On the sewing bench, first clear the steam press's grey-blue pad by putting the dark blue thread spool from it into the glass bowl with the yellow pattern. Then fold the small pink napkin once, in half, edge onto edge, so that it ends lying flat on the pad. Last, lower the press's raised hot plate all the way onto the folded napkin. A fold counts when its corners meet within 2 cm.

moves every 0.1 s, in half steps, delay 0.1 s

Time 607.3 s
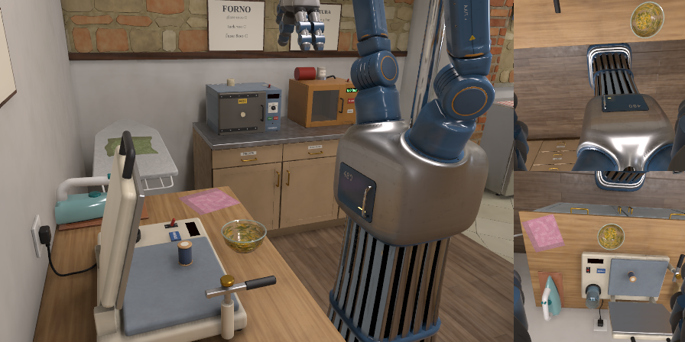C521 R523497549500600500535500406115t500428616i515570617m485570617e583457597 L522508476500600500465500594115t500572616i515429617m485429617e599460469

hold
R500502500 L500502500
R500512500e500512500 L500512500e500512500
R500524500e500526500 L502524499e500526500
R501534502e500538500 L503534501e500536500
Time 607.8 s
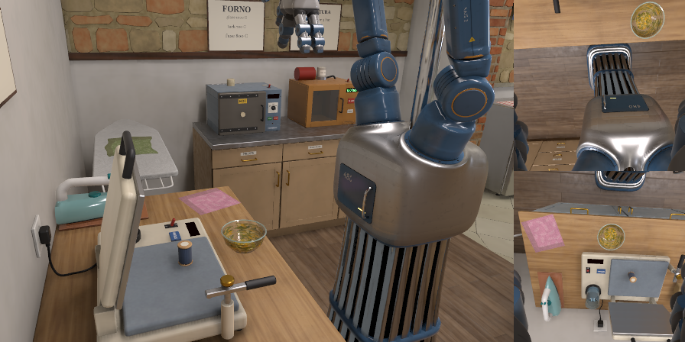C521 R523500549500600500535500406115t500428616i515570617m485570617e582460597 L522511476500600500465500594115t500572616i515429617m485429617e599463469

R503542501e501540502 L501544502e500540500
R502550499e501540502 L500550500e500540500
R500544500e500540500 L500544500e500540500
R500542500e500540500 L501540502e500540500
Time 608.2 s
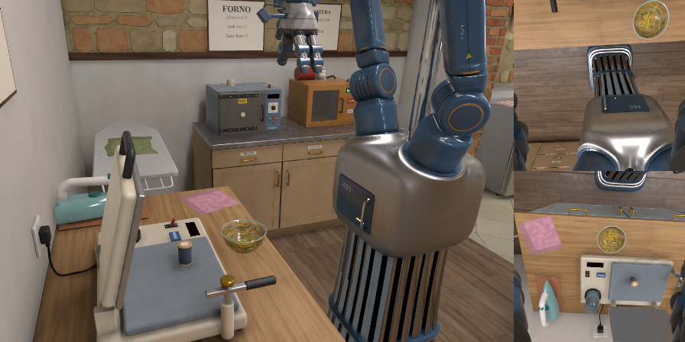C521 R523510549500600500535500406115t500428616i515570617m485570617e583469597 L522521476500600500465500594115t500572616i515429617m485429617e599471469

R500540500e500540500 L500540500e500540500
R501536502e500540500 L500538500e500540500
R501536502e500540500 L501538502e500540500
R502540499e500540500 L501538502e500540500
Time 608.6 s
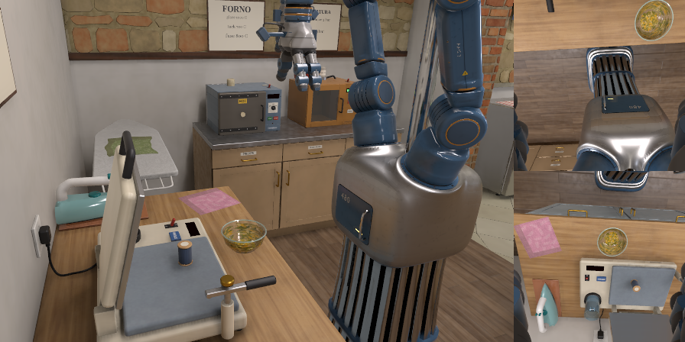C521 R523519549500600500535500406115t500428616i515570617m485570617e583478597 L522531476500600500465500594115t500572616i515429617m485429617e599480469

R502540499e500540500 L502540499e500540500
R500540500e500540500 L502540499e500540500
R500540500e500540500 L500540500e500540500
R501538502e500540500 L500536500e500540500
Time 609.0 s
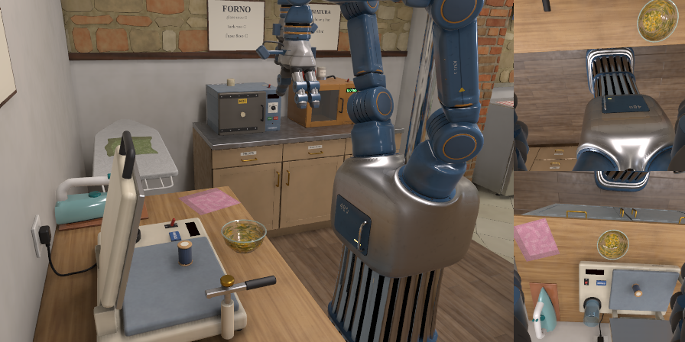C521 R523529549500600500535500406115t500428616i515570617m485570617e583487597 L522540476500600500465500594115t500572616i515429617m485429617e599489469

R501538502e500540500 L500538500e500540500
R500538500e500540500 L501538502e500540500
R502536499e500540500 L501536502e500540500
R502530499e499540498 L502530499e500540500
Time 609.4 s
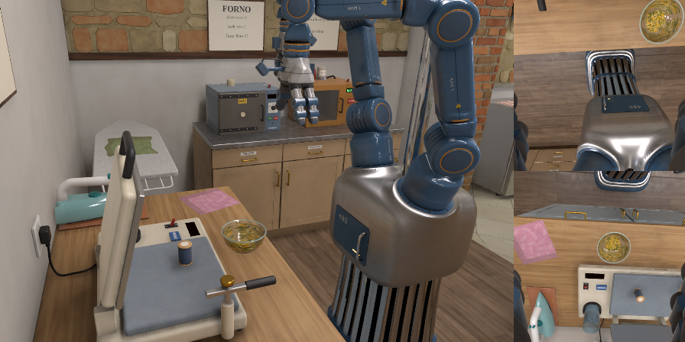C521 R523538549500600500535500406115t500428616i515570617m485570617e583496597 L522549476500600500465500594115t500572616i515429617m485429617e599498469

R501520502e499532498 L502520499e500532500
R501510502 L500508500e500516500
R500502500
hold
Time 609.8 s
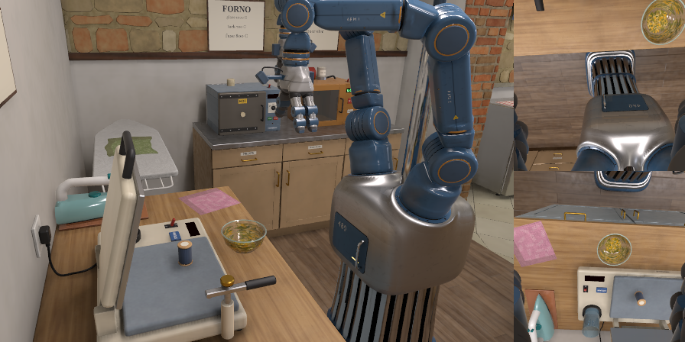C521 R523540549500600500535500406115t500428616i515570617m485570617e582500597 L522551476500600500465500594115t500572616i515429617m485429617e599503469

hold
hold
R490520514500508500500t500501500i500498500m500498500 L488516500499500503500t500499500i500502500m500502500
R480540529500516500500t500507500i500492500m500492500 L476530499t500492500i500508500m500508500
R470558543502522499500t500512500i500488500m500488500 L466538498498500504500t500488500i500512500m500512500
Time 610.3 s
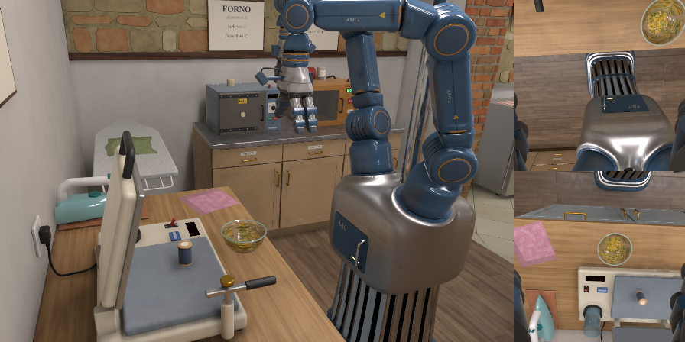C521 R522543551500600500531500405115t500429616i515569618m485569618e583500598 L520553476499600500465500594115t500571616i515431618m485431618e597503469

R461570551502526499500t500511500i500489500m500489500 L460544500497500507500t500489500i500511500m500511500
R459576555502530499500t500510499i500490499m500490499 L455550500498500508500t500489499i500511499m500511499
R459576555503530501500t500510499i500490499m500490499 L452552499498500508500t500489500i500511500m500511500
R459576555503530501500t500511500i500489500m500489500 L452554499497500507500t500489500i500511500m500511500
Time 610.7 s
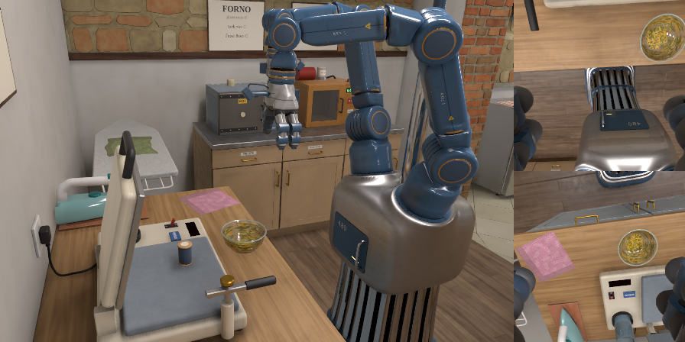C521 R512561564501600501508501400088t500443616i515554617m485554617e580500598 L509565475494600498465500594088t500556616i515446617m485446617e590506470

R459576555503530501500t500511500i500488500m500488500 L451556498495500508500t500489500i500512500m500512500
R459576555501530502500t500512500i500488500m500488500 L450556499496500509500t500489500i500511500m500511500
R460576556501530502500t500511500i500488500m500488500 L450554499498500508500t500489500i500512500m500512500
R462576555502530499500t500512500i500488500m500488500 L451554498498500508500t500498500i500502500m500502500
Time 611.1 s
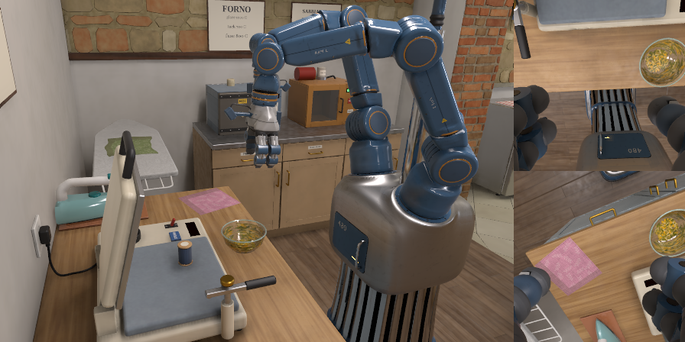C521 R503578576501600502484503401063t500456616i515542617m485542617e573502596 L498577475489599496465500594063t500544616i515458618m485458618e580511471

R459576555502530499500t500512500i500489500m500489500 L451556498498500508500t500491498i500508499m500508499
R459576555503530501500t500506499i500496499m500496499 L451556498498500508500t500496500i500504500m500504500
R460576556503530501500t500502500i500498500m500498500 L452554499496500509500t500494499i500505499m500505499
R459576555503530501500t500503499i500498499m500498499 L452554499496500509500t500487497i500511498m500511498
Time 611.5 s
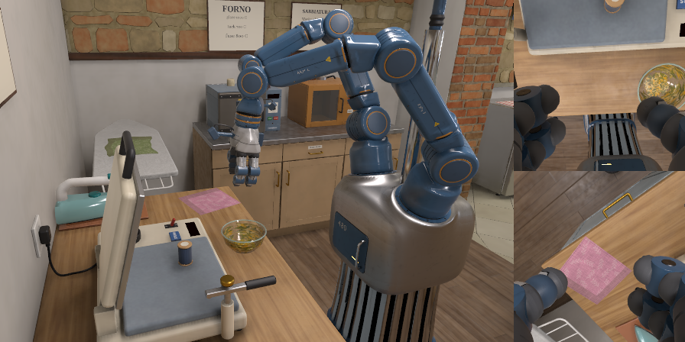C521 R494593587503600503464504407046t500465616i515534617m485534617e560506594 L488589474483598494465500594053t500538616i515463617m485463617e571518473

R459576555503530501500t500510497i500492498m500492498 L450554499497500507500t500498500i500502500m500502500
R459576555501530502500t500502500i500498500m500498500 L448556497497500507500t500502501i500499501m500499501
R459576555501530502500t500503500i500498500m500498500 L451556498496500509500
R460574556503530501500t500507498i500494499m500494499 L455552500496500509500
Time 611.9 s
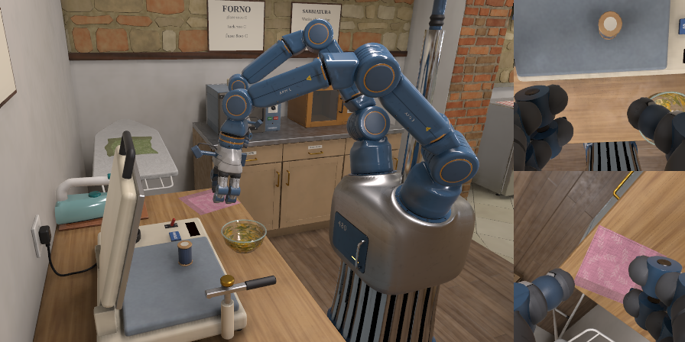C521 R484613600504600504441505419038t500470615i515530617m485530617e545515594 L475603474477597491465500594047t500536616i515466617m485466617e562527475

R462574555503530501500t500498501i500500501m500500501 L456548502498500508500i500499500m500499500
R462572552502528499500t500497501 L460544500499500506500
R463566547502526499500 L466540498499500506500
R473550536501520502500 L473532498499500506500
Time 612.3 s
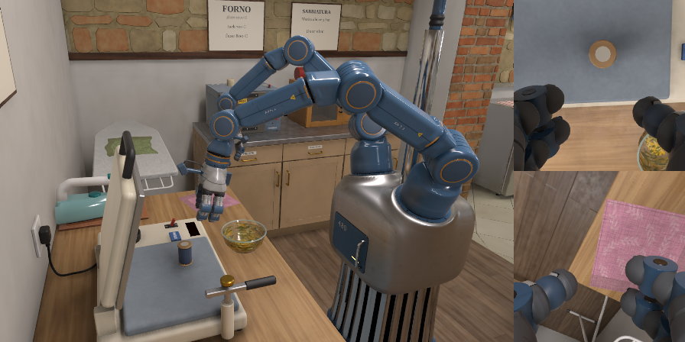C521 R476627611506600504427507432037t500470615i515529617m485529617e532528596 L467612474473596490465500594050t500537616i515465618m485465618e555536477

R483534525501514502500 L480522498498500504500
R492516514 L490510499
hold
hold
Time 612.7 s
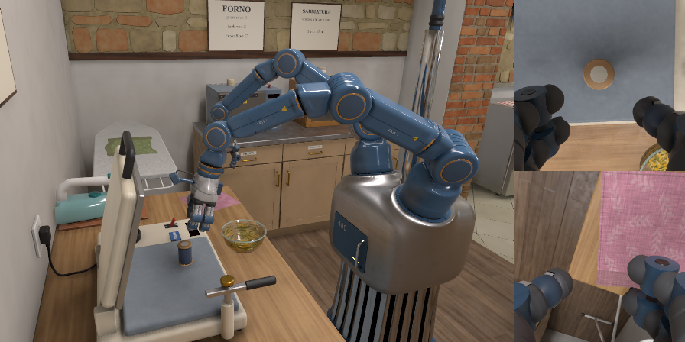C521 R472634616506600504421507439039t500468616i515530618m485530618e529533597 L463616474472595489465500594050t500537616i515465618m485465618e552540477

L503498501
hold
hold
hold
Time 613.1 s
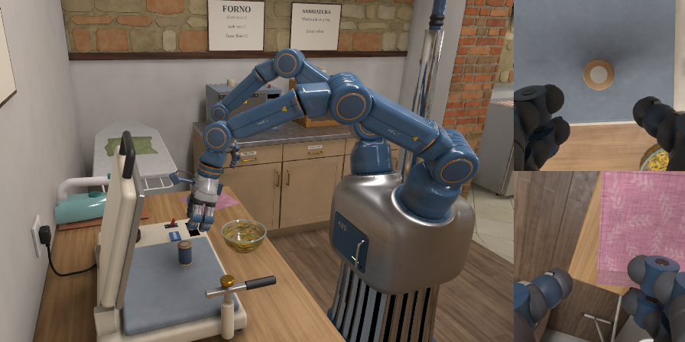C521 R472634615506600504421507439039t500468616i515530618m485530618e529533597 L463616474471595489465500594050t500537616i515465618m485465618e552540477

hold
L503498501
hold
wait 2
L493522497
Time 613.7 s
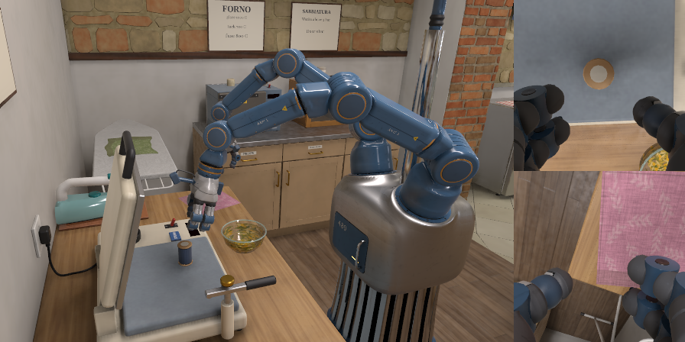C521 R472634615506600504421507439039t500468616i515530618m485530618e529533597 L464616474471595489465500594050t500537616i515465618m485465618e553540477

L487546494
L483558492
L481558493
L485550495
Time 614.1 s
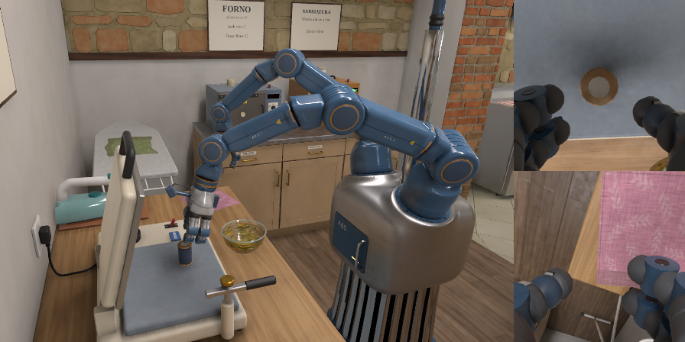C521 R472634615506600504421507439039t500468616i515530618m485530618e529533597 L459629472472595489465500594050t500537616i515465618m485465618e548549478

L488542496
L490536495
L491532496
L494518499
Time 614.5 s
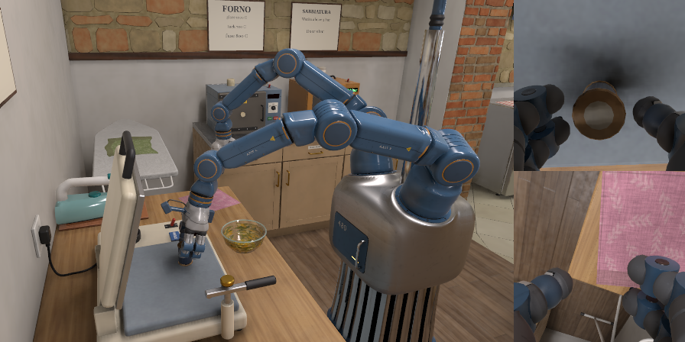C521 R472634615506600504421507439039t500468616i515530618m485530618e529533597 L457637471472595489465500594050t500537616i515465618m485465618e545558478

L500506500
hold
hold
Lt500497500i500503500m500503500
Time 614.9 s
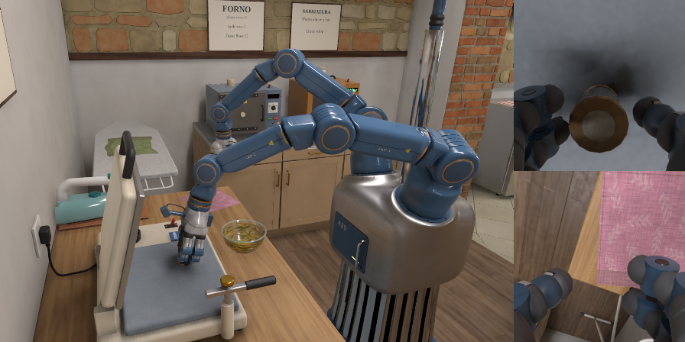C521 R472634615506600504421507439039t500468616i515530618m485530618e529533597 L457637471471595489465500594050t500537616i515465618m485465618e545558478

Lt500495500i500505500m500505500
Lt500495500i500505500m500505500
Lt500494500i500505500m500505500
Lt500494500i500505500m500505500
Lt500494500i500506500m500506500
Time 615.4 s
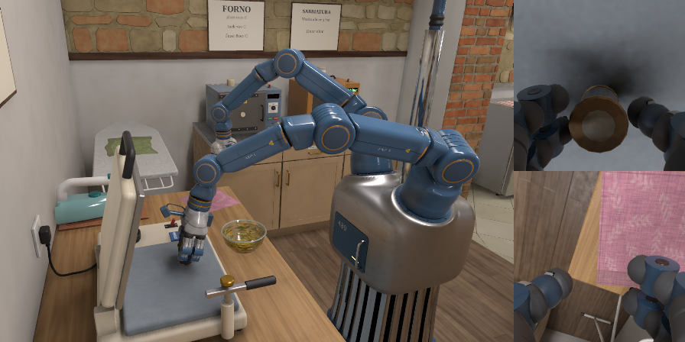C521 R472634615506600504421507439039t500468616i515530618m485530618e529533597 L457637471471595489465500594039t500531616i515470618m485470618e545558478

Lt500494500i500506500m500506500
Lt500494500i500506500m500506500
Lt500494500i500506500m500506500
Lt500499500i500506500m500501500
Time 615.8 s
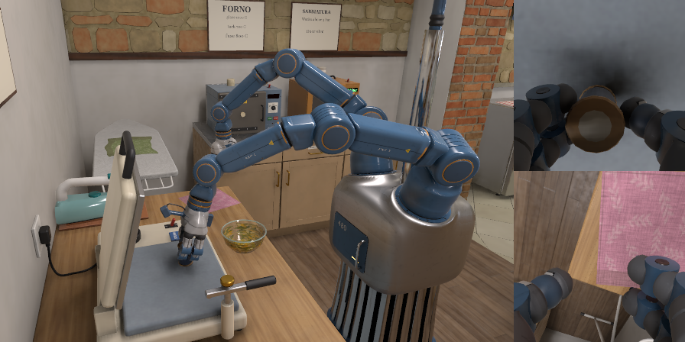C521 R472634615506600504421507439039t500468616i515530618m485530618e529533597 L457637471471595489465500594027t500525617i515476618m485475618e545558478

Lt500497498i500503498m500503498
Lt500494496i500504497m500505497
Lt500492496i499505497m500506497
Lt500494497i499504498m501504498
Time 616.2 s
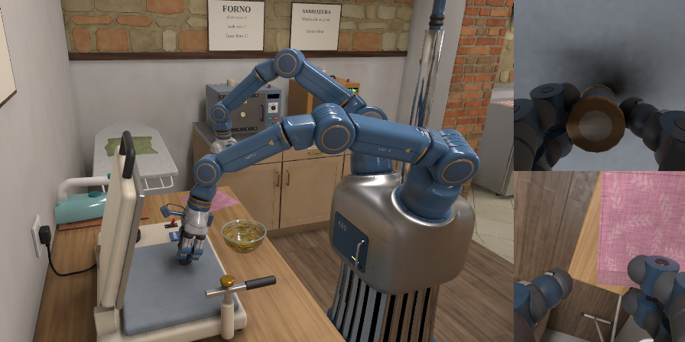C521 R472634615506600504421507439039t500468616i515530618m485530618e529533597 L457637471471595489465500594026t500525616i516477617m484476617e545558478

hold
Lt500495498
hold
L500494500
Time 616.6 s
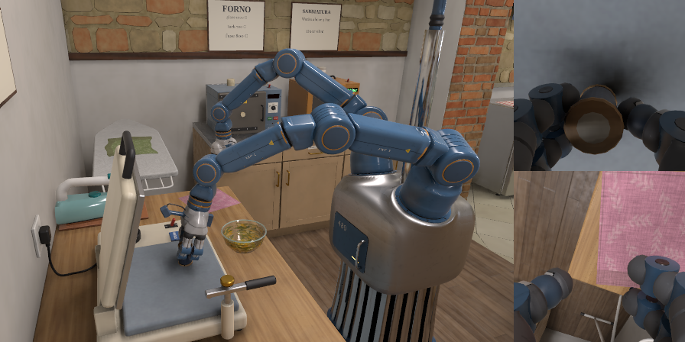C521 R472634615506600504421507439039t500468616i515530618m485530618e529533597 L457637471471595489465500594025t500524615i516477617m484476617e545558478

L500474500
L501454502
L504440502
L507438507e513464494
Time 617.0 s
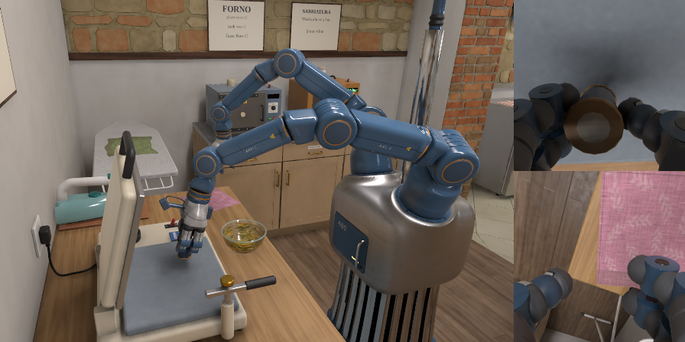C521 R472634615506600504421507439039t500468616i515530618m485530618e529533597 L457627472471595489465500594025t500524615i516476617m484476617e547553478

L516448521
L526464533501500497500
L540482553501500494500
L553498568503500493500
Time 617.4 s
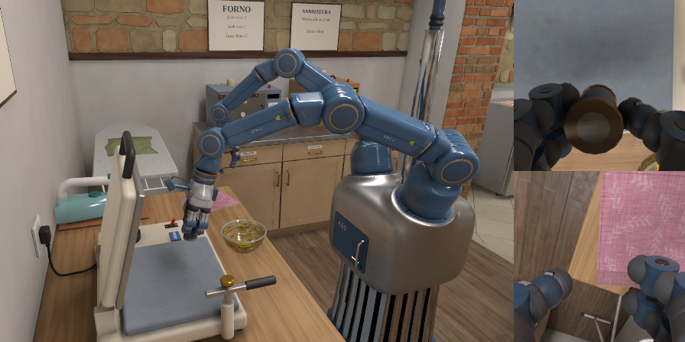C521 R472634615506600504421507439039t500468616i515530618m485530618e529533597 L463621479473596490465500594025t500524615i516477617m484476617e550543480

L556504578503500493500
L558506577501500494500i498505498m502505498
L558506577501500494500
L559506579503500493500
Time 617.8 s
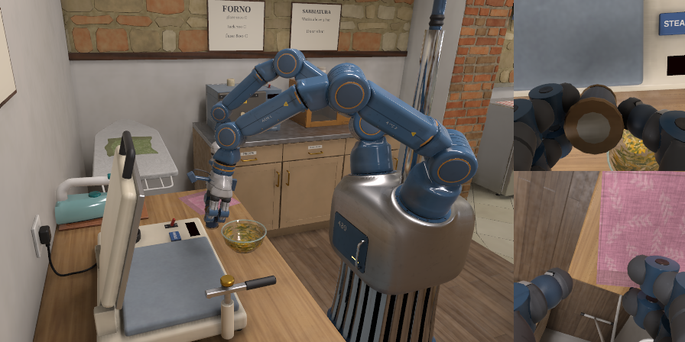C521 R472634615506600504421507439039t500468616i515530618m485530618e529533597 L477622498478597491465500594025t500524615i516477617m484476617e555533487

L558506577503500493500t500494498
L557506575503500493500
L555504572503500493500
L549504566501500494500i497505498m503505498e512486526
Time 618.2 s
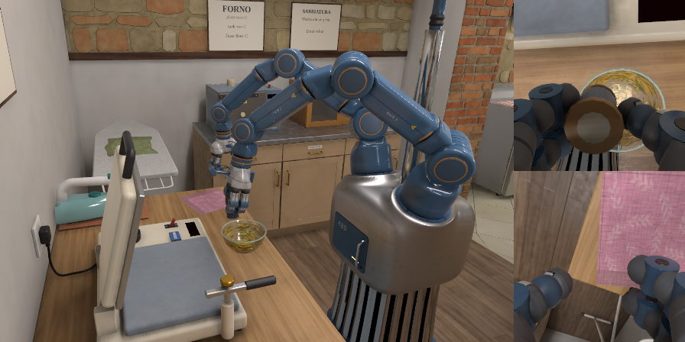C521 R472634615506600504421507439039t500468616i515530618m485530618e529533597 L488623513482598493465500594025t500524616i516477617m484476617e559528496

L538504552e509492518
L524502534501500497500e507494515
L513500518e503496508
L505500504502500499500e501498502
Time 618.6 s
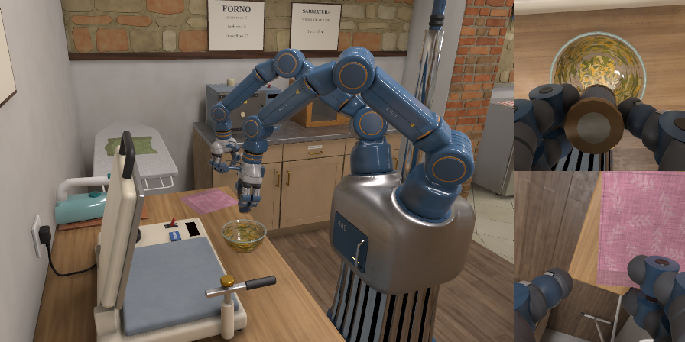C521 R472634615506600504421507439039t500468616i515530618m485530618e529533597 L494624521484598493465501594025t500524616i515477617m485476617e561526499

L500500500
hold
hold
hold
L500524496
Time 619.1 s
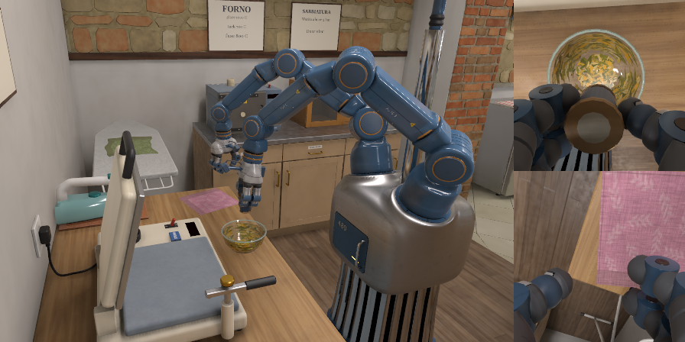C521 R472634615506600504421507439039t500468616i515530618m485530618e529533597 L494624521484598494465500594025t500524616i515477617m485476617e561526499

L498550494
L497564492
L496564493
L498558497
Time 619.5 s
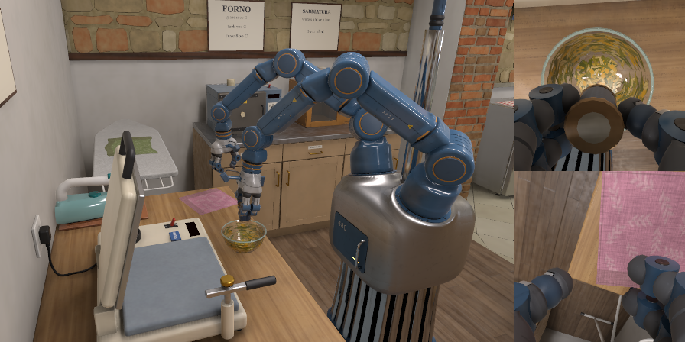C521 R472634615506600504421507439039t500468616i515530618m485530618e529533597 L493635520484599494465500594025t500524616i515477617m485476617e556533501

L501550497
L502546499i497506497m503506498
L500544500
L500542500
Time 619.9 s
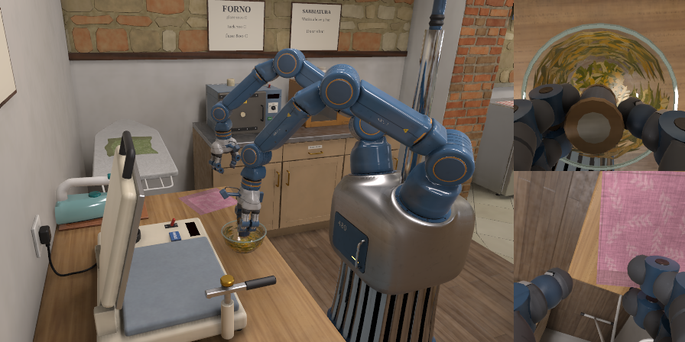C521 R472634615506600504421507439039t500468616i515530618m485530618e529533597 L493647520484598494465500594025t500524616i515477617m485476617e552540503

L502536499t500495498i497505498m503505498
L503520501i497504498
hold
hold
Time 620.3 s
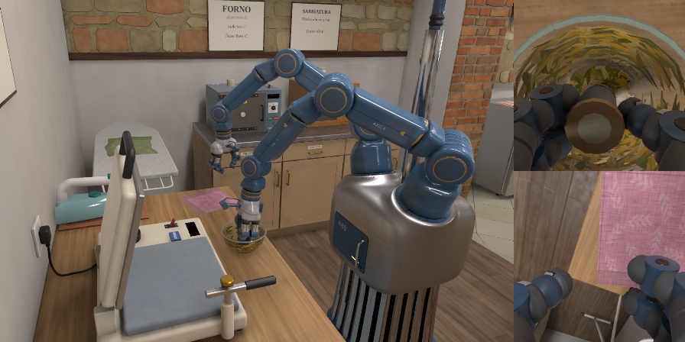C521 R472634615506600504421507439039t500468616i515530618m485530618e529533597 L493653519484598494465500594025t500524616i515477617m485476617e551543504

hold
L500500500t500498499i498502499m501502499
Lt500501500i500501500m500501500
Li500499500m500499500
Lt500501500i500498500m500498500
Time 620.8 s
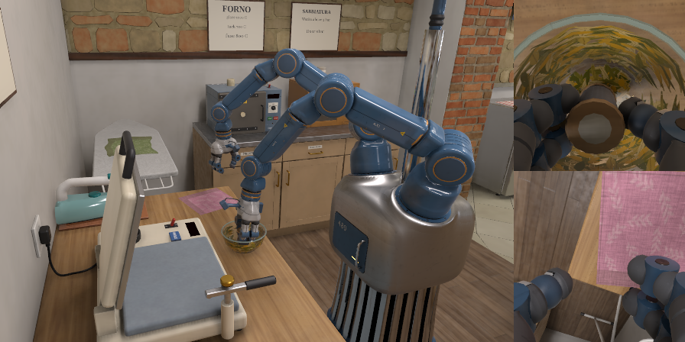C521 R472634615506600504421507439039t500468616i515530618m485530618e529533597 L493653519484598494465500594028t500526616i516476617m484475618e551543504

Lt500502500i500497500m501497500
Lt500503500i500497500m501497500
Lt500506500i500495500m500495500
Lt500505500m500496500
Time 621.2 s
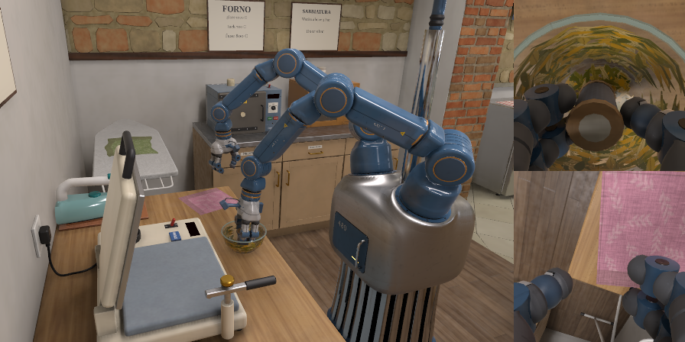C521 R472634615506600504421507439039t500468616i515530618m485530618e529533597 L493653520484598494465500594033t500529616i516473617m485473618e551543504

hold
hold
hold
hold
L500476500
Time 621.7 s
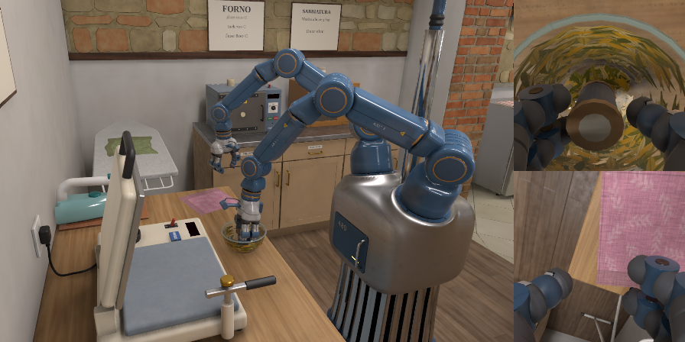C521 R472634615506600504421507439039t500468616i515530618m485530618e529533597 L493653520484598494465500594040t500532616i516470617m485470618e551543504

L500450500
L503428501e520456480
L503414501
L499406498
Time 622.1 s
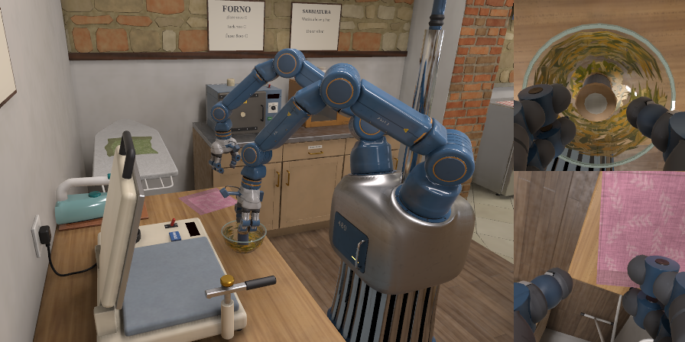C521 R472634615506600504421507439039t500468616i515530618m485530618e529533597 L493636519483598494465500594040t500532616i516470617m485470618e555534500

L500406500
L500410500
L501418502
L501438502
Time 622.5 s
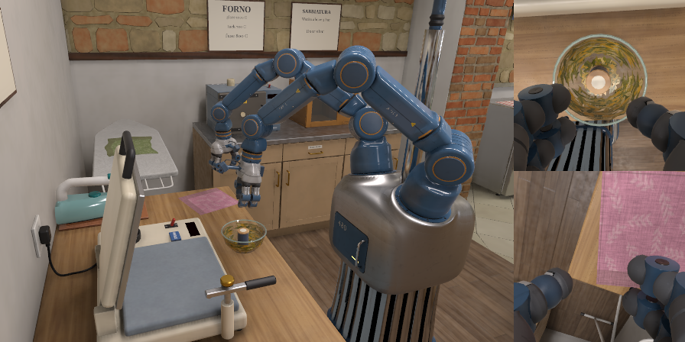C521 R472634615506600504421507439039t500468616i515530618m485530618e529533597 L493617520483598494465500594040t500532616i516470617m485470618e562524498

L500458500
L500478500
hold
hold
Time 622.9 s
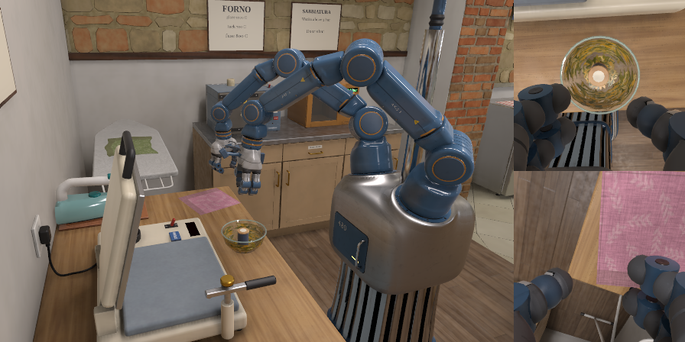C521 R472634615506600504421507439039t500468616i515530618m485530618e529533597 L493613520484598494465500594040t500532616i516470617m485470618e564522497

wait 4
L500500500
hold
hold
hold
L501502502500502500500
L501504509503506501500
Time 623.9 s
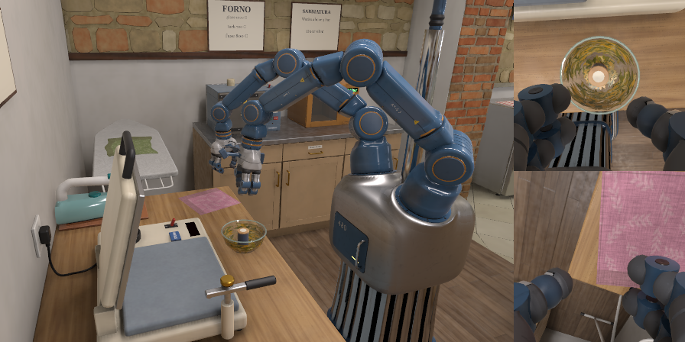C521 R472634615506600504421507439039t500468616i515530618m485530618e529533597 L493613520484598494466500594040t500532616i516470617m485470618e564522497

L502510518506512501500
L503514527508518502500
L504518536513522501500
L503520546515526502500e492510495
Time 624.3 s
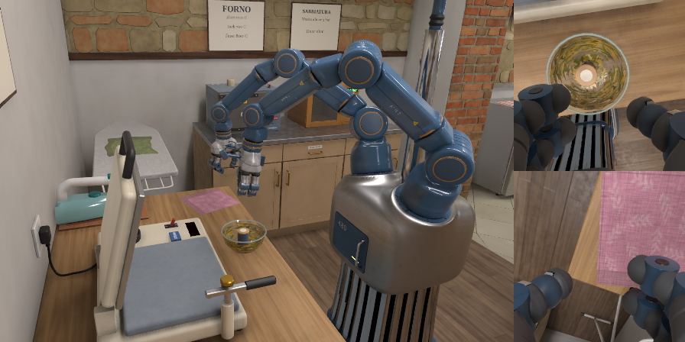C521 R472634615506600504421507439039t500468616i515530618m485530618e529533597 L493616525483598503478493597040t500532616i516470617m485470618e563523495

L503520553516532506500e493510500
L505522561518536510500e491510496
L508522566521538510500e489512493
L508518568521540515500e487516491
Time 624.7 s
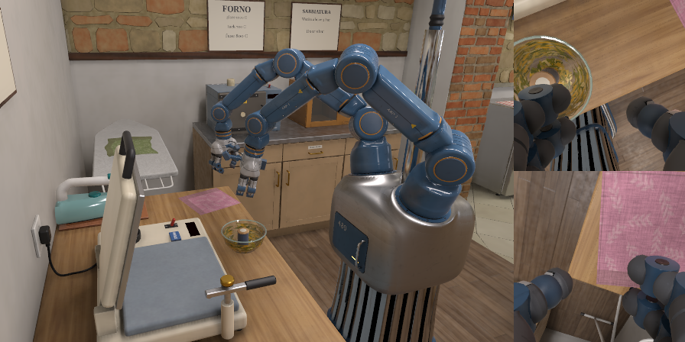C521 R472634615506600504421507439039t500468616i515530618m485530618e529533597 L494621539480596521505479598040t500532616i516470617m485470618e560526495

L506516572522540519500e486518490
L506512572522540524500e486518490
L504508571521540529500e485518488
L505504568520538535500e484520486
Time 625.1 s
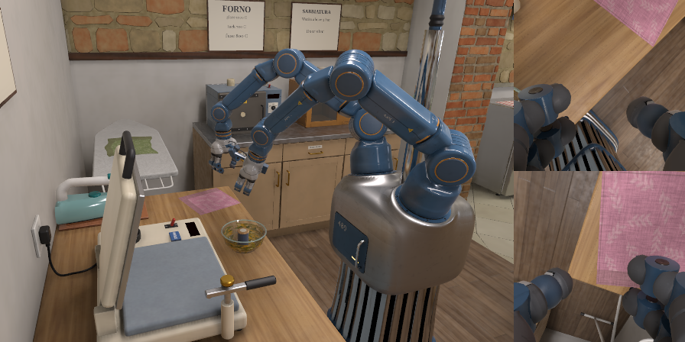C521 R472634615506600504421507439039t500468616i515530618m485530618e529533597 L495624555473586543539469586040t500532616i516470617m485470618e557530493

L503498564516532537500e484522486
L500494557513528539500e483524485
L499492548510526541500e485524484
L499490539505520544500e485524484
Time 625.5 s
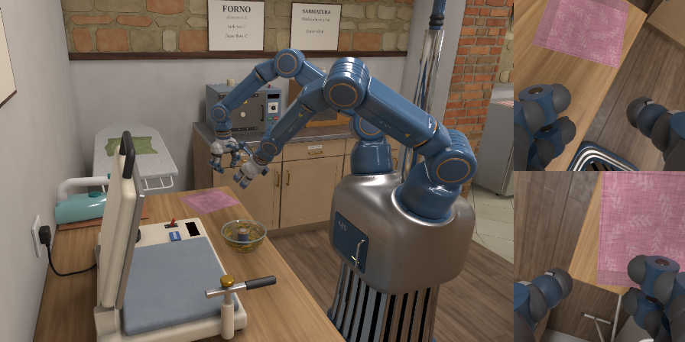C521 R472634615506600504421507439039t500468616i515530618m485530618e529533597 L495623569459569560568480570040t500532616i516470617m485470618e554535490

L498490530498516546500e485526484
L495492518491512546500e487526482
L496492509486508542500e487526482
L497492502482506540500e488524481
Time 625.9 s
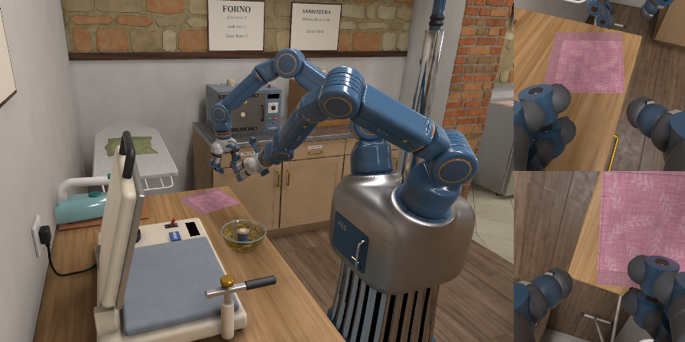C521 R472634615506600504421507439039t500468616i515530618m485530618e529533597 L494622572443558558576509565040t500532616i516470617m485470618e551540487

L498496494476504537500e488526484
L501498487471502533500e489524483
L504498483469502529500e490522485
L508502479466502524500e492522484
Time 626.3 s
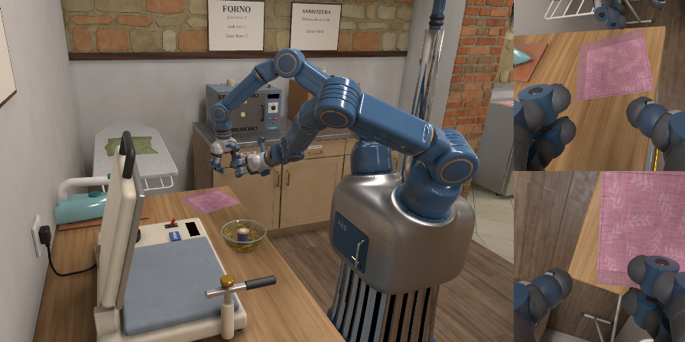C521 R472634615506600504421507439039t500468616i515530618m485530618e529533597 L494621569432554549572537559040t500532616i516470617m485470618e549545483

L510504475465502520500e493522485
L509504473465502515500e494518487
L512504474467502511500e495516489
L513504475468502509500e495516492
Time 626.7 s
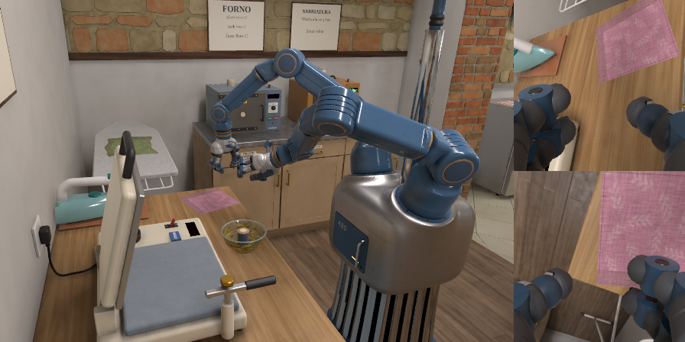C521 R472634615506600504421507439039t500468616i515530618m485530618e529533597 L497623563425558533566561543040t500532616i516470617m485470618e548550480

L514504477469502508500e496514493
L512502478474502504500e497512492
L513502483478502502500e497512492
L509502485481502500500e498508497
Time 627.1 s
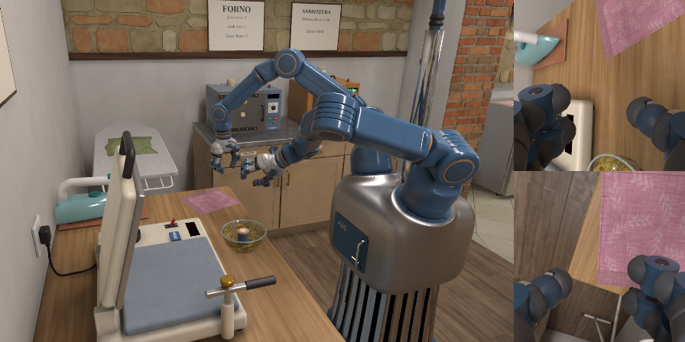C521 R472634615506600504421507439039t500468616i515530618m485530618e529533597 L499623559424560524565570530040t500532616i516470617m485470618e547552479

L507502489486502500500e498506497
L506500494491502501500e499504498
hold
hold
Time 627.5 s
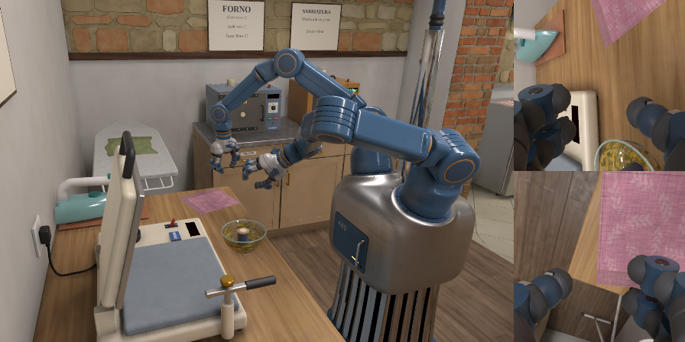C521 R472634615506600504421507439039t500468616i515530618m485530618e529533597 L500623557424562521565572524040t500532616i516470617m485470618e547553478

L500498500
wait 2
R502526499
R502552499
R500568500
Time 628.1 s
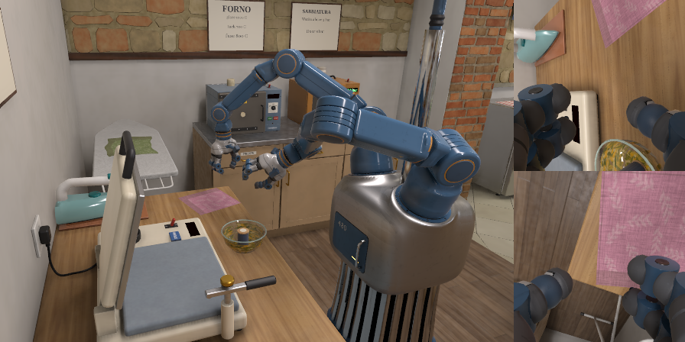C521 R473638615506600504421507439039t500468616i515530618m485530618e527536597 L500623557424562521565572524040t500532616i516470617m485470618e547553478

R500572500
R502564499
R500550500
R500538500
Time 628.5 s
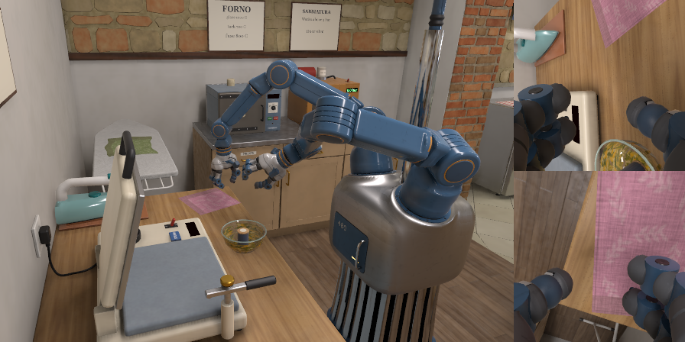C521 R472652615506600504421507439039t500468616i515530618m485530618e522545598 L500623557424562521565572524040t500532616i516470617m485470618e547553478

R502532499
R503528501
R503524501500502500500
R517516494500510500500
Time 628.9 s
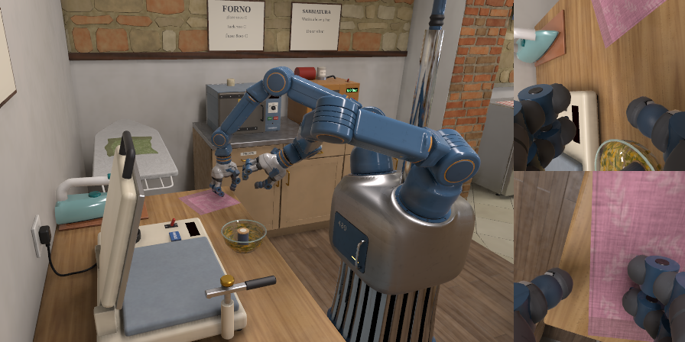C521 R473660615506600504421507439039t500468616i515530618m485530618e521550598 L500623557424562521565572524040t500532616i516470617m485470618e547553478

R533504489501516502500
R544502487500520500500i500501500
R546502487499522498500m501501500
R545502486499522498500i501502500
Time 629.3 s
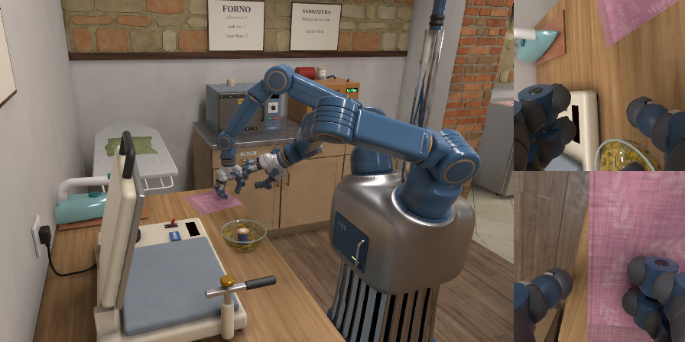C521 R479661613505600503414506450039t500468616i515530617m484530617e522545597 L500623557424562521565572524040t500532616i516470617m485470618e547553478

R545502486502522499500m501502500
R540502489502518499500
R531502490499514498500
R520502494499508498500i501501501
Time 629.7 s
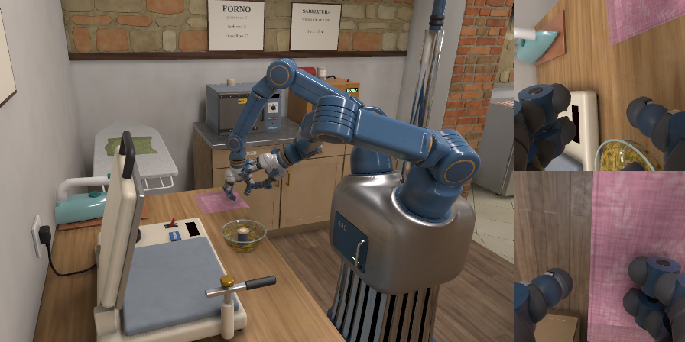C521 R488661610506600503407506463040t500468616i515531617m485531617e524541596 L500623557424562521565572524040t500532616i516470617m485470618e547553478

hold
hold
Rm500500501
hold
R503500501t500503500i500498500m500498500 L501502502t500497500i499502500m500503500
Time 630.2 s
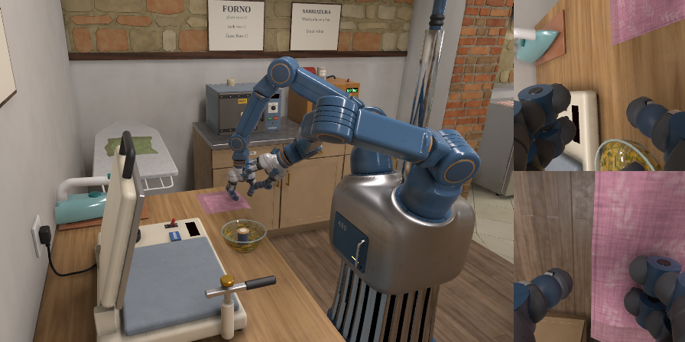C521 R489660610506600502406506465040t500468616i515531617m485531617e524540596 L500623557424562521565572524040t500532616i516470617m485470618e547553478

R503482501t500505500i500495500m500495500 L501510509498500501500t500498500i499501500m500501500
R501466502498500501500 L502518518498500504500t500496499i500503500m500503499
R500470507492498510500t500505499i500496499m500495499 L504520521499500506500t500496500i500504500m500504500
R502488515486496519500t500501500i500498500m500498500 L503522524t500497499i500501499m500503499
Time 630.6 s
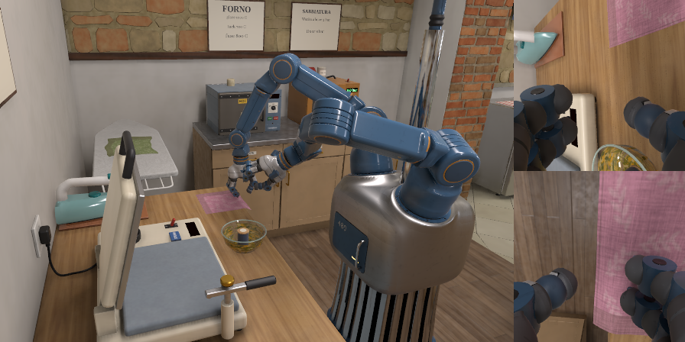C521 R489656610503600500407502464032t500473616i515527617m485527617e528536598 L500627560423560520564574523034t500529616i515472617m485472617e545556482

R501500521482496523500t500504499i500497499m500497499 L505528530499500506500t500499500i500501500m500501500
R499504522481496526500t500499500i500499500m500499500 L504534533497500507500t500498500i500501500m500501500
R499504522479496527500 L504536536497500507500t500496498i500504499m500503499
R501504521479494527500 L504536536497500507500t500499500i500499500m500500501e493540545
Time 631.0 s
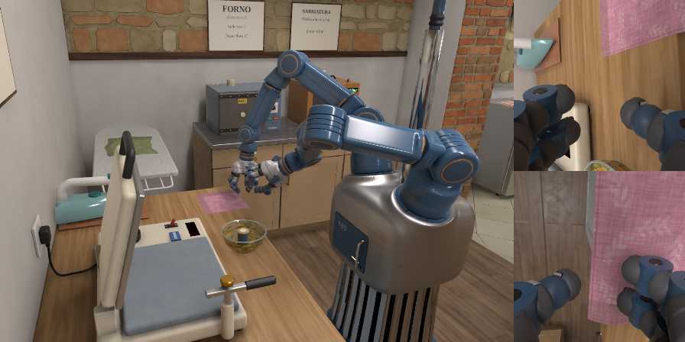C521 R489656615482597483410477463029t500473615i515526617m485525617e537537616 L501635568420557519560577522029t500526615i515474617m485475617e543562491

R501504521481494526500 L506536536497500507500t500498499i500502499m500502499
R501504521481496526500 L505536537497500507500t500502501i500500501m500500501
R501504521478496526500 L504536536498500508500t500499500i500501500m500501499
R499506522478494526500 L504538536500500507500t500498499i500502499m500503499
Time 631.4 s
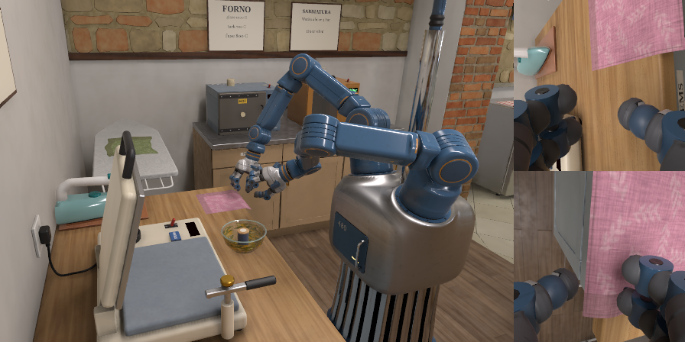C521 R489657619467589470417457464030t500473616i515526617m485525617e551544635 L502642575417553518556580520029t500526615i515474617m485475617e543571501

R499506522479496527500 L505538537499500506500t500501500i500500501m500499500
R501506521479496527500 L505538537497500507500t500502501i500500501m500499501
R499504522481496526500 L504534536497500507500
R499504522481496526500 L504532533497500507500
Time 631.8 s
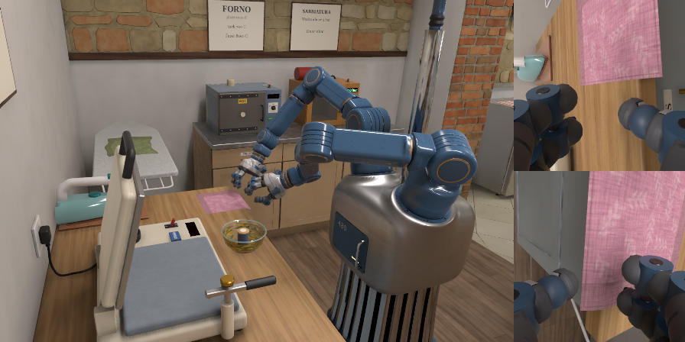C521 R489658624451576456429437469030t500473616i515526617m485525617e567559649 L502651584415550517552583519029t500527615i515475618m485475617e544579512

R501506521479496527500 L503532531499500506500e512538537
R501506521479494527500 L504532528499500506500e512538530
R500504519483496525500 L503526524499500506500
R499504517483496522500 L503518519
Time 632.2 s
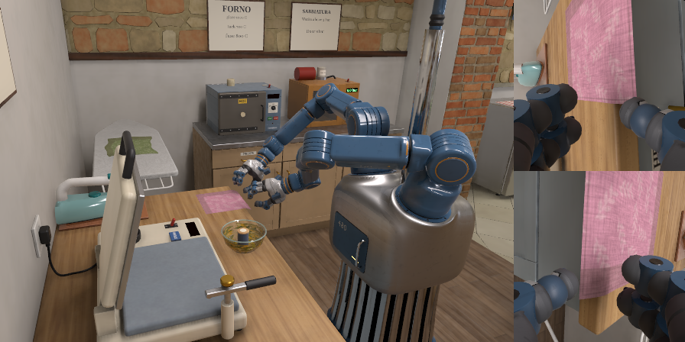C521 R489660629440557445445420477030t500473616i515526617m485525617e580577655 L503658590413546516548586518030t500527616i515475618m485474618e547586520

R499504513487496517500 L502514515499500503500
R500504507491498513500 L501514513
R500502504 L500508507
R501500502498500501500 L501502502498502501500
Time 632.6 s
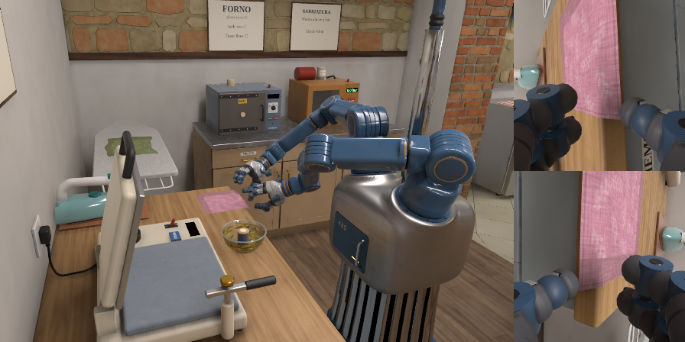C521 R489660631436547440453413482030t500473616i515526617m485525617e583585655 L503660593412545516547586518030t500527616i515475618m485474618e549589523

hold
L500500500500500500500
R499502498 L500502500
R496512498 L496512498
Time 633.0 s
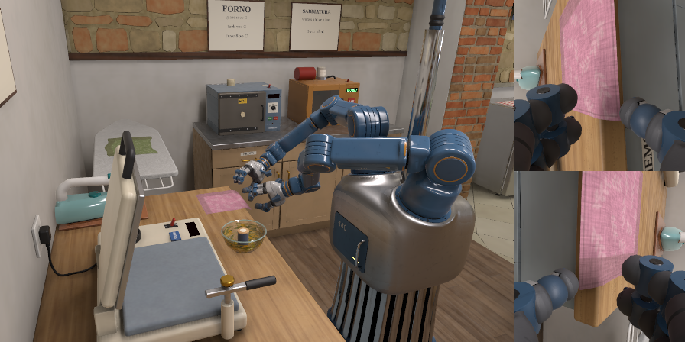C521 R489660631436547440453413483030t500473616i515526617m485525617e583586655 L503661593412545516547587517030t500527616i515475618m485474618e549589523

R492524495 L491524496
R489528493 L488528496
R485524495 L487522494
R481516493 L483516492
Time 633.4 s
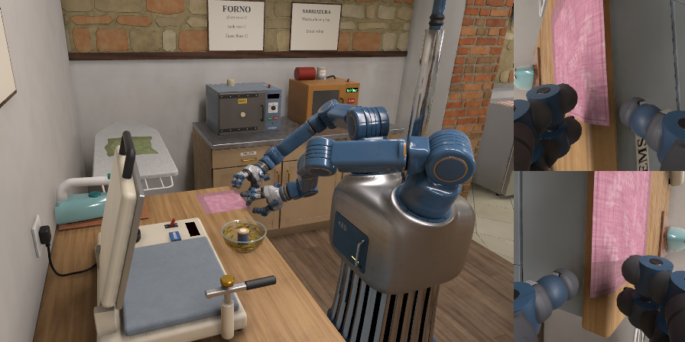C521 R486666630436547440453413483030t500473616i515526617m485525617e580590654 L500667592412545516547587517030t500527616i515475618m485474618e549593524

R477508491 L476508492
R475502490 L475502490
R476498492 L475498490
R485498495 L484496494
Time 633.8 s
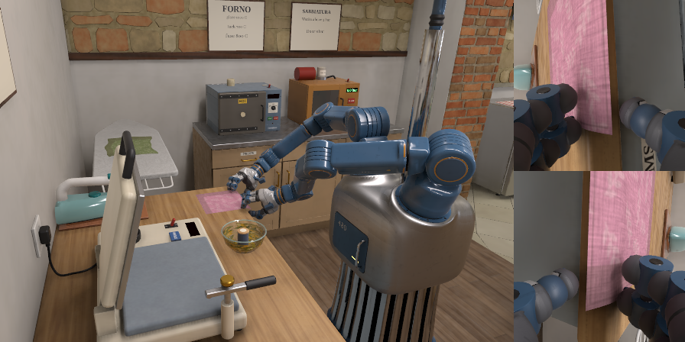C521 R481667628436547439453413483030t500473616i515526617m485525617e575592653 L495667590412545516547587517030t500527616i515475618m485474618e549593522

L496498498
R500498500
hold
hold
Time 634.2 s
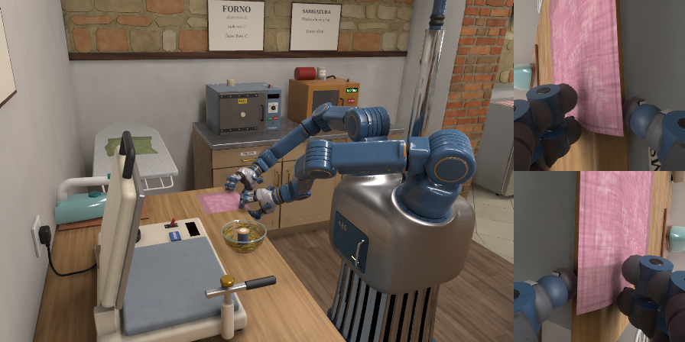C521 R480667628436547440453413483030t500473616i515526617m485525617e575592653 L495667590412545516547587517030t500527616i515475618m485474618e549593522

hold
R501492502495504496500t500504500i500496500m500496500 L502492499507496500500t500495500i500506500m500506500
R502486503489508490500 L503484498515492498500
R503484505487510487500t500504500i500496500m500496500 L502484496519490497500t500495500
R502486503483512485500t500504500i500496500m500495500 L502486496523490495500t500495500i500506500m500506500
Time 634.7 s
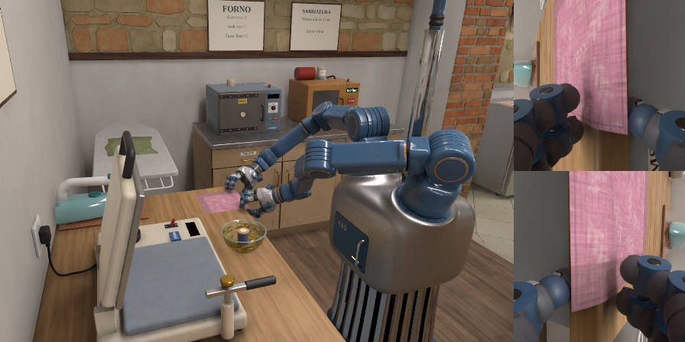C521 R481664628436547440447416491024t500476616i515523617m485522617e575589653 L495665589412544516547584528021t500523616i515479618m485479618e548593520

R500488504479514482500t500504500i500496500m500495500 L503488498526488496500t500495500i500506500m500506500
R500490504481514481500t500504500i500495500m500495500 L503490498526486496500t500495500i500506500m500506500
R500490504481514481500t500504500i500495500m500495500 L503492498527486495500t500495500i500507501m500507501
R502492503479514482500t500504500i500495500m500495500 L503492498527486495500t500495500i500508502m500508502e497498492
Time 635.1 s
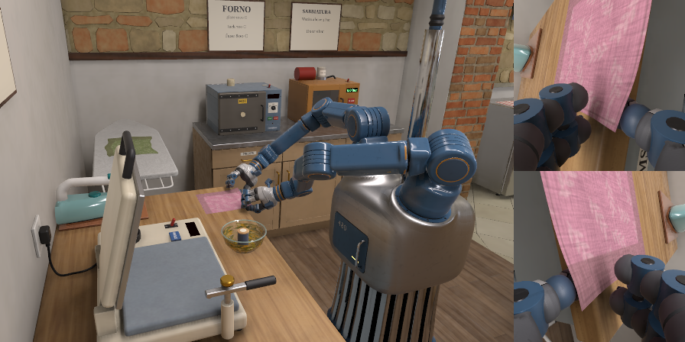C521 R481662629436547440437423507016t500479616i515519617m485518617e574586653 L496663589412545516547576546012t500518616i515484618m485484618e547594516

R503494501479514482500t500504500i500495500m500494501 L504494500527486495500t500495500i500508501m500508501e499498498
R504496502481514481500t500505500i500494502m500493503 L504496502527486497500t500494500i500508499m500508499
R503496501483512485500t500505500i500493502m500493501 L503496501524488497500t500494500
R502496499488510489500t500505500i500492501m500492499 L500496500517492497500t500494500m500505498e498496501
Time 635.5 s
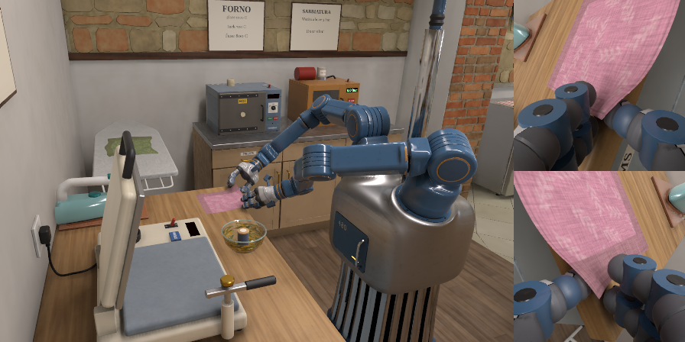C521 R481661630436547440428436527006t500485616i515514620m485513622e573583653 L496661589412545515543561567000t500512616i515492620m485491620e547595515

R501496497494506494500t500505500i500493499 L499496503509496499500t500498498i500502499m500502499
R503498498t500505500i500494498m500494497 L500496504t500496497i500504498m500504498e501486513
R502496499t500505500 Lt500495496i500505498m500505498
Rt500505500i500497499m500498499 Lt500494497i500505498m500505498
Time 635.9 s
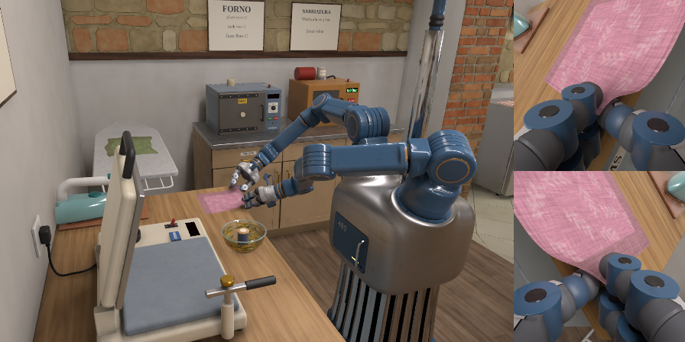C521 R482661629435547440427439531000t500490616i515507619m485504618e573583654 L496661589412544516541558570000t500509615i516494619m485496618e547592517

Rt500506500m500499499 Li500505497
Lt500493497i499506496m500505497
hold
Ri500501501 Li499506497
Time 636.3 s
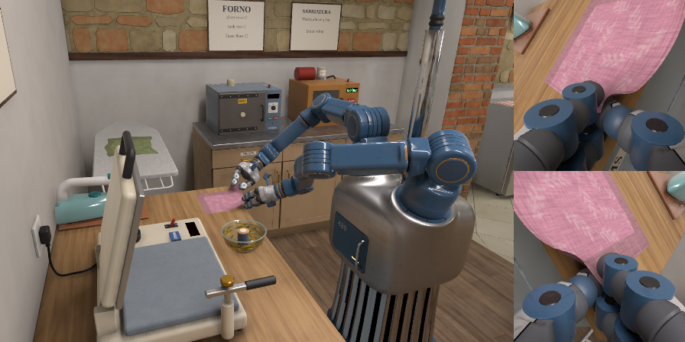C521 R482661629435547440427439531000t500493618i516508620m484504618e573583654 L496661589412544516542558570000t500507615i517495618m484497617e547592517

R500498500t500506497i500499500m501497499 L500498500
R498482501501500497500t500508495i500496498m501495497 L498482497501500497500
R493460504501500494500t500509494i499495498m501494497 L497460492501500494500
R490446504502500492500 L496446490503500493500t500494497i498506497
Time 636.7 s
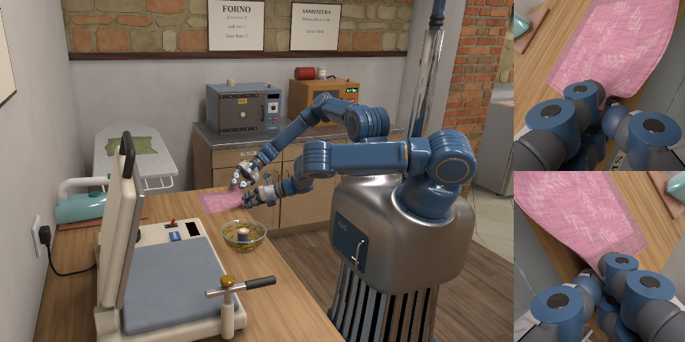C521 R481658630436548440426439530000t500495617i516508620m484505618e572578653 L496658589412546516542557570000t500507615i517495618m483498617e546589515

R488440500502500492500 L494438490503500493500
R485436498503500493500m501493496 L486434490502500492500
R480432494505498492500 L479432492504500491500
R472426489504498491500i498496498 L469426489504500491500t500494496
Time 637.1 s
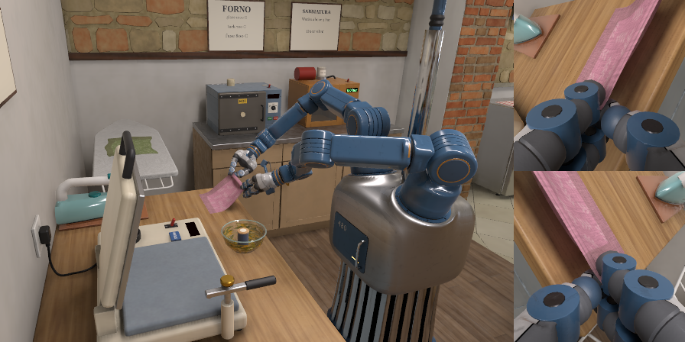C521 R478644630439553441423443529000t500495616i517506619m484504618e569563651 L494644587415550517546553571000t500506615i517495618m483498617e544578509

R463420486502500489500 L463420486502500489500e495452463
R459416484502500489500 L462418484504500488500
R460418482505500490500 L459418481505500490500
R468424473504500491500 L466424472504500491500
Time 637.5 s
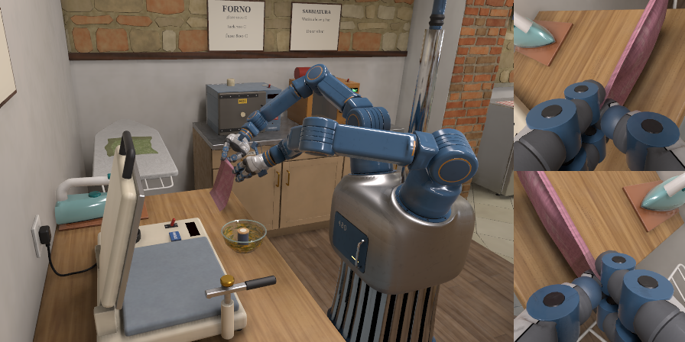C521 R470626626444559442418449527000t500495616i517506619m484504618e562548643 L485627583420557519550547573000t500506615i517495618m483498617e543567501

R474430459502500492500 L476430458502500492500
R485438443503500493500t500507496 L487438442503500493500e504464436
R497446428503500493500 L496448429503500493500
R502452421501500494500 L501454419501500494500
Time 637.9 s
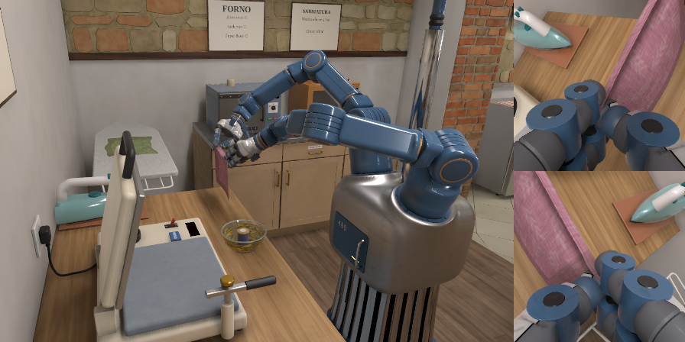C521 R465612616448564444415454526000t500495616i517506619m484504618e559535634 L481612573423561520553542574000t500506615i517495618m483498617e544558488

R502454418502500496500 L502452418502500496500
R502458418502500496500m501493496 L502458418502500496500
R501464416502500496500 L501464416501500494500e526472425
R499474413501500497500 L498476414e527482426
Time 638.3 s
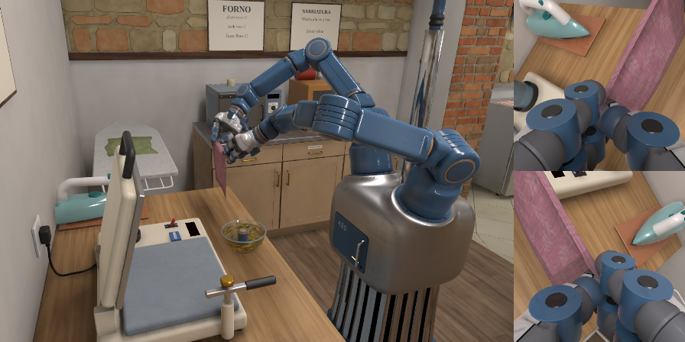C521 R465601595450567445414457525000t500496616i517506619m483504618e559525626 L481601552426564521554538575000t500506615i517495618m483498617e550549470

R495486411 L495488411e529488427
R495496411 L494496409e532492430
R494502409 L493502407e535492433
R493504407 L493504407e538494436
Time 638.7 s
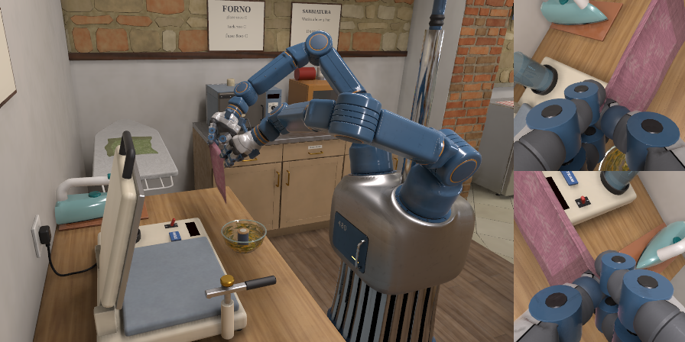C521 R464599577450567445413457526000t500496616i517506619m483503617e555522619 L480600534426564521555538575000t500506615i517495618m483498617e557547454

R493504407 L493504407m502504498e538498440
R493504407 L493504407e540498444
R494504409 L493504407e541496448
R494502409 L493504407e541496453
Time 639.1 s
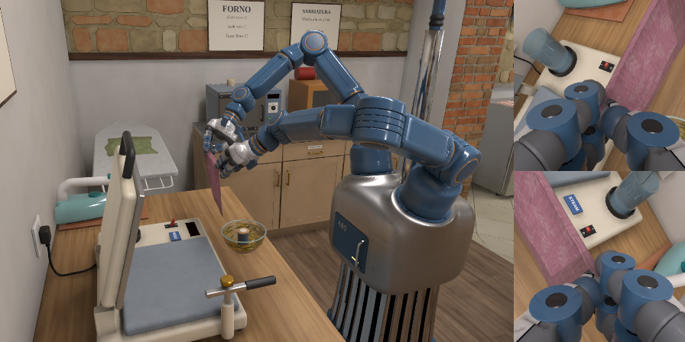C521 R463601556451567445413457526000t500496616i517506619m483503617e548522612 L479601513426564521555538575000t500506615i517495618m483498617e566546441

R493502407 L493504407t500494497e542496457
R493504407 L492504405e542496462
R494504409 L493504407e541494467
R494502409 L493504407t500494496i498507496e538494471
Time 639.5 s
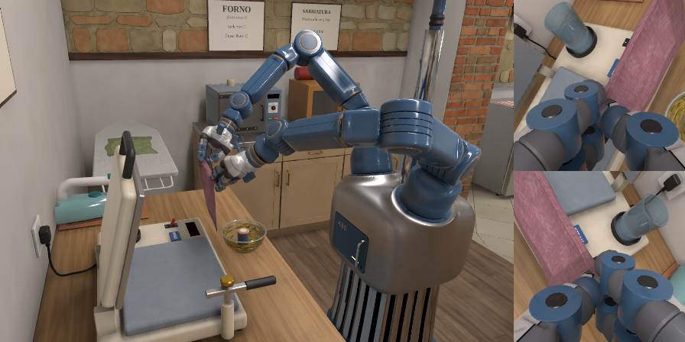C521 R461602535451567445413457525000t500496616i517506619m483503617e540521599 L477602492426564521555538575000t500506615i517495618m483497617e576545432

R495502406 L493504407e535496473
R495504406 L495504406t500494496e532500475
R493504407 L495504406e528506477
R494502412 L494504412e526514477
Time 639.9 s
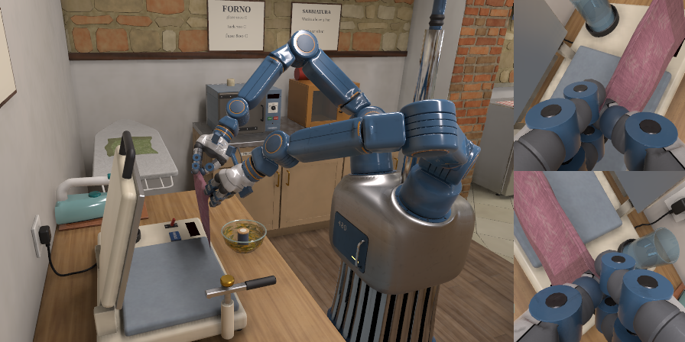C521 R460603514451567445413457525000t500496616i517506619m483503617e535521582 L476603471426564521554538575000t500505615i518495618m483497617e583545427

R496502419 L494504419e520524475
R497502436 L494502435e517526478
R497500454 L497502454e510528482
R498500475 L498500475e505516490
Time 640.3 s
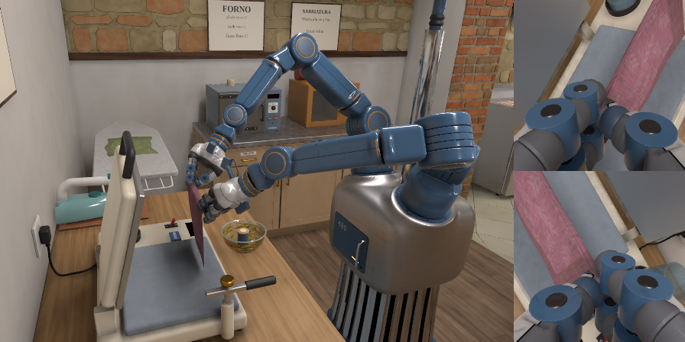C521 R459603498451567445413457525000t500496616i518506619m483503617e533522569 L474604455426564521554538575000t500505615i518495618m483497617e587551422

R500500493 Le501504497
hold
R501498502
hold
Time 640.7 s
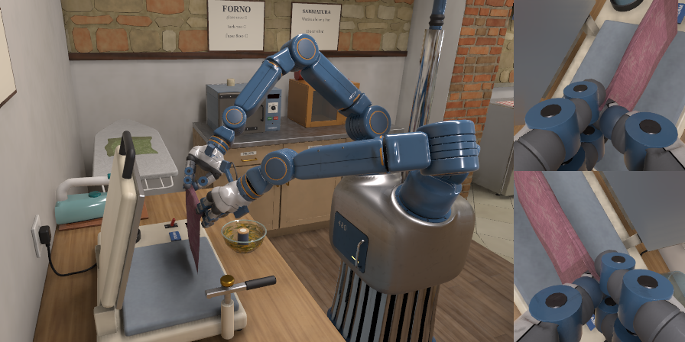C521 R458604496451567445413457526000t500496616i518506619m483503617e533523567 L474604453426564521554538575000t500505615i518495618m483497617e587552421

hold
R492516498 L493516497
R482534495 L482534495
R473540491 L473540491
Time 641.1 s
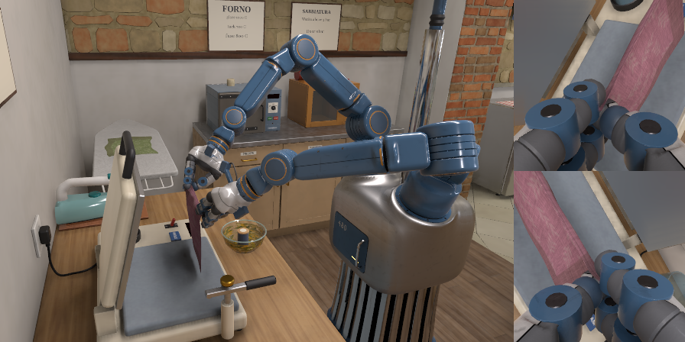C521 R457606495450567445413457525000t500496616i518506619m483503617e530526567 L473606452426564521554538575000t500505615i518495618m483497617e585554421

R469536489 L468536487
R471534488 L471534488
R472534489 L472534489
R470534490 L470534490
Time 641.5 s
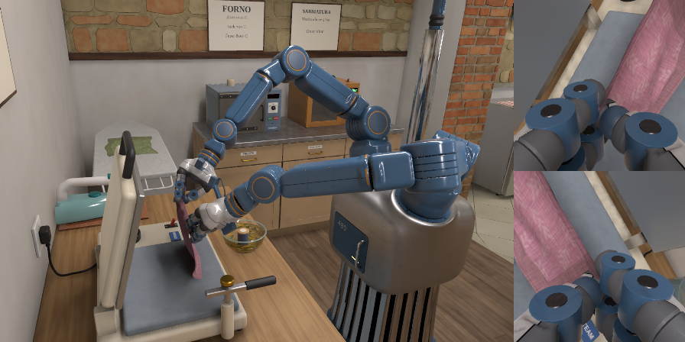C521 R450615492451567445413457526000t500496616i518506619m483503617e525534564 L465616449426564521554538575000t500505615i518495618m483497617e579563422

R470534490 L470534490
R473530491 L472530489
R479524492 L477526491
R488514496 L490514495
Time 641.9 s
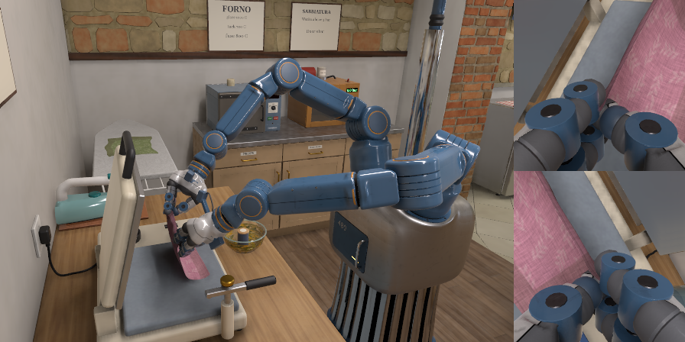C521 R443622490451567445413457525000t500496616i518506619m483503617e520542560 L459623447426564521554538575000t500505615i518495618m483497617e574572425

hold
hold
L503498501
hold
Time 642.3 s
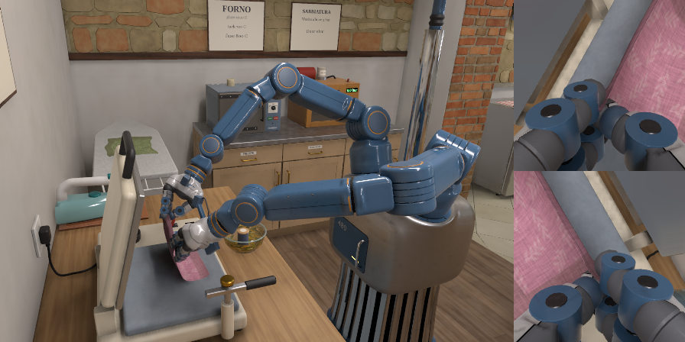C521 R443623490451567445413457525000t500496616i518506619m483503617e520543560 L459623447426564521554538575000t500505615i518495618m483497617e574572425

L500500500
hold
hold
hold
hold
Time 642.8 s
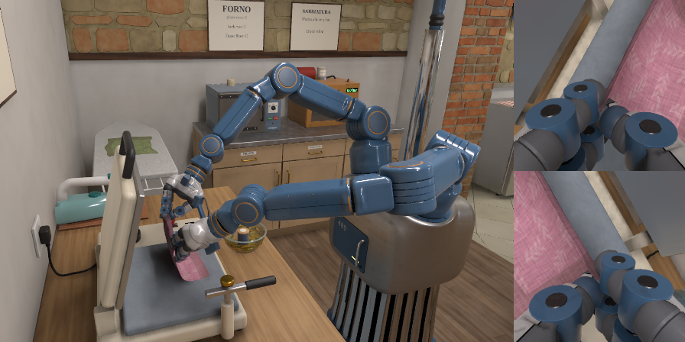C521 R443623490451567445413457526000t500496616i518506619m483503617e520543560 L459623447426564521554538575000t500505615i518495618m483497617e574572425

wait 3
R492512498502500496500 L493510497501500494500
R484524494504500491500 L485522495502498492500
R480528491504498491500 L482530495504498491500
R484528494505498492500 L485530495504498491500
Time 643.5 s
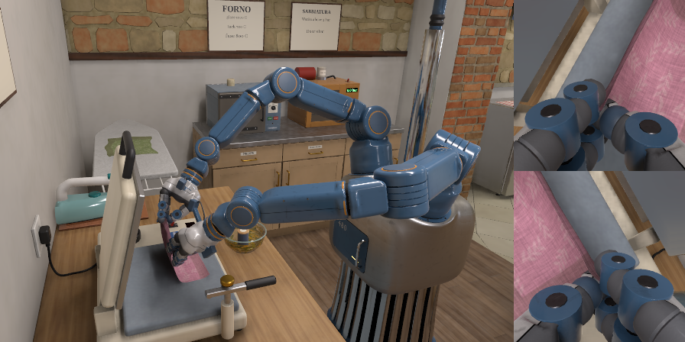C521 R440627489454571446411461524000t500496616i518506619m483503617e519548555 L456628446429567522556534576000t500505615i518495618m483497617e570577428

R496524500502498496500 L498524501
R508518505500496500500 L513516506500496500500
R519512512497496507500 L525510510497494507500
R525506513496496512500 L529506512494496513500
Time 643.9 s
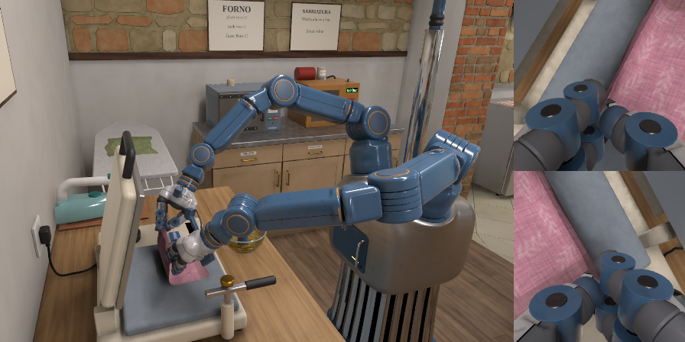C521 R442632490455570445411460522000t500496616i518506619m483503617e518551557 L459632447428567519553535577000t500505615i518495618m483497617e571576427

R525506513494498513500 L529506512492498514500
R523510509492498514500 L525510510494498513500e515474490
R520510509494498516500 L522514512495500515500e519502485
R520516509492498517500 L524518516495500518500
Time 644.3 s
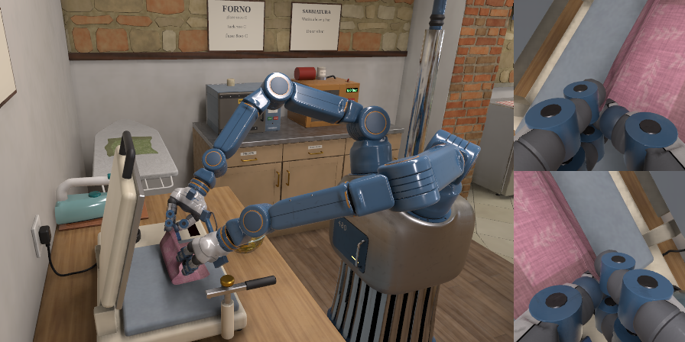C521 R446634492449563442415452522000t500496616i518506619m483503617e515554570 L463635450422560516549544576000t500505615i518495618m483497617e575571424

R523520509491498520500 L527520513493498519500
R524522511491498520500 L524518508492496521500
R524522511491498520500 L523520509491498523500
R521524510490498518500 L520522509491500520500
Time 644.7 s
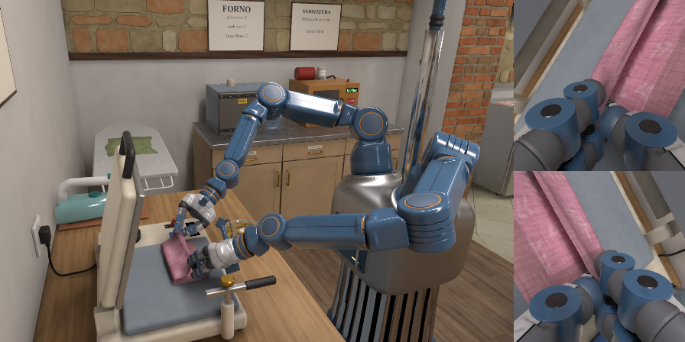C521 R451639494441551437423442525000t500496616i518506618m483503617e513566584 L469640453413548511540554574000t500505615i518495618m483497617e586593418

R517522508491498515500e501566547 L519520507492500517500
R512512504495500510500e502540525 L512512504
R506504501e501516509
Re500506504
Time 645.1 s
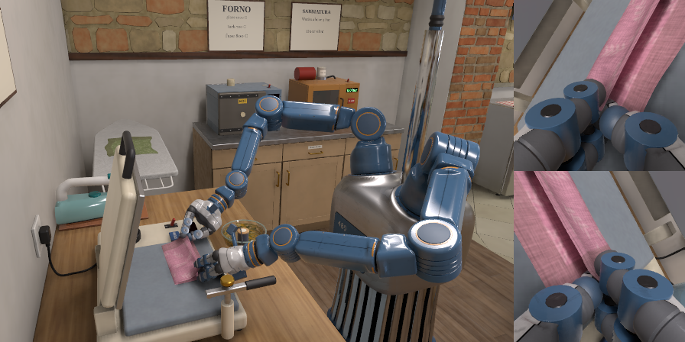C521 R453642495438544435428437527000t500496616i518506618m483503617e513575590 L471642454410542510536560572000t500505615i518496618m483497617e590603419

hold
hold
hold
hold
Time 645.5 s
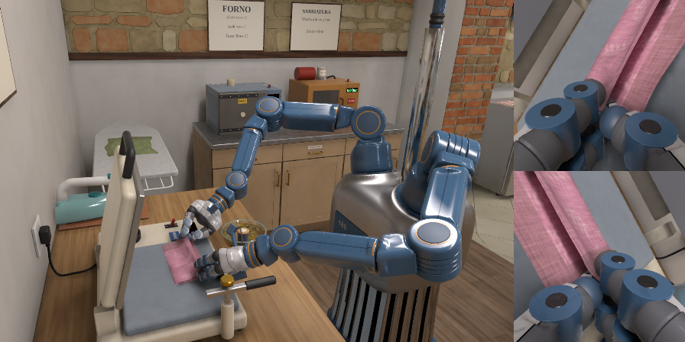C521 R453642495438544435427437527000t500496616i518506618m483503617e513576590 L471642454410542510536560572000t500505615i518496618m483497617e590603419

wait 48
R499498503m502495497 L502498499t500494497
R499496503t500500499i498502501m502501500 L502496499t500501499i498500499m502498500
R500494504t500487501i498513501m502514502 L503496498t500513502i498488501m502486502
R502494503t500479501i498519500m502522500 L503496498t500521501i498479500m502478501
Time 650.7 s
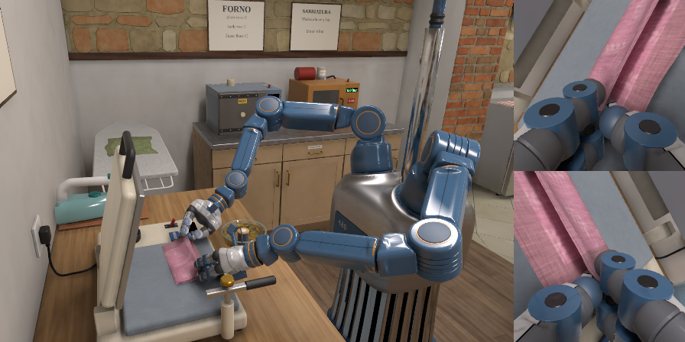C521 R453642496438544435427437527000t500491616i517509619m483507618e513575590 L472642453410542510536560572000t500510616i517493618m484494618e590603419

R503494505t500477500i497520499m502518500 L505494497t500521500i497479500m502481499
R506494506t500484499m501516500 L507492500t500516500i499484500m500483499
R510496508t500489499i499510499m500510500 L511496502t500512499i499490500m500489500
R513496509t500491499 L514496503t500509499m500493500
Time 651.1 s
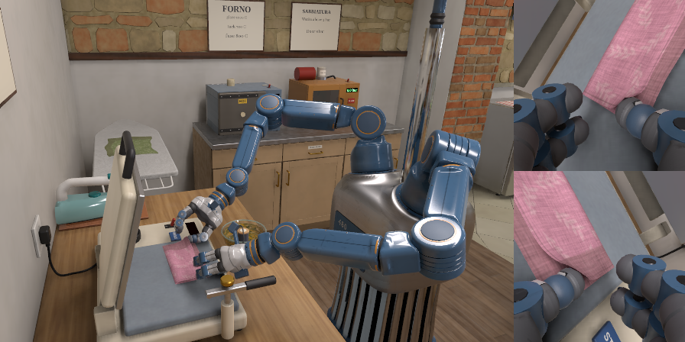C521 R454640497438544435427437527026t500475616i515524618m485523618e513573592 L473640453410542510536560572027t500527616i515476618m485477617e592601418

R519492512m500504500 L520492506
R523488514t500495499 L527486509
R528480518t500499500 L532478510t500499501
R532474517t500502501 L534474512499500503500t500497501e526502488
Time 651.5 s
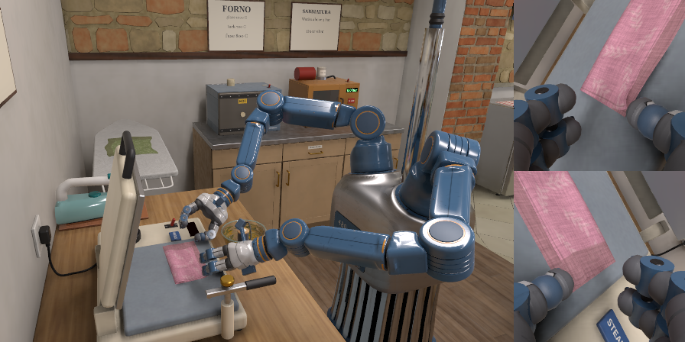C521 R459637500438544435427437527035t500468615i515527617m485526618e515570595 L479638455410542510536560572036t500532615i515473618m485474617e596600416

R532468517t500503501 L534470512t500496501e526500488
R531468516 L531468511500500500500e521490489
R523468514t500502500 L524468508e515482490
R515474509 L519474507
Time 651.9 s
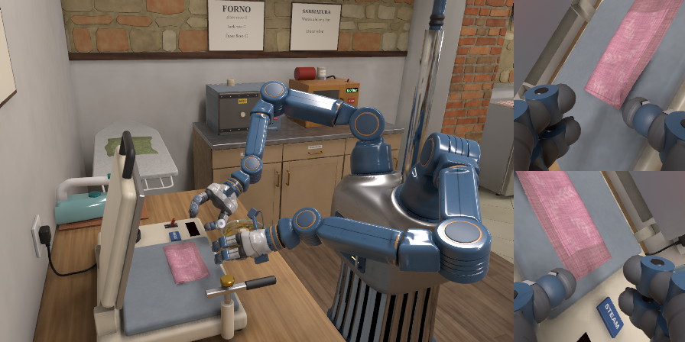C521 R466630504438544435427437527033t500471616i515527617m485527618e517562600 L486630457410542510535560572032t500528616i515473618m485474617e601599413

R508484505 L511484502
hold
hold
hold
R503496512 L489478502494500499500
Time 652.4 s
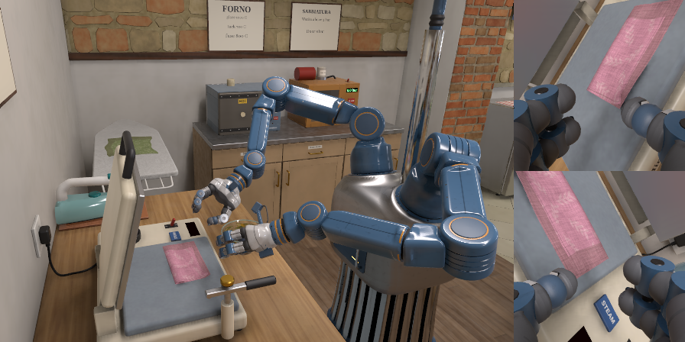C521 R466629504438544435427437527032t500472616i515527617m485527618e518560600 L487629457410542510535560572032t500528616i515473618m485474617e602597412

R505492523 L479454501487498499500
R507490529 L469434500482498497500
R506490532 L461420501478498495500e448406512
R506488536 L458414501475498494500e449402520
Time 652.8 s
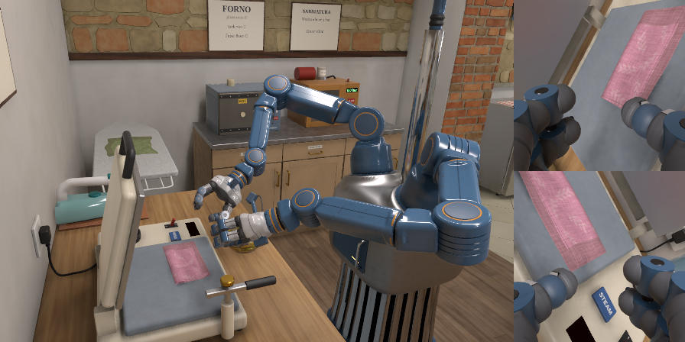C521 R467627509438544435427437527032t500472616i515527617m485527618e521558605 L481618457410544504536567565032t500528616i515473618m485474617e593581414

R509488540 L458412501475498494500e453406527
R509486544 L459410502475498494500
R510486546 L459412502475498494500
R510484546 L458412501476498496500e466422543
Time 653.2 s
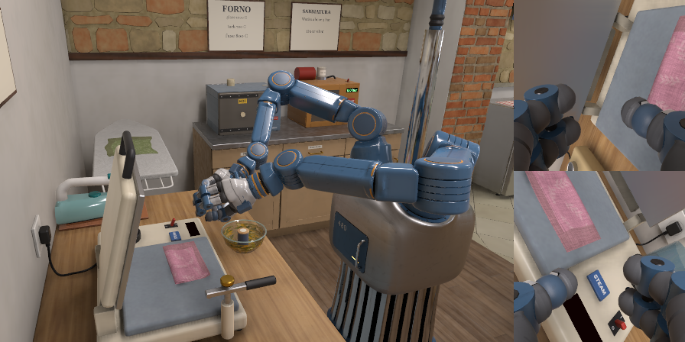C521 R469624519438544435427437527032t500472616i515527617m485527618e526555614 L471598458412548494538576552032t500528616i515473618m485474617e583560421

R508486547 L458412501476498496500e467436545
R509486544 L460412500475498494500e466442547
R508486542 L458410501475498494500e467450549
R509488540 L458412501475496497500e467458552
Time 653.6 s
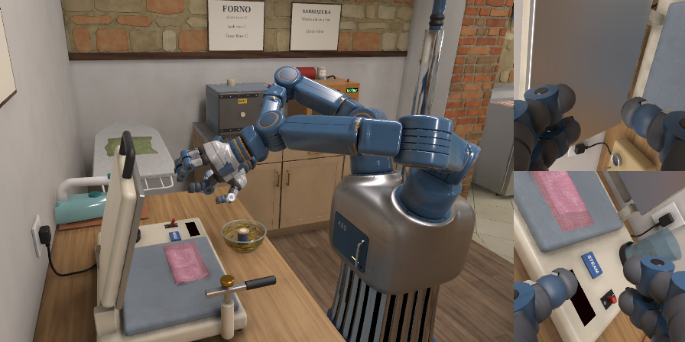C521 R471621529438544435427437527032t500472616i515527617m485527618e532552622 L462578457414549484541583537032t500528616i515473618m485474617e575547432

R507490538 L461414501475496497500e466466555
R505490530 L462416500476498496500e468472554
R505492523 L465426501481498496500e468480551
R505494518 L472442501485498498500e474488540
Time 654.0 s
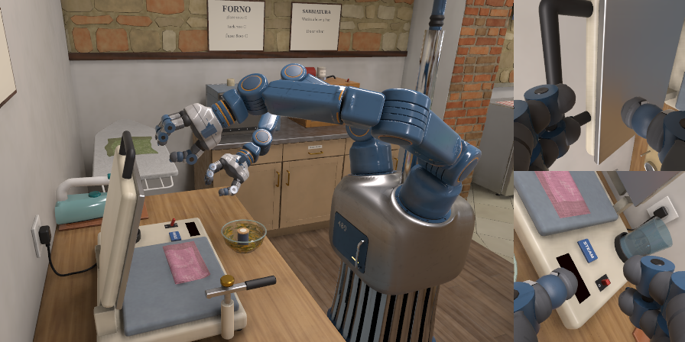C521 R472619537438544435427437527032t500472616i515527617m485527618e538551627 L452558458417548472543588521032t500528616i515473618m485474617e568540443

R503494517 L481462500487500499500
R502496511 L491480501
hold
L502500499
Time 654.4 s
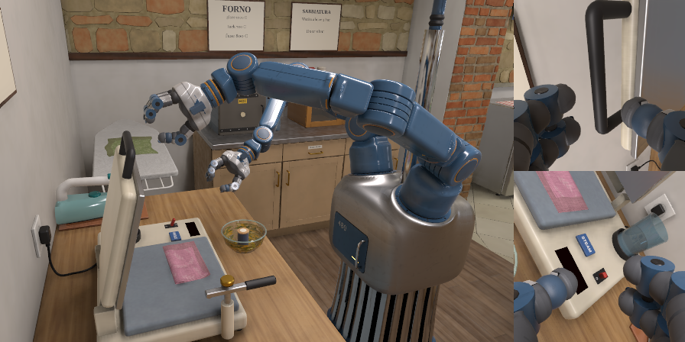C521 R473618539438544435427437527032t500472616i515527617m485527618e540551629 L449553458417547470544588516032t500528616i515473618m485474617e566539447

hold
L499502498
L481510493
L463520486
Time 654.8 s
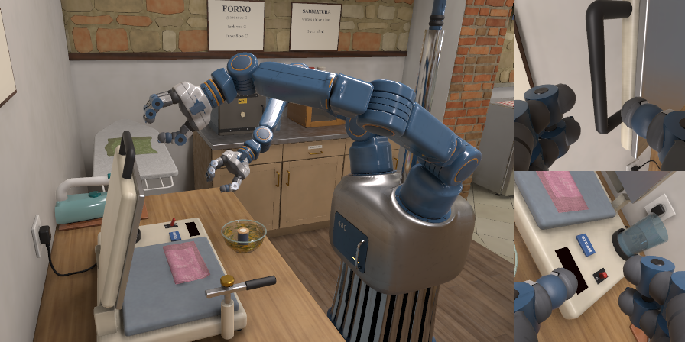C521 R473618539438544435427437527032t500472616i515527617m485527618e540551629 L448553457417547470544588516032t500528616i515473618m485474617e564541448

L452526483
L452526483
L458522486
L466516488
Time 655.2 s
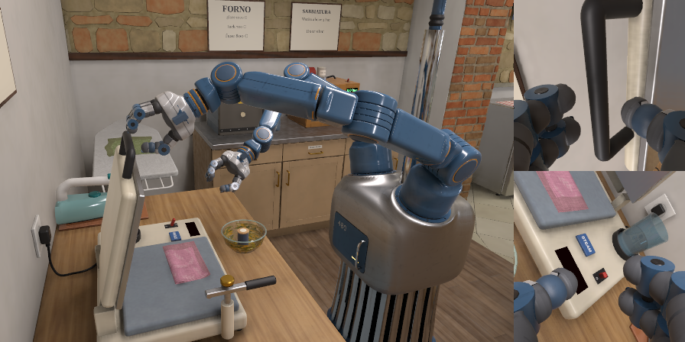C521 R472618539438544435427437527032t500472616i515527617m485527618e540551629 L437560453417547470544588516032t500528616i515473618m485474617e557548454

L481508493
L496502498
hold
hold
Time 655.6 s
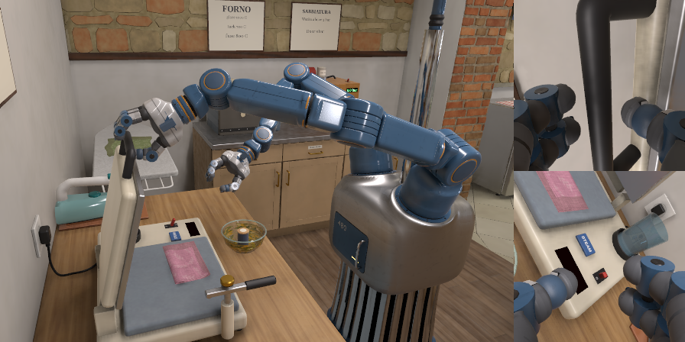C521 R472618539438544435427437527032t500472616i515527617m485527618e540551629 L434561452417547470544588516032t500528616i515473618m485474617e555550457

hold
hold
Lt500495500i500506500m500505500
hold
Lt500495500i500506500
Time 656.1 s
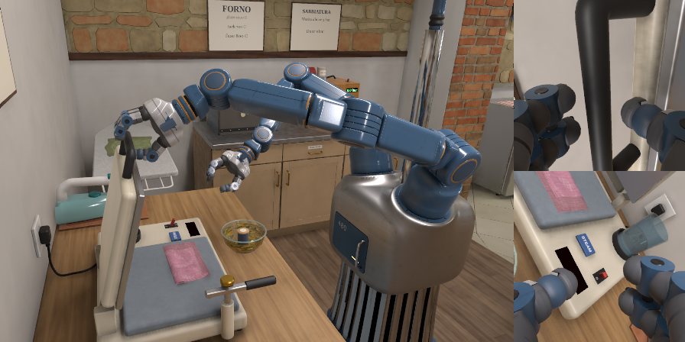C521 R472618539438544435427437527032t500472616i515527617m485527618e540551629 L434561452417547470544588516029t500526616i515475618m485475617e555550456

Lt500494500i500506500m500505500
Lt500494500i500506500m500505500
Lt500494500i500506499m500505500
Lt500494500i500507499m500505500
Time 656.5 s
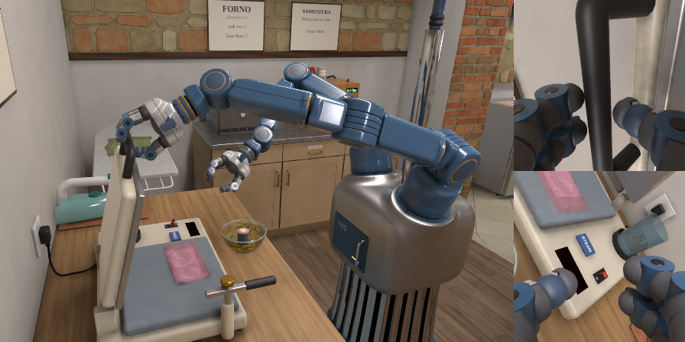C521 R472618539438544435427437527032t500472616i515527617m485527618e540551629 L434561452417547470544588516016t500520616i515482618m485481618e555550456

Lt500500499i500506501m500505500
Lt500498499i500502499m500501500
Lt500495497i500504497m500502498
Lt500492496i500505495m500503497
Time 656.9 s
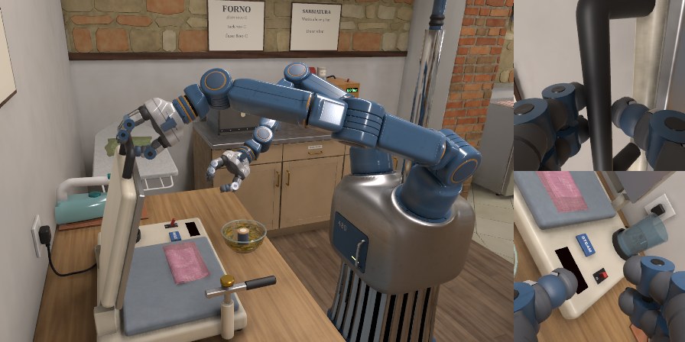C521 R472618539438544435427437527032t500472616i515527617m485527618e540551629 L434561452417547470544588516014t500520617i515483619m485483618e555550457

Lt500492496i500506496m500504497
hold
hold
hold
L525504510501500497500
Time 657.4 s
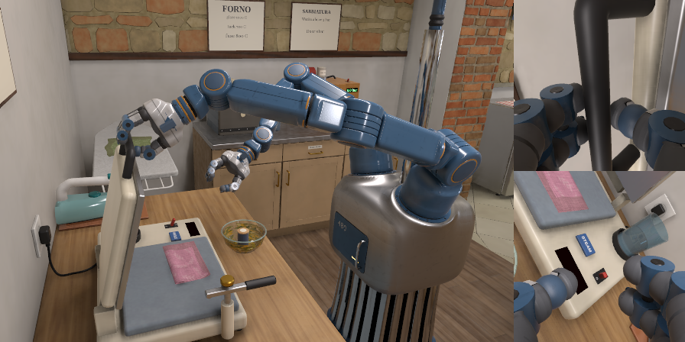C521 R472618539438544435427437527032t500472616i515527617m485527618e540551629 L434561452417547470544588516012t500518616i515483618m485483617e555550457

L550514518
L568522525501500494500e544476446
L576530527503500493500e546476449
L576534527503500493500e543478456
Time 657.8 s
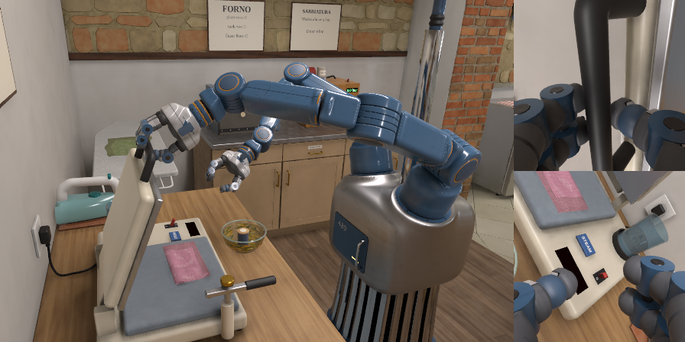C521 R472618539438544435427437527032t500472616i515527617m485527618e540551629 L447566457419550470547587517012t500518616i515484617m485483617e564544446

L575538528502500492500e539482464
L572542528502500492500
L571546526503500493500
L568552525503500493500
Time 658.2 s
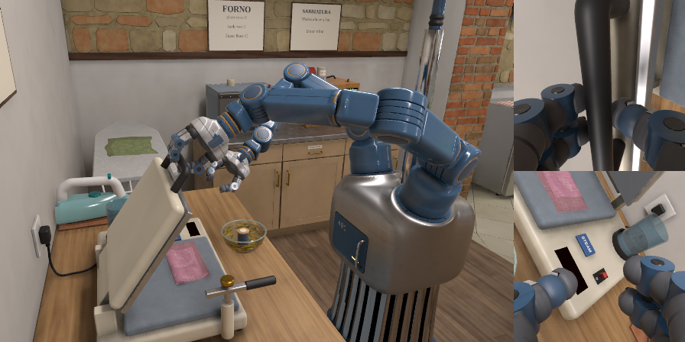C521 R472618539438544435427437527032t500472616i515527617m485527618e539551629 L462576463421554471551584519012t500518616i515484617m485484616e572541439

L565554525502500492500
L562558523504500491500e516506480
L556560521503500493500e512514481
R503498501 L553566521503500493500e506516484
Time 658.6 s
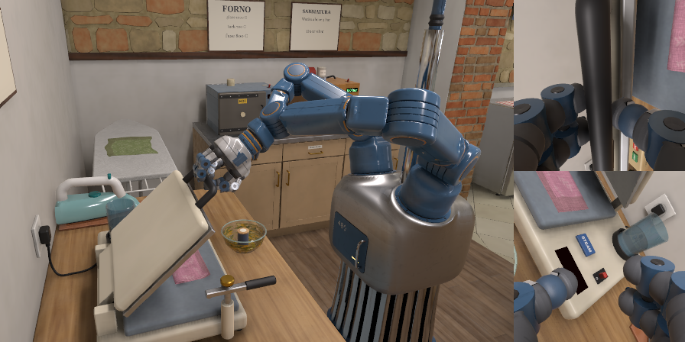C521 R472618539438544435427437527032t500472616i515527617m485527618e540551629 L477592468424559472555581521012t500518616i515484617m485483616e575542435

L551570520502500492500e501518487
L547572518502500492500e497524488
L541576516503500493500e493530488
L537578514503500493500e489536490
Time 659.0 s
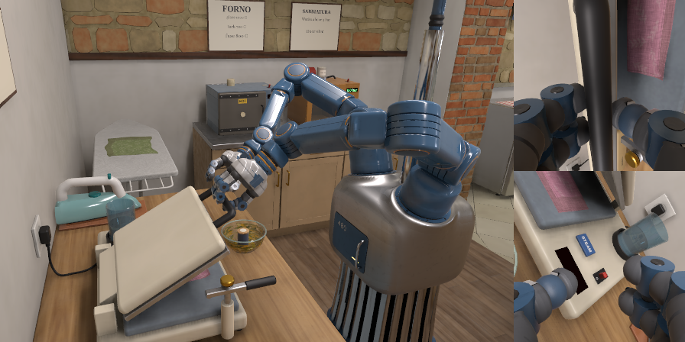C521 R472618539438544435427437527032t500472616i515527617m485527618e540551629 L485606471427563473559578522012t500518616i515484617m485483616e575547432

L532580513502502492500e487540491
L526580512504502491500e486544492
L523576509503500493500e485544495
L516562506501500494500e486538500
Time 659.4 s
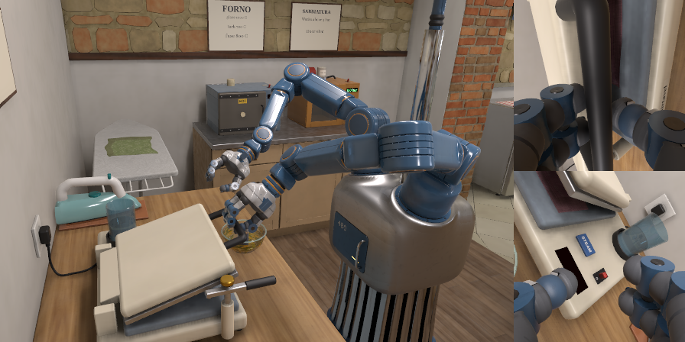C521 R472618539438544435427437527032t500472616i515527617m485527618e540551629 L490623473430567474562575523012t500518616i515483617m485483616e572557430

L512548504501500494500e490530499
L509536504
L507534503502500496500
L505532504
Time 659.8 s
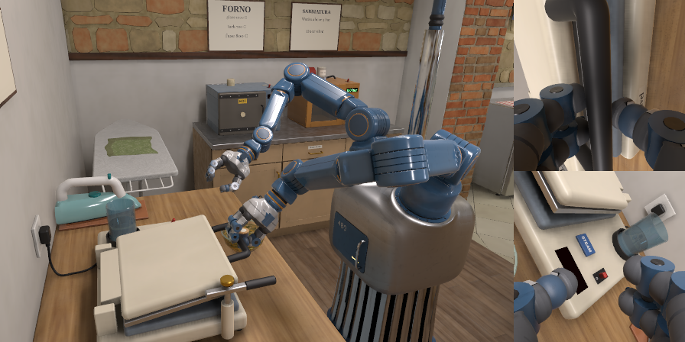C521 R472618539438544435427437527032t500472616i515527617m485527618e540551629 L492632474432569475564573524013t500518616i515483618m485483617e570562430

L504532502500500496500
L504530502
L504530502501500497500e496526498
L504532502502502496500
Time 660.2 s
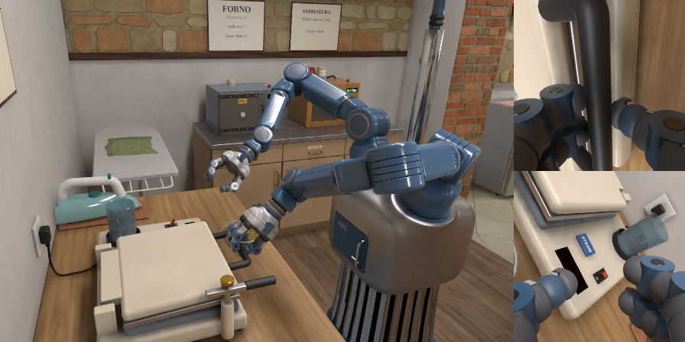C521 R472618539438544435427437527032t500472616i515527617m485527618e540551629 L492640474433570475566571525013t500518616i515483618m485483617e569567430

L503530501
L503518501
L504512502i500508496
Lt500498499i500510495m500506498
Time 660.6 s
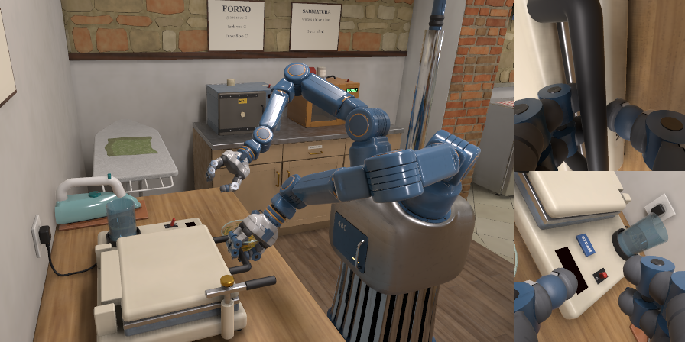C521 R472618539438544435427437527032t500472616i515527617m485527618e540551629 L492642474433570476566571525010t500514614i515482618m485481617e568569430

hold
Li500507497m500505498
L506504501499500498500i500503499m500502499
L504504500t500501500i500499500m500499500
L504502500t500502500i500499500m500499500
Lt500503500i500499499m500498499
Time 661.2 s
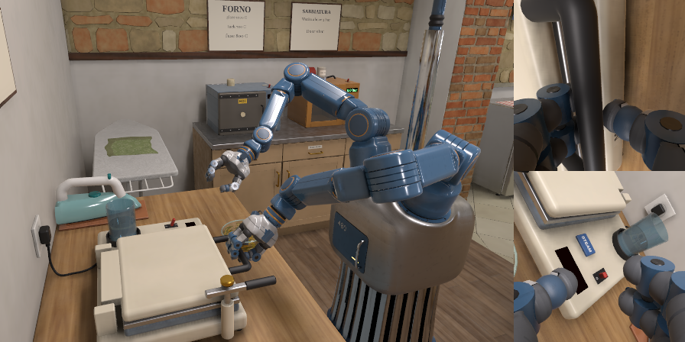C521 R472618539438544435427437527032t500472616i515527617m485527618e540551629 L493643474434571476566571525013t500514614i515479619m485479618e568569430

Lt500503500i500499499m500498499
L503498501t500507501i500495499m500495499
L516484506t500511501i500492498m500491499
L529468512t500511502i500492498m500491499
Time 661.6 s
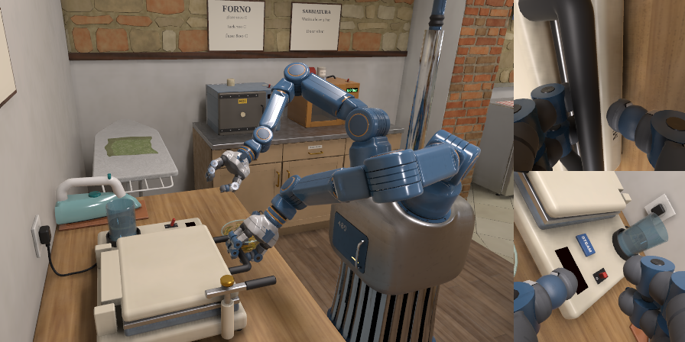C521 R472618539438544435427437527032t500472616i515527617m485527618e540551629 L494641474434571476567570525023t500520614i515474618m485474618e569568430

L540458515m499493499e515470493
L544452517t500505501i500498499m500499500e516468492
L544452517i500501500m500503500e513466499
L541454516
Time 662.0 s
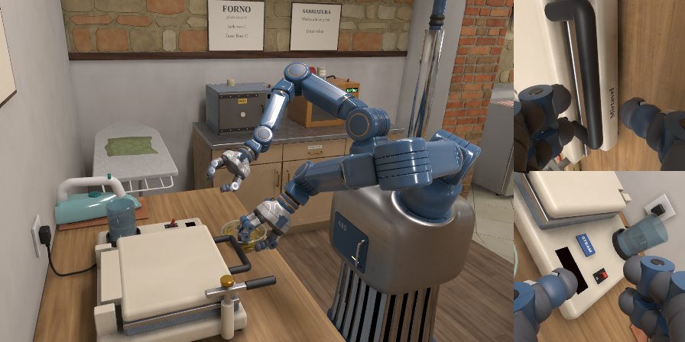C521 R473618539438544435427437527032t500472616i515527617m485527618e540551629 L503631478434571476567571524035t500528616i515470617m485470617e572560429

L535462514
L525472510
L512486504
L503496501
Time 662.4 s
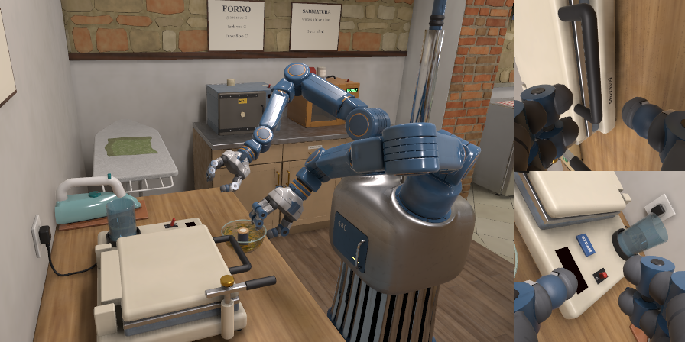C521 R473618539438544435427437527032t500472616i515527617m485527618e540551629 L509625480434571475567570524034t500529616i515472617m485472617e574555429

hold
hold
hold
hold
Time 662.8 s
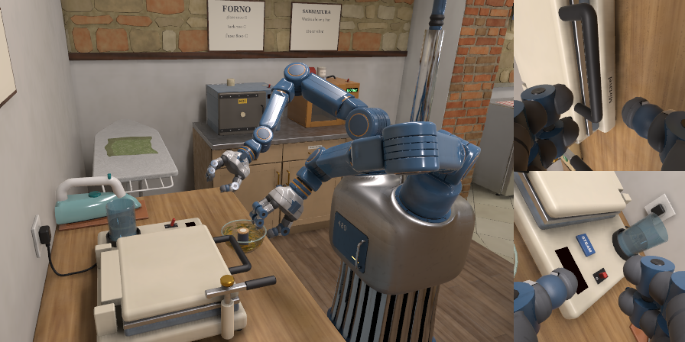C521 R473618539438544435427437527032t500472616i515527617m485527618e540551629 L509625480434571475567570524034t500529616i515472617m485472617e574555429

hold
hold
hold
hold
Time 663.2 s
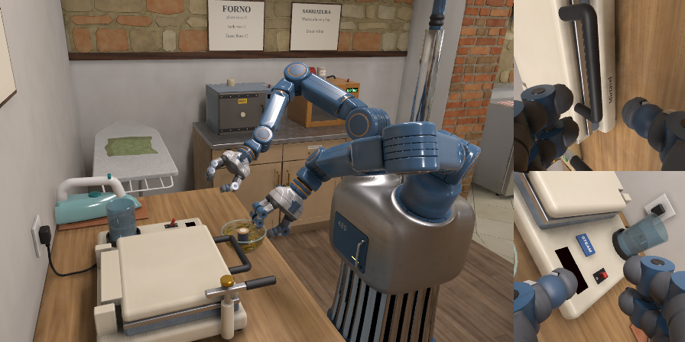C521 R473618539438544435427437527032t500472616i515527617m485527618e540551629 L509625480434571475567570524034t500529616i515472617m485472617e574555429

done
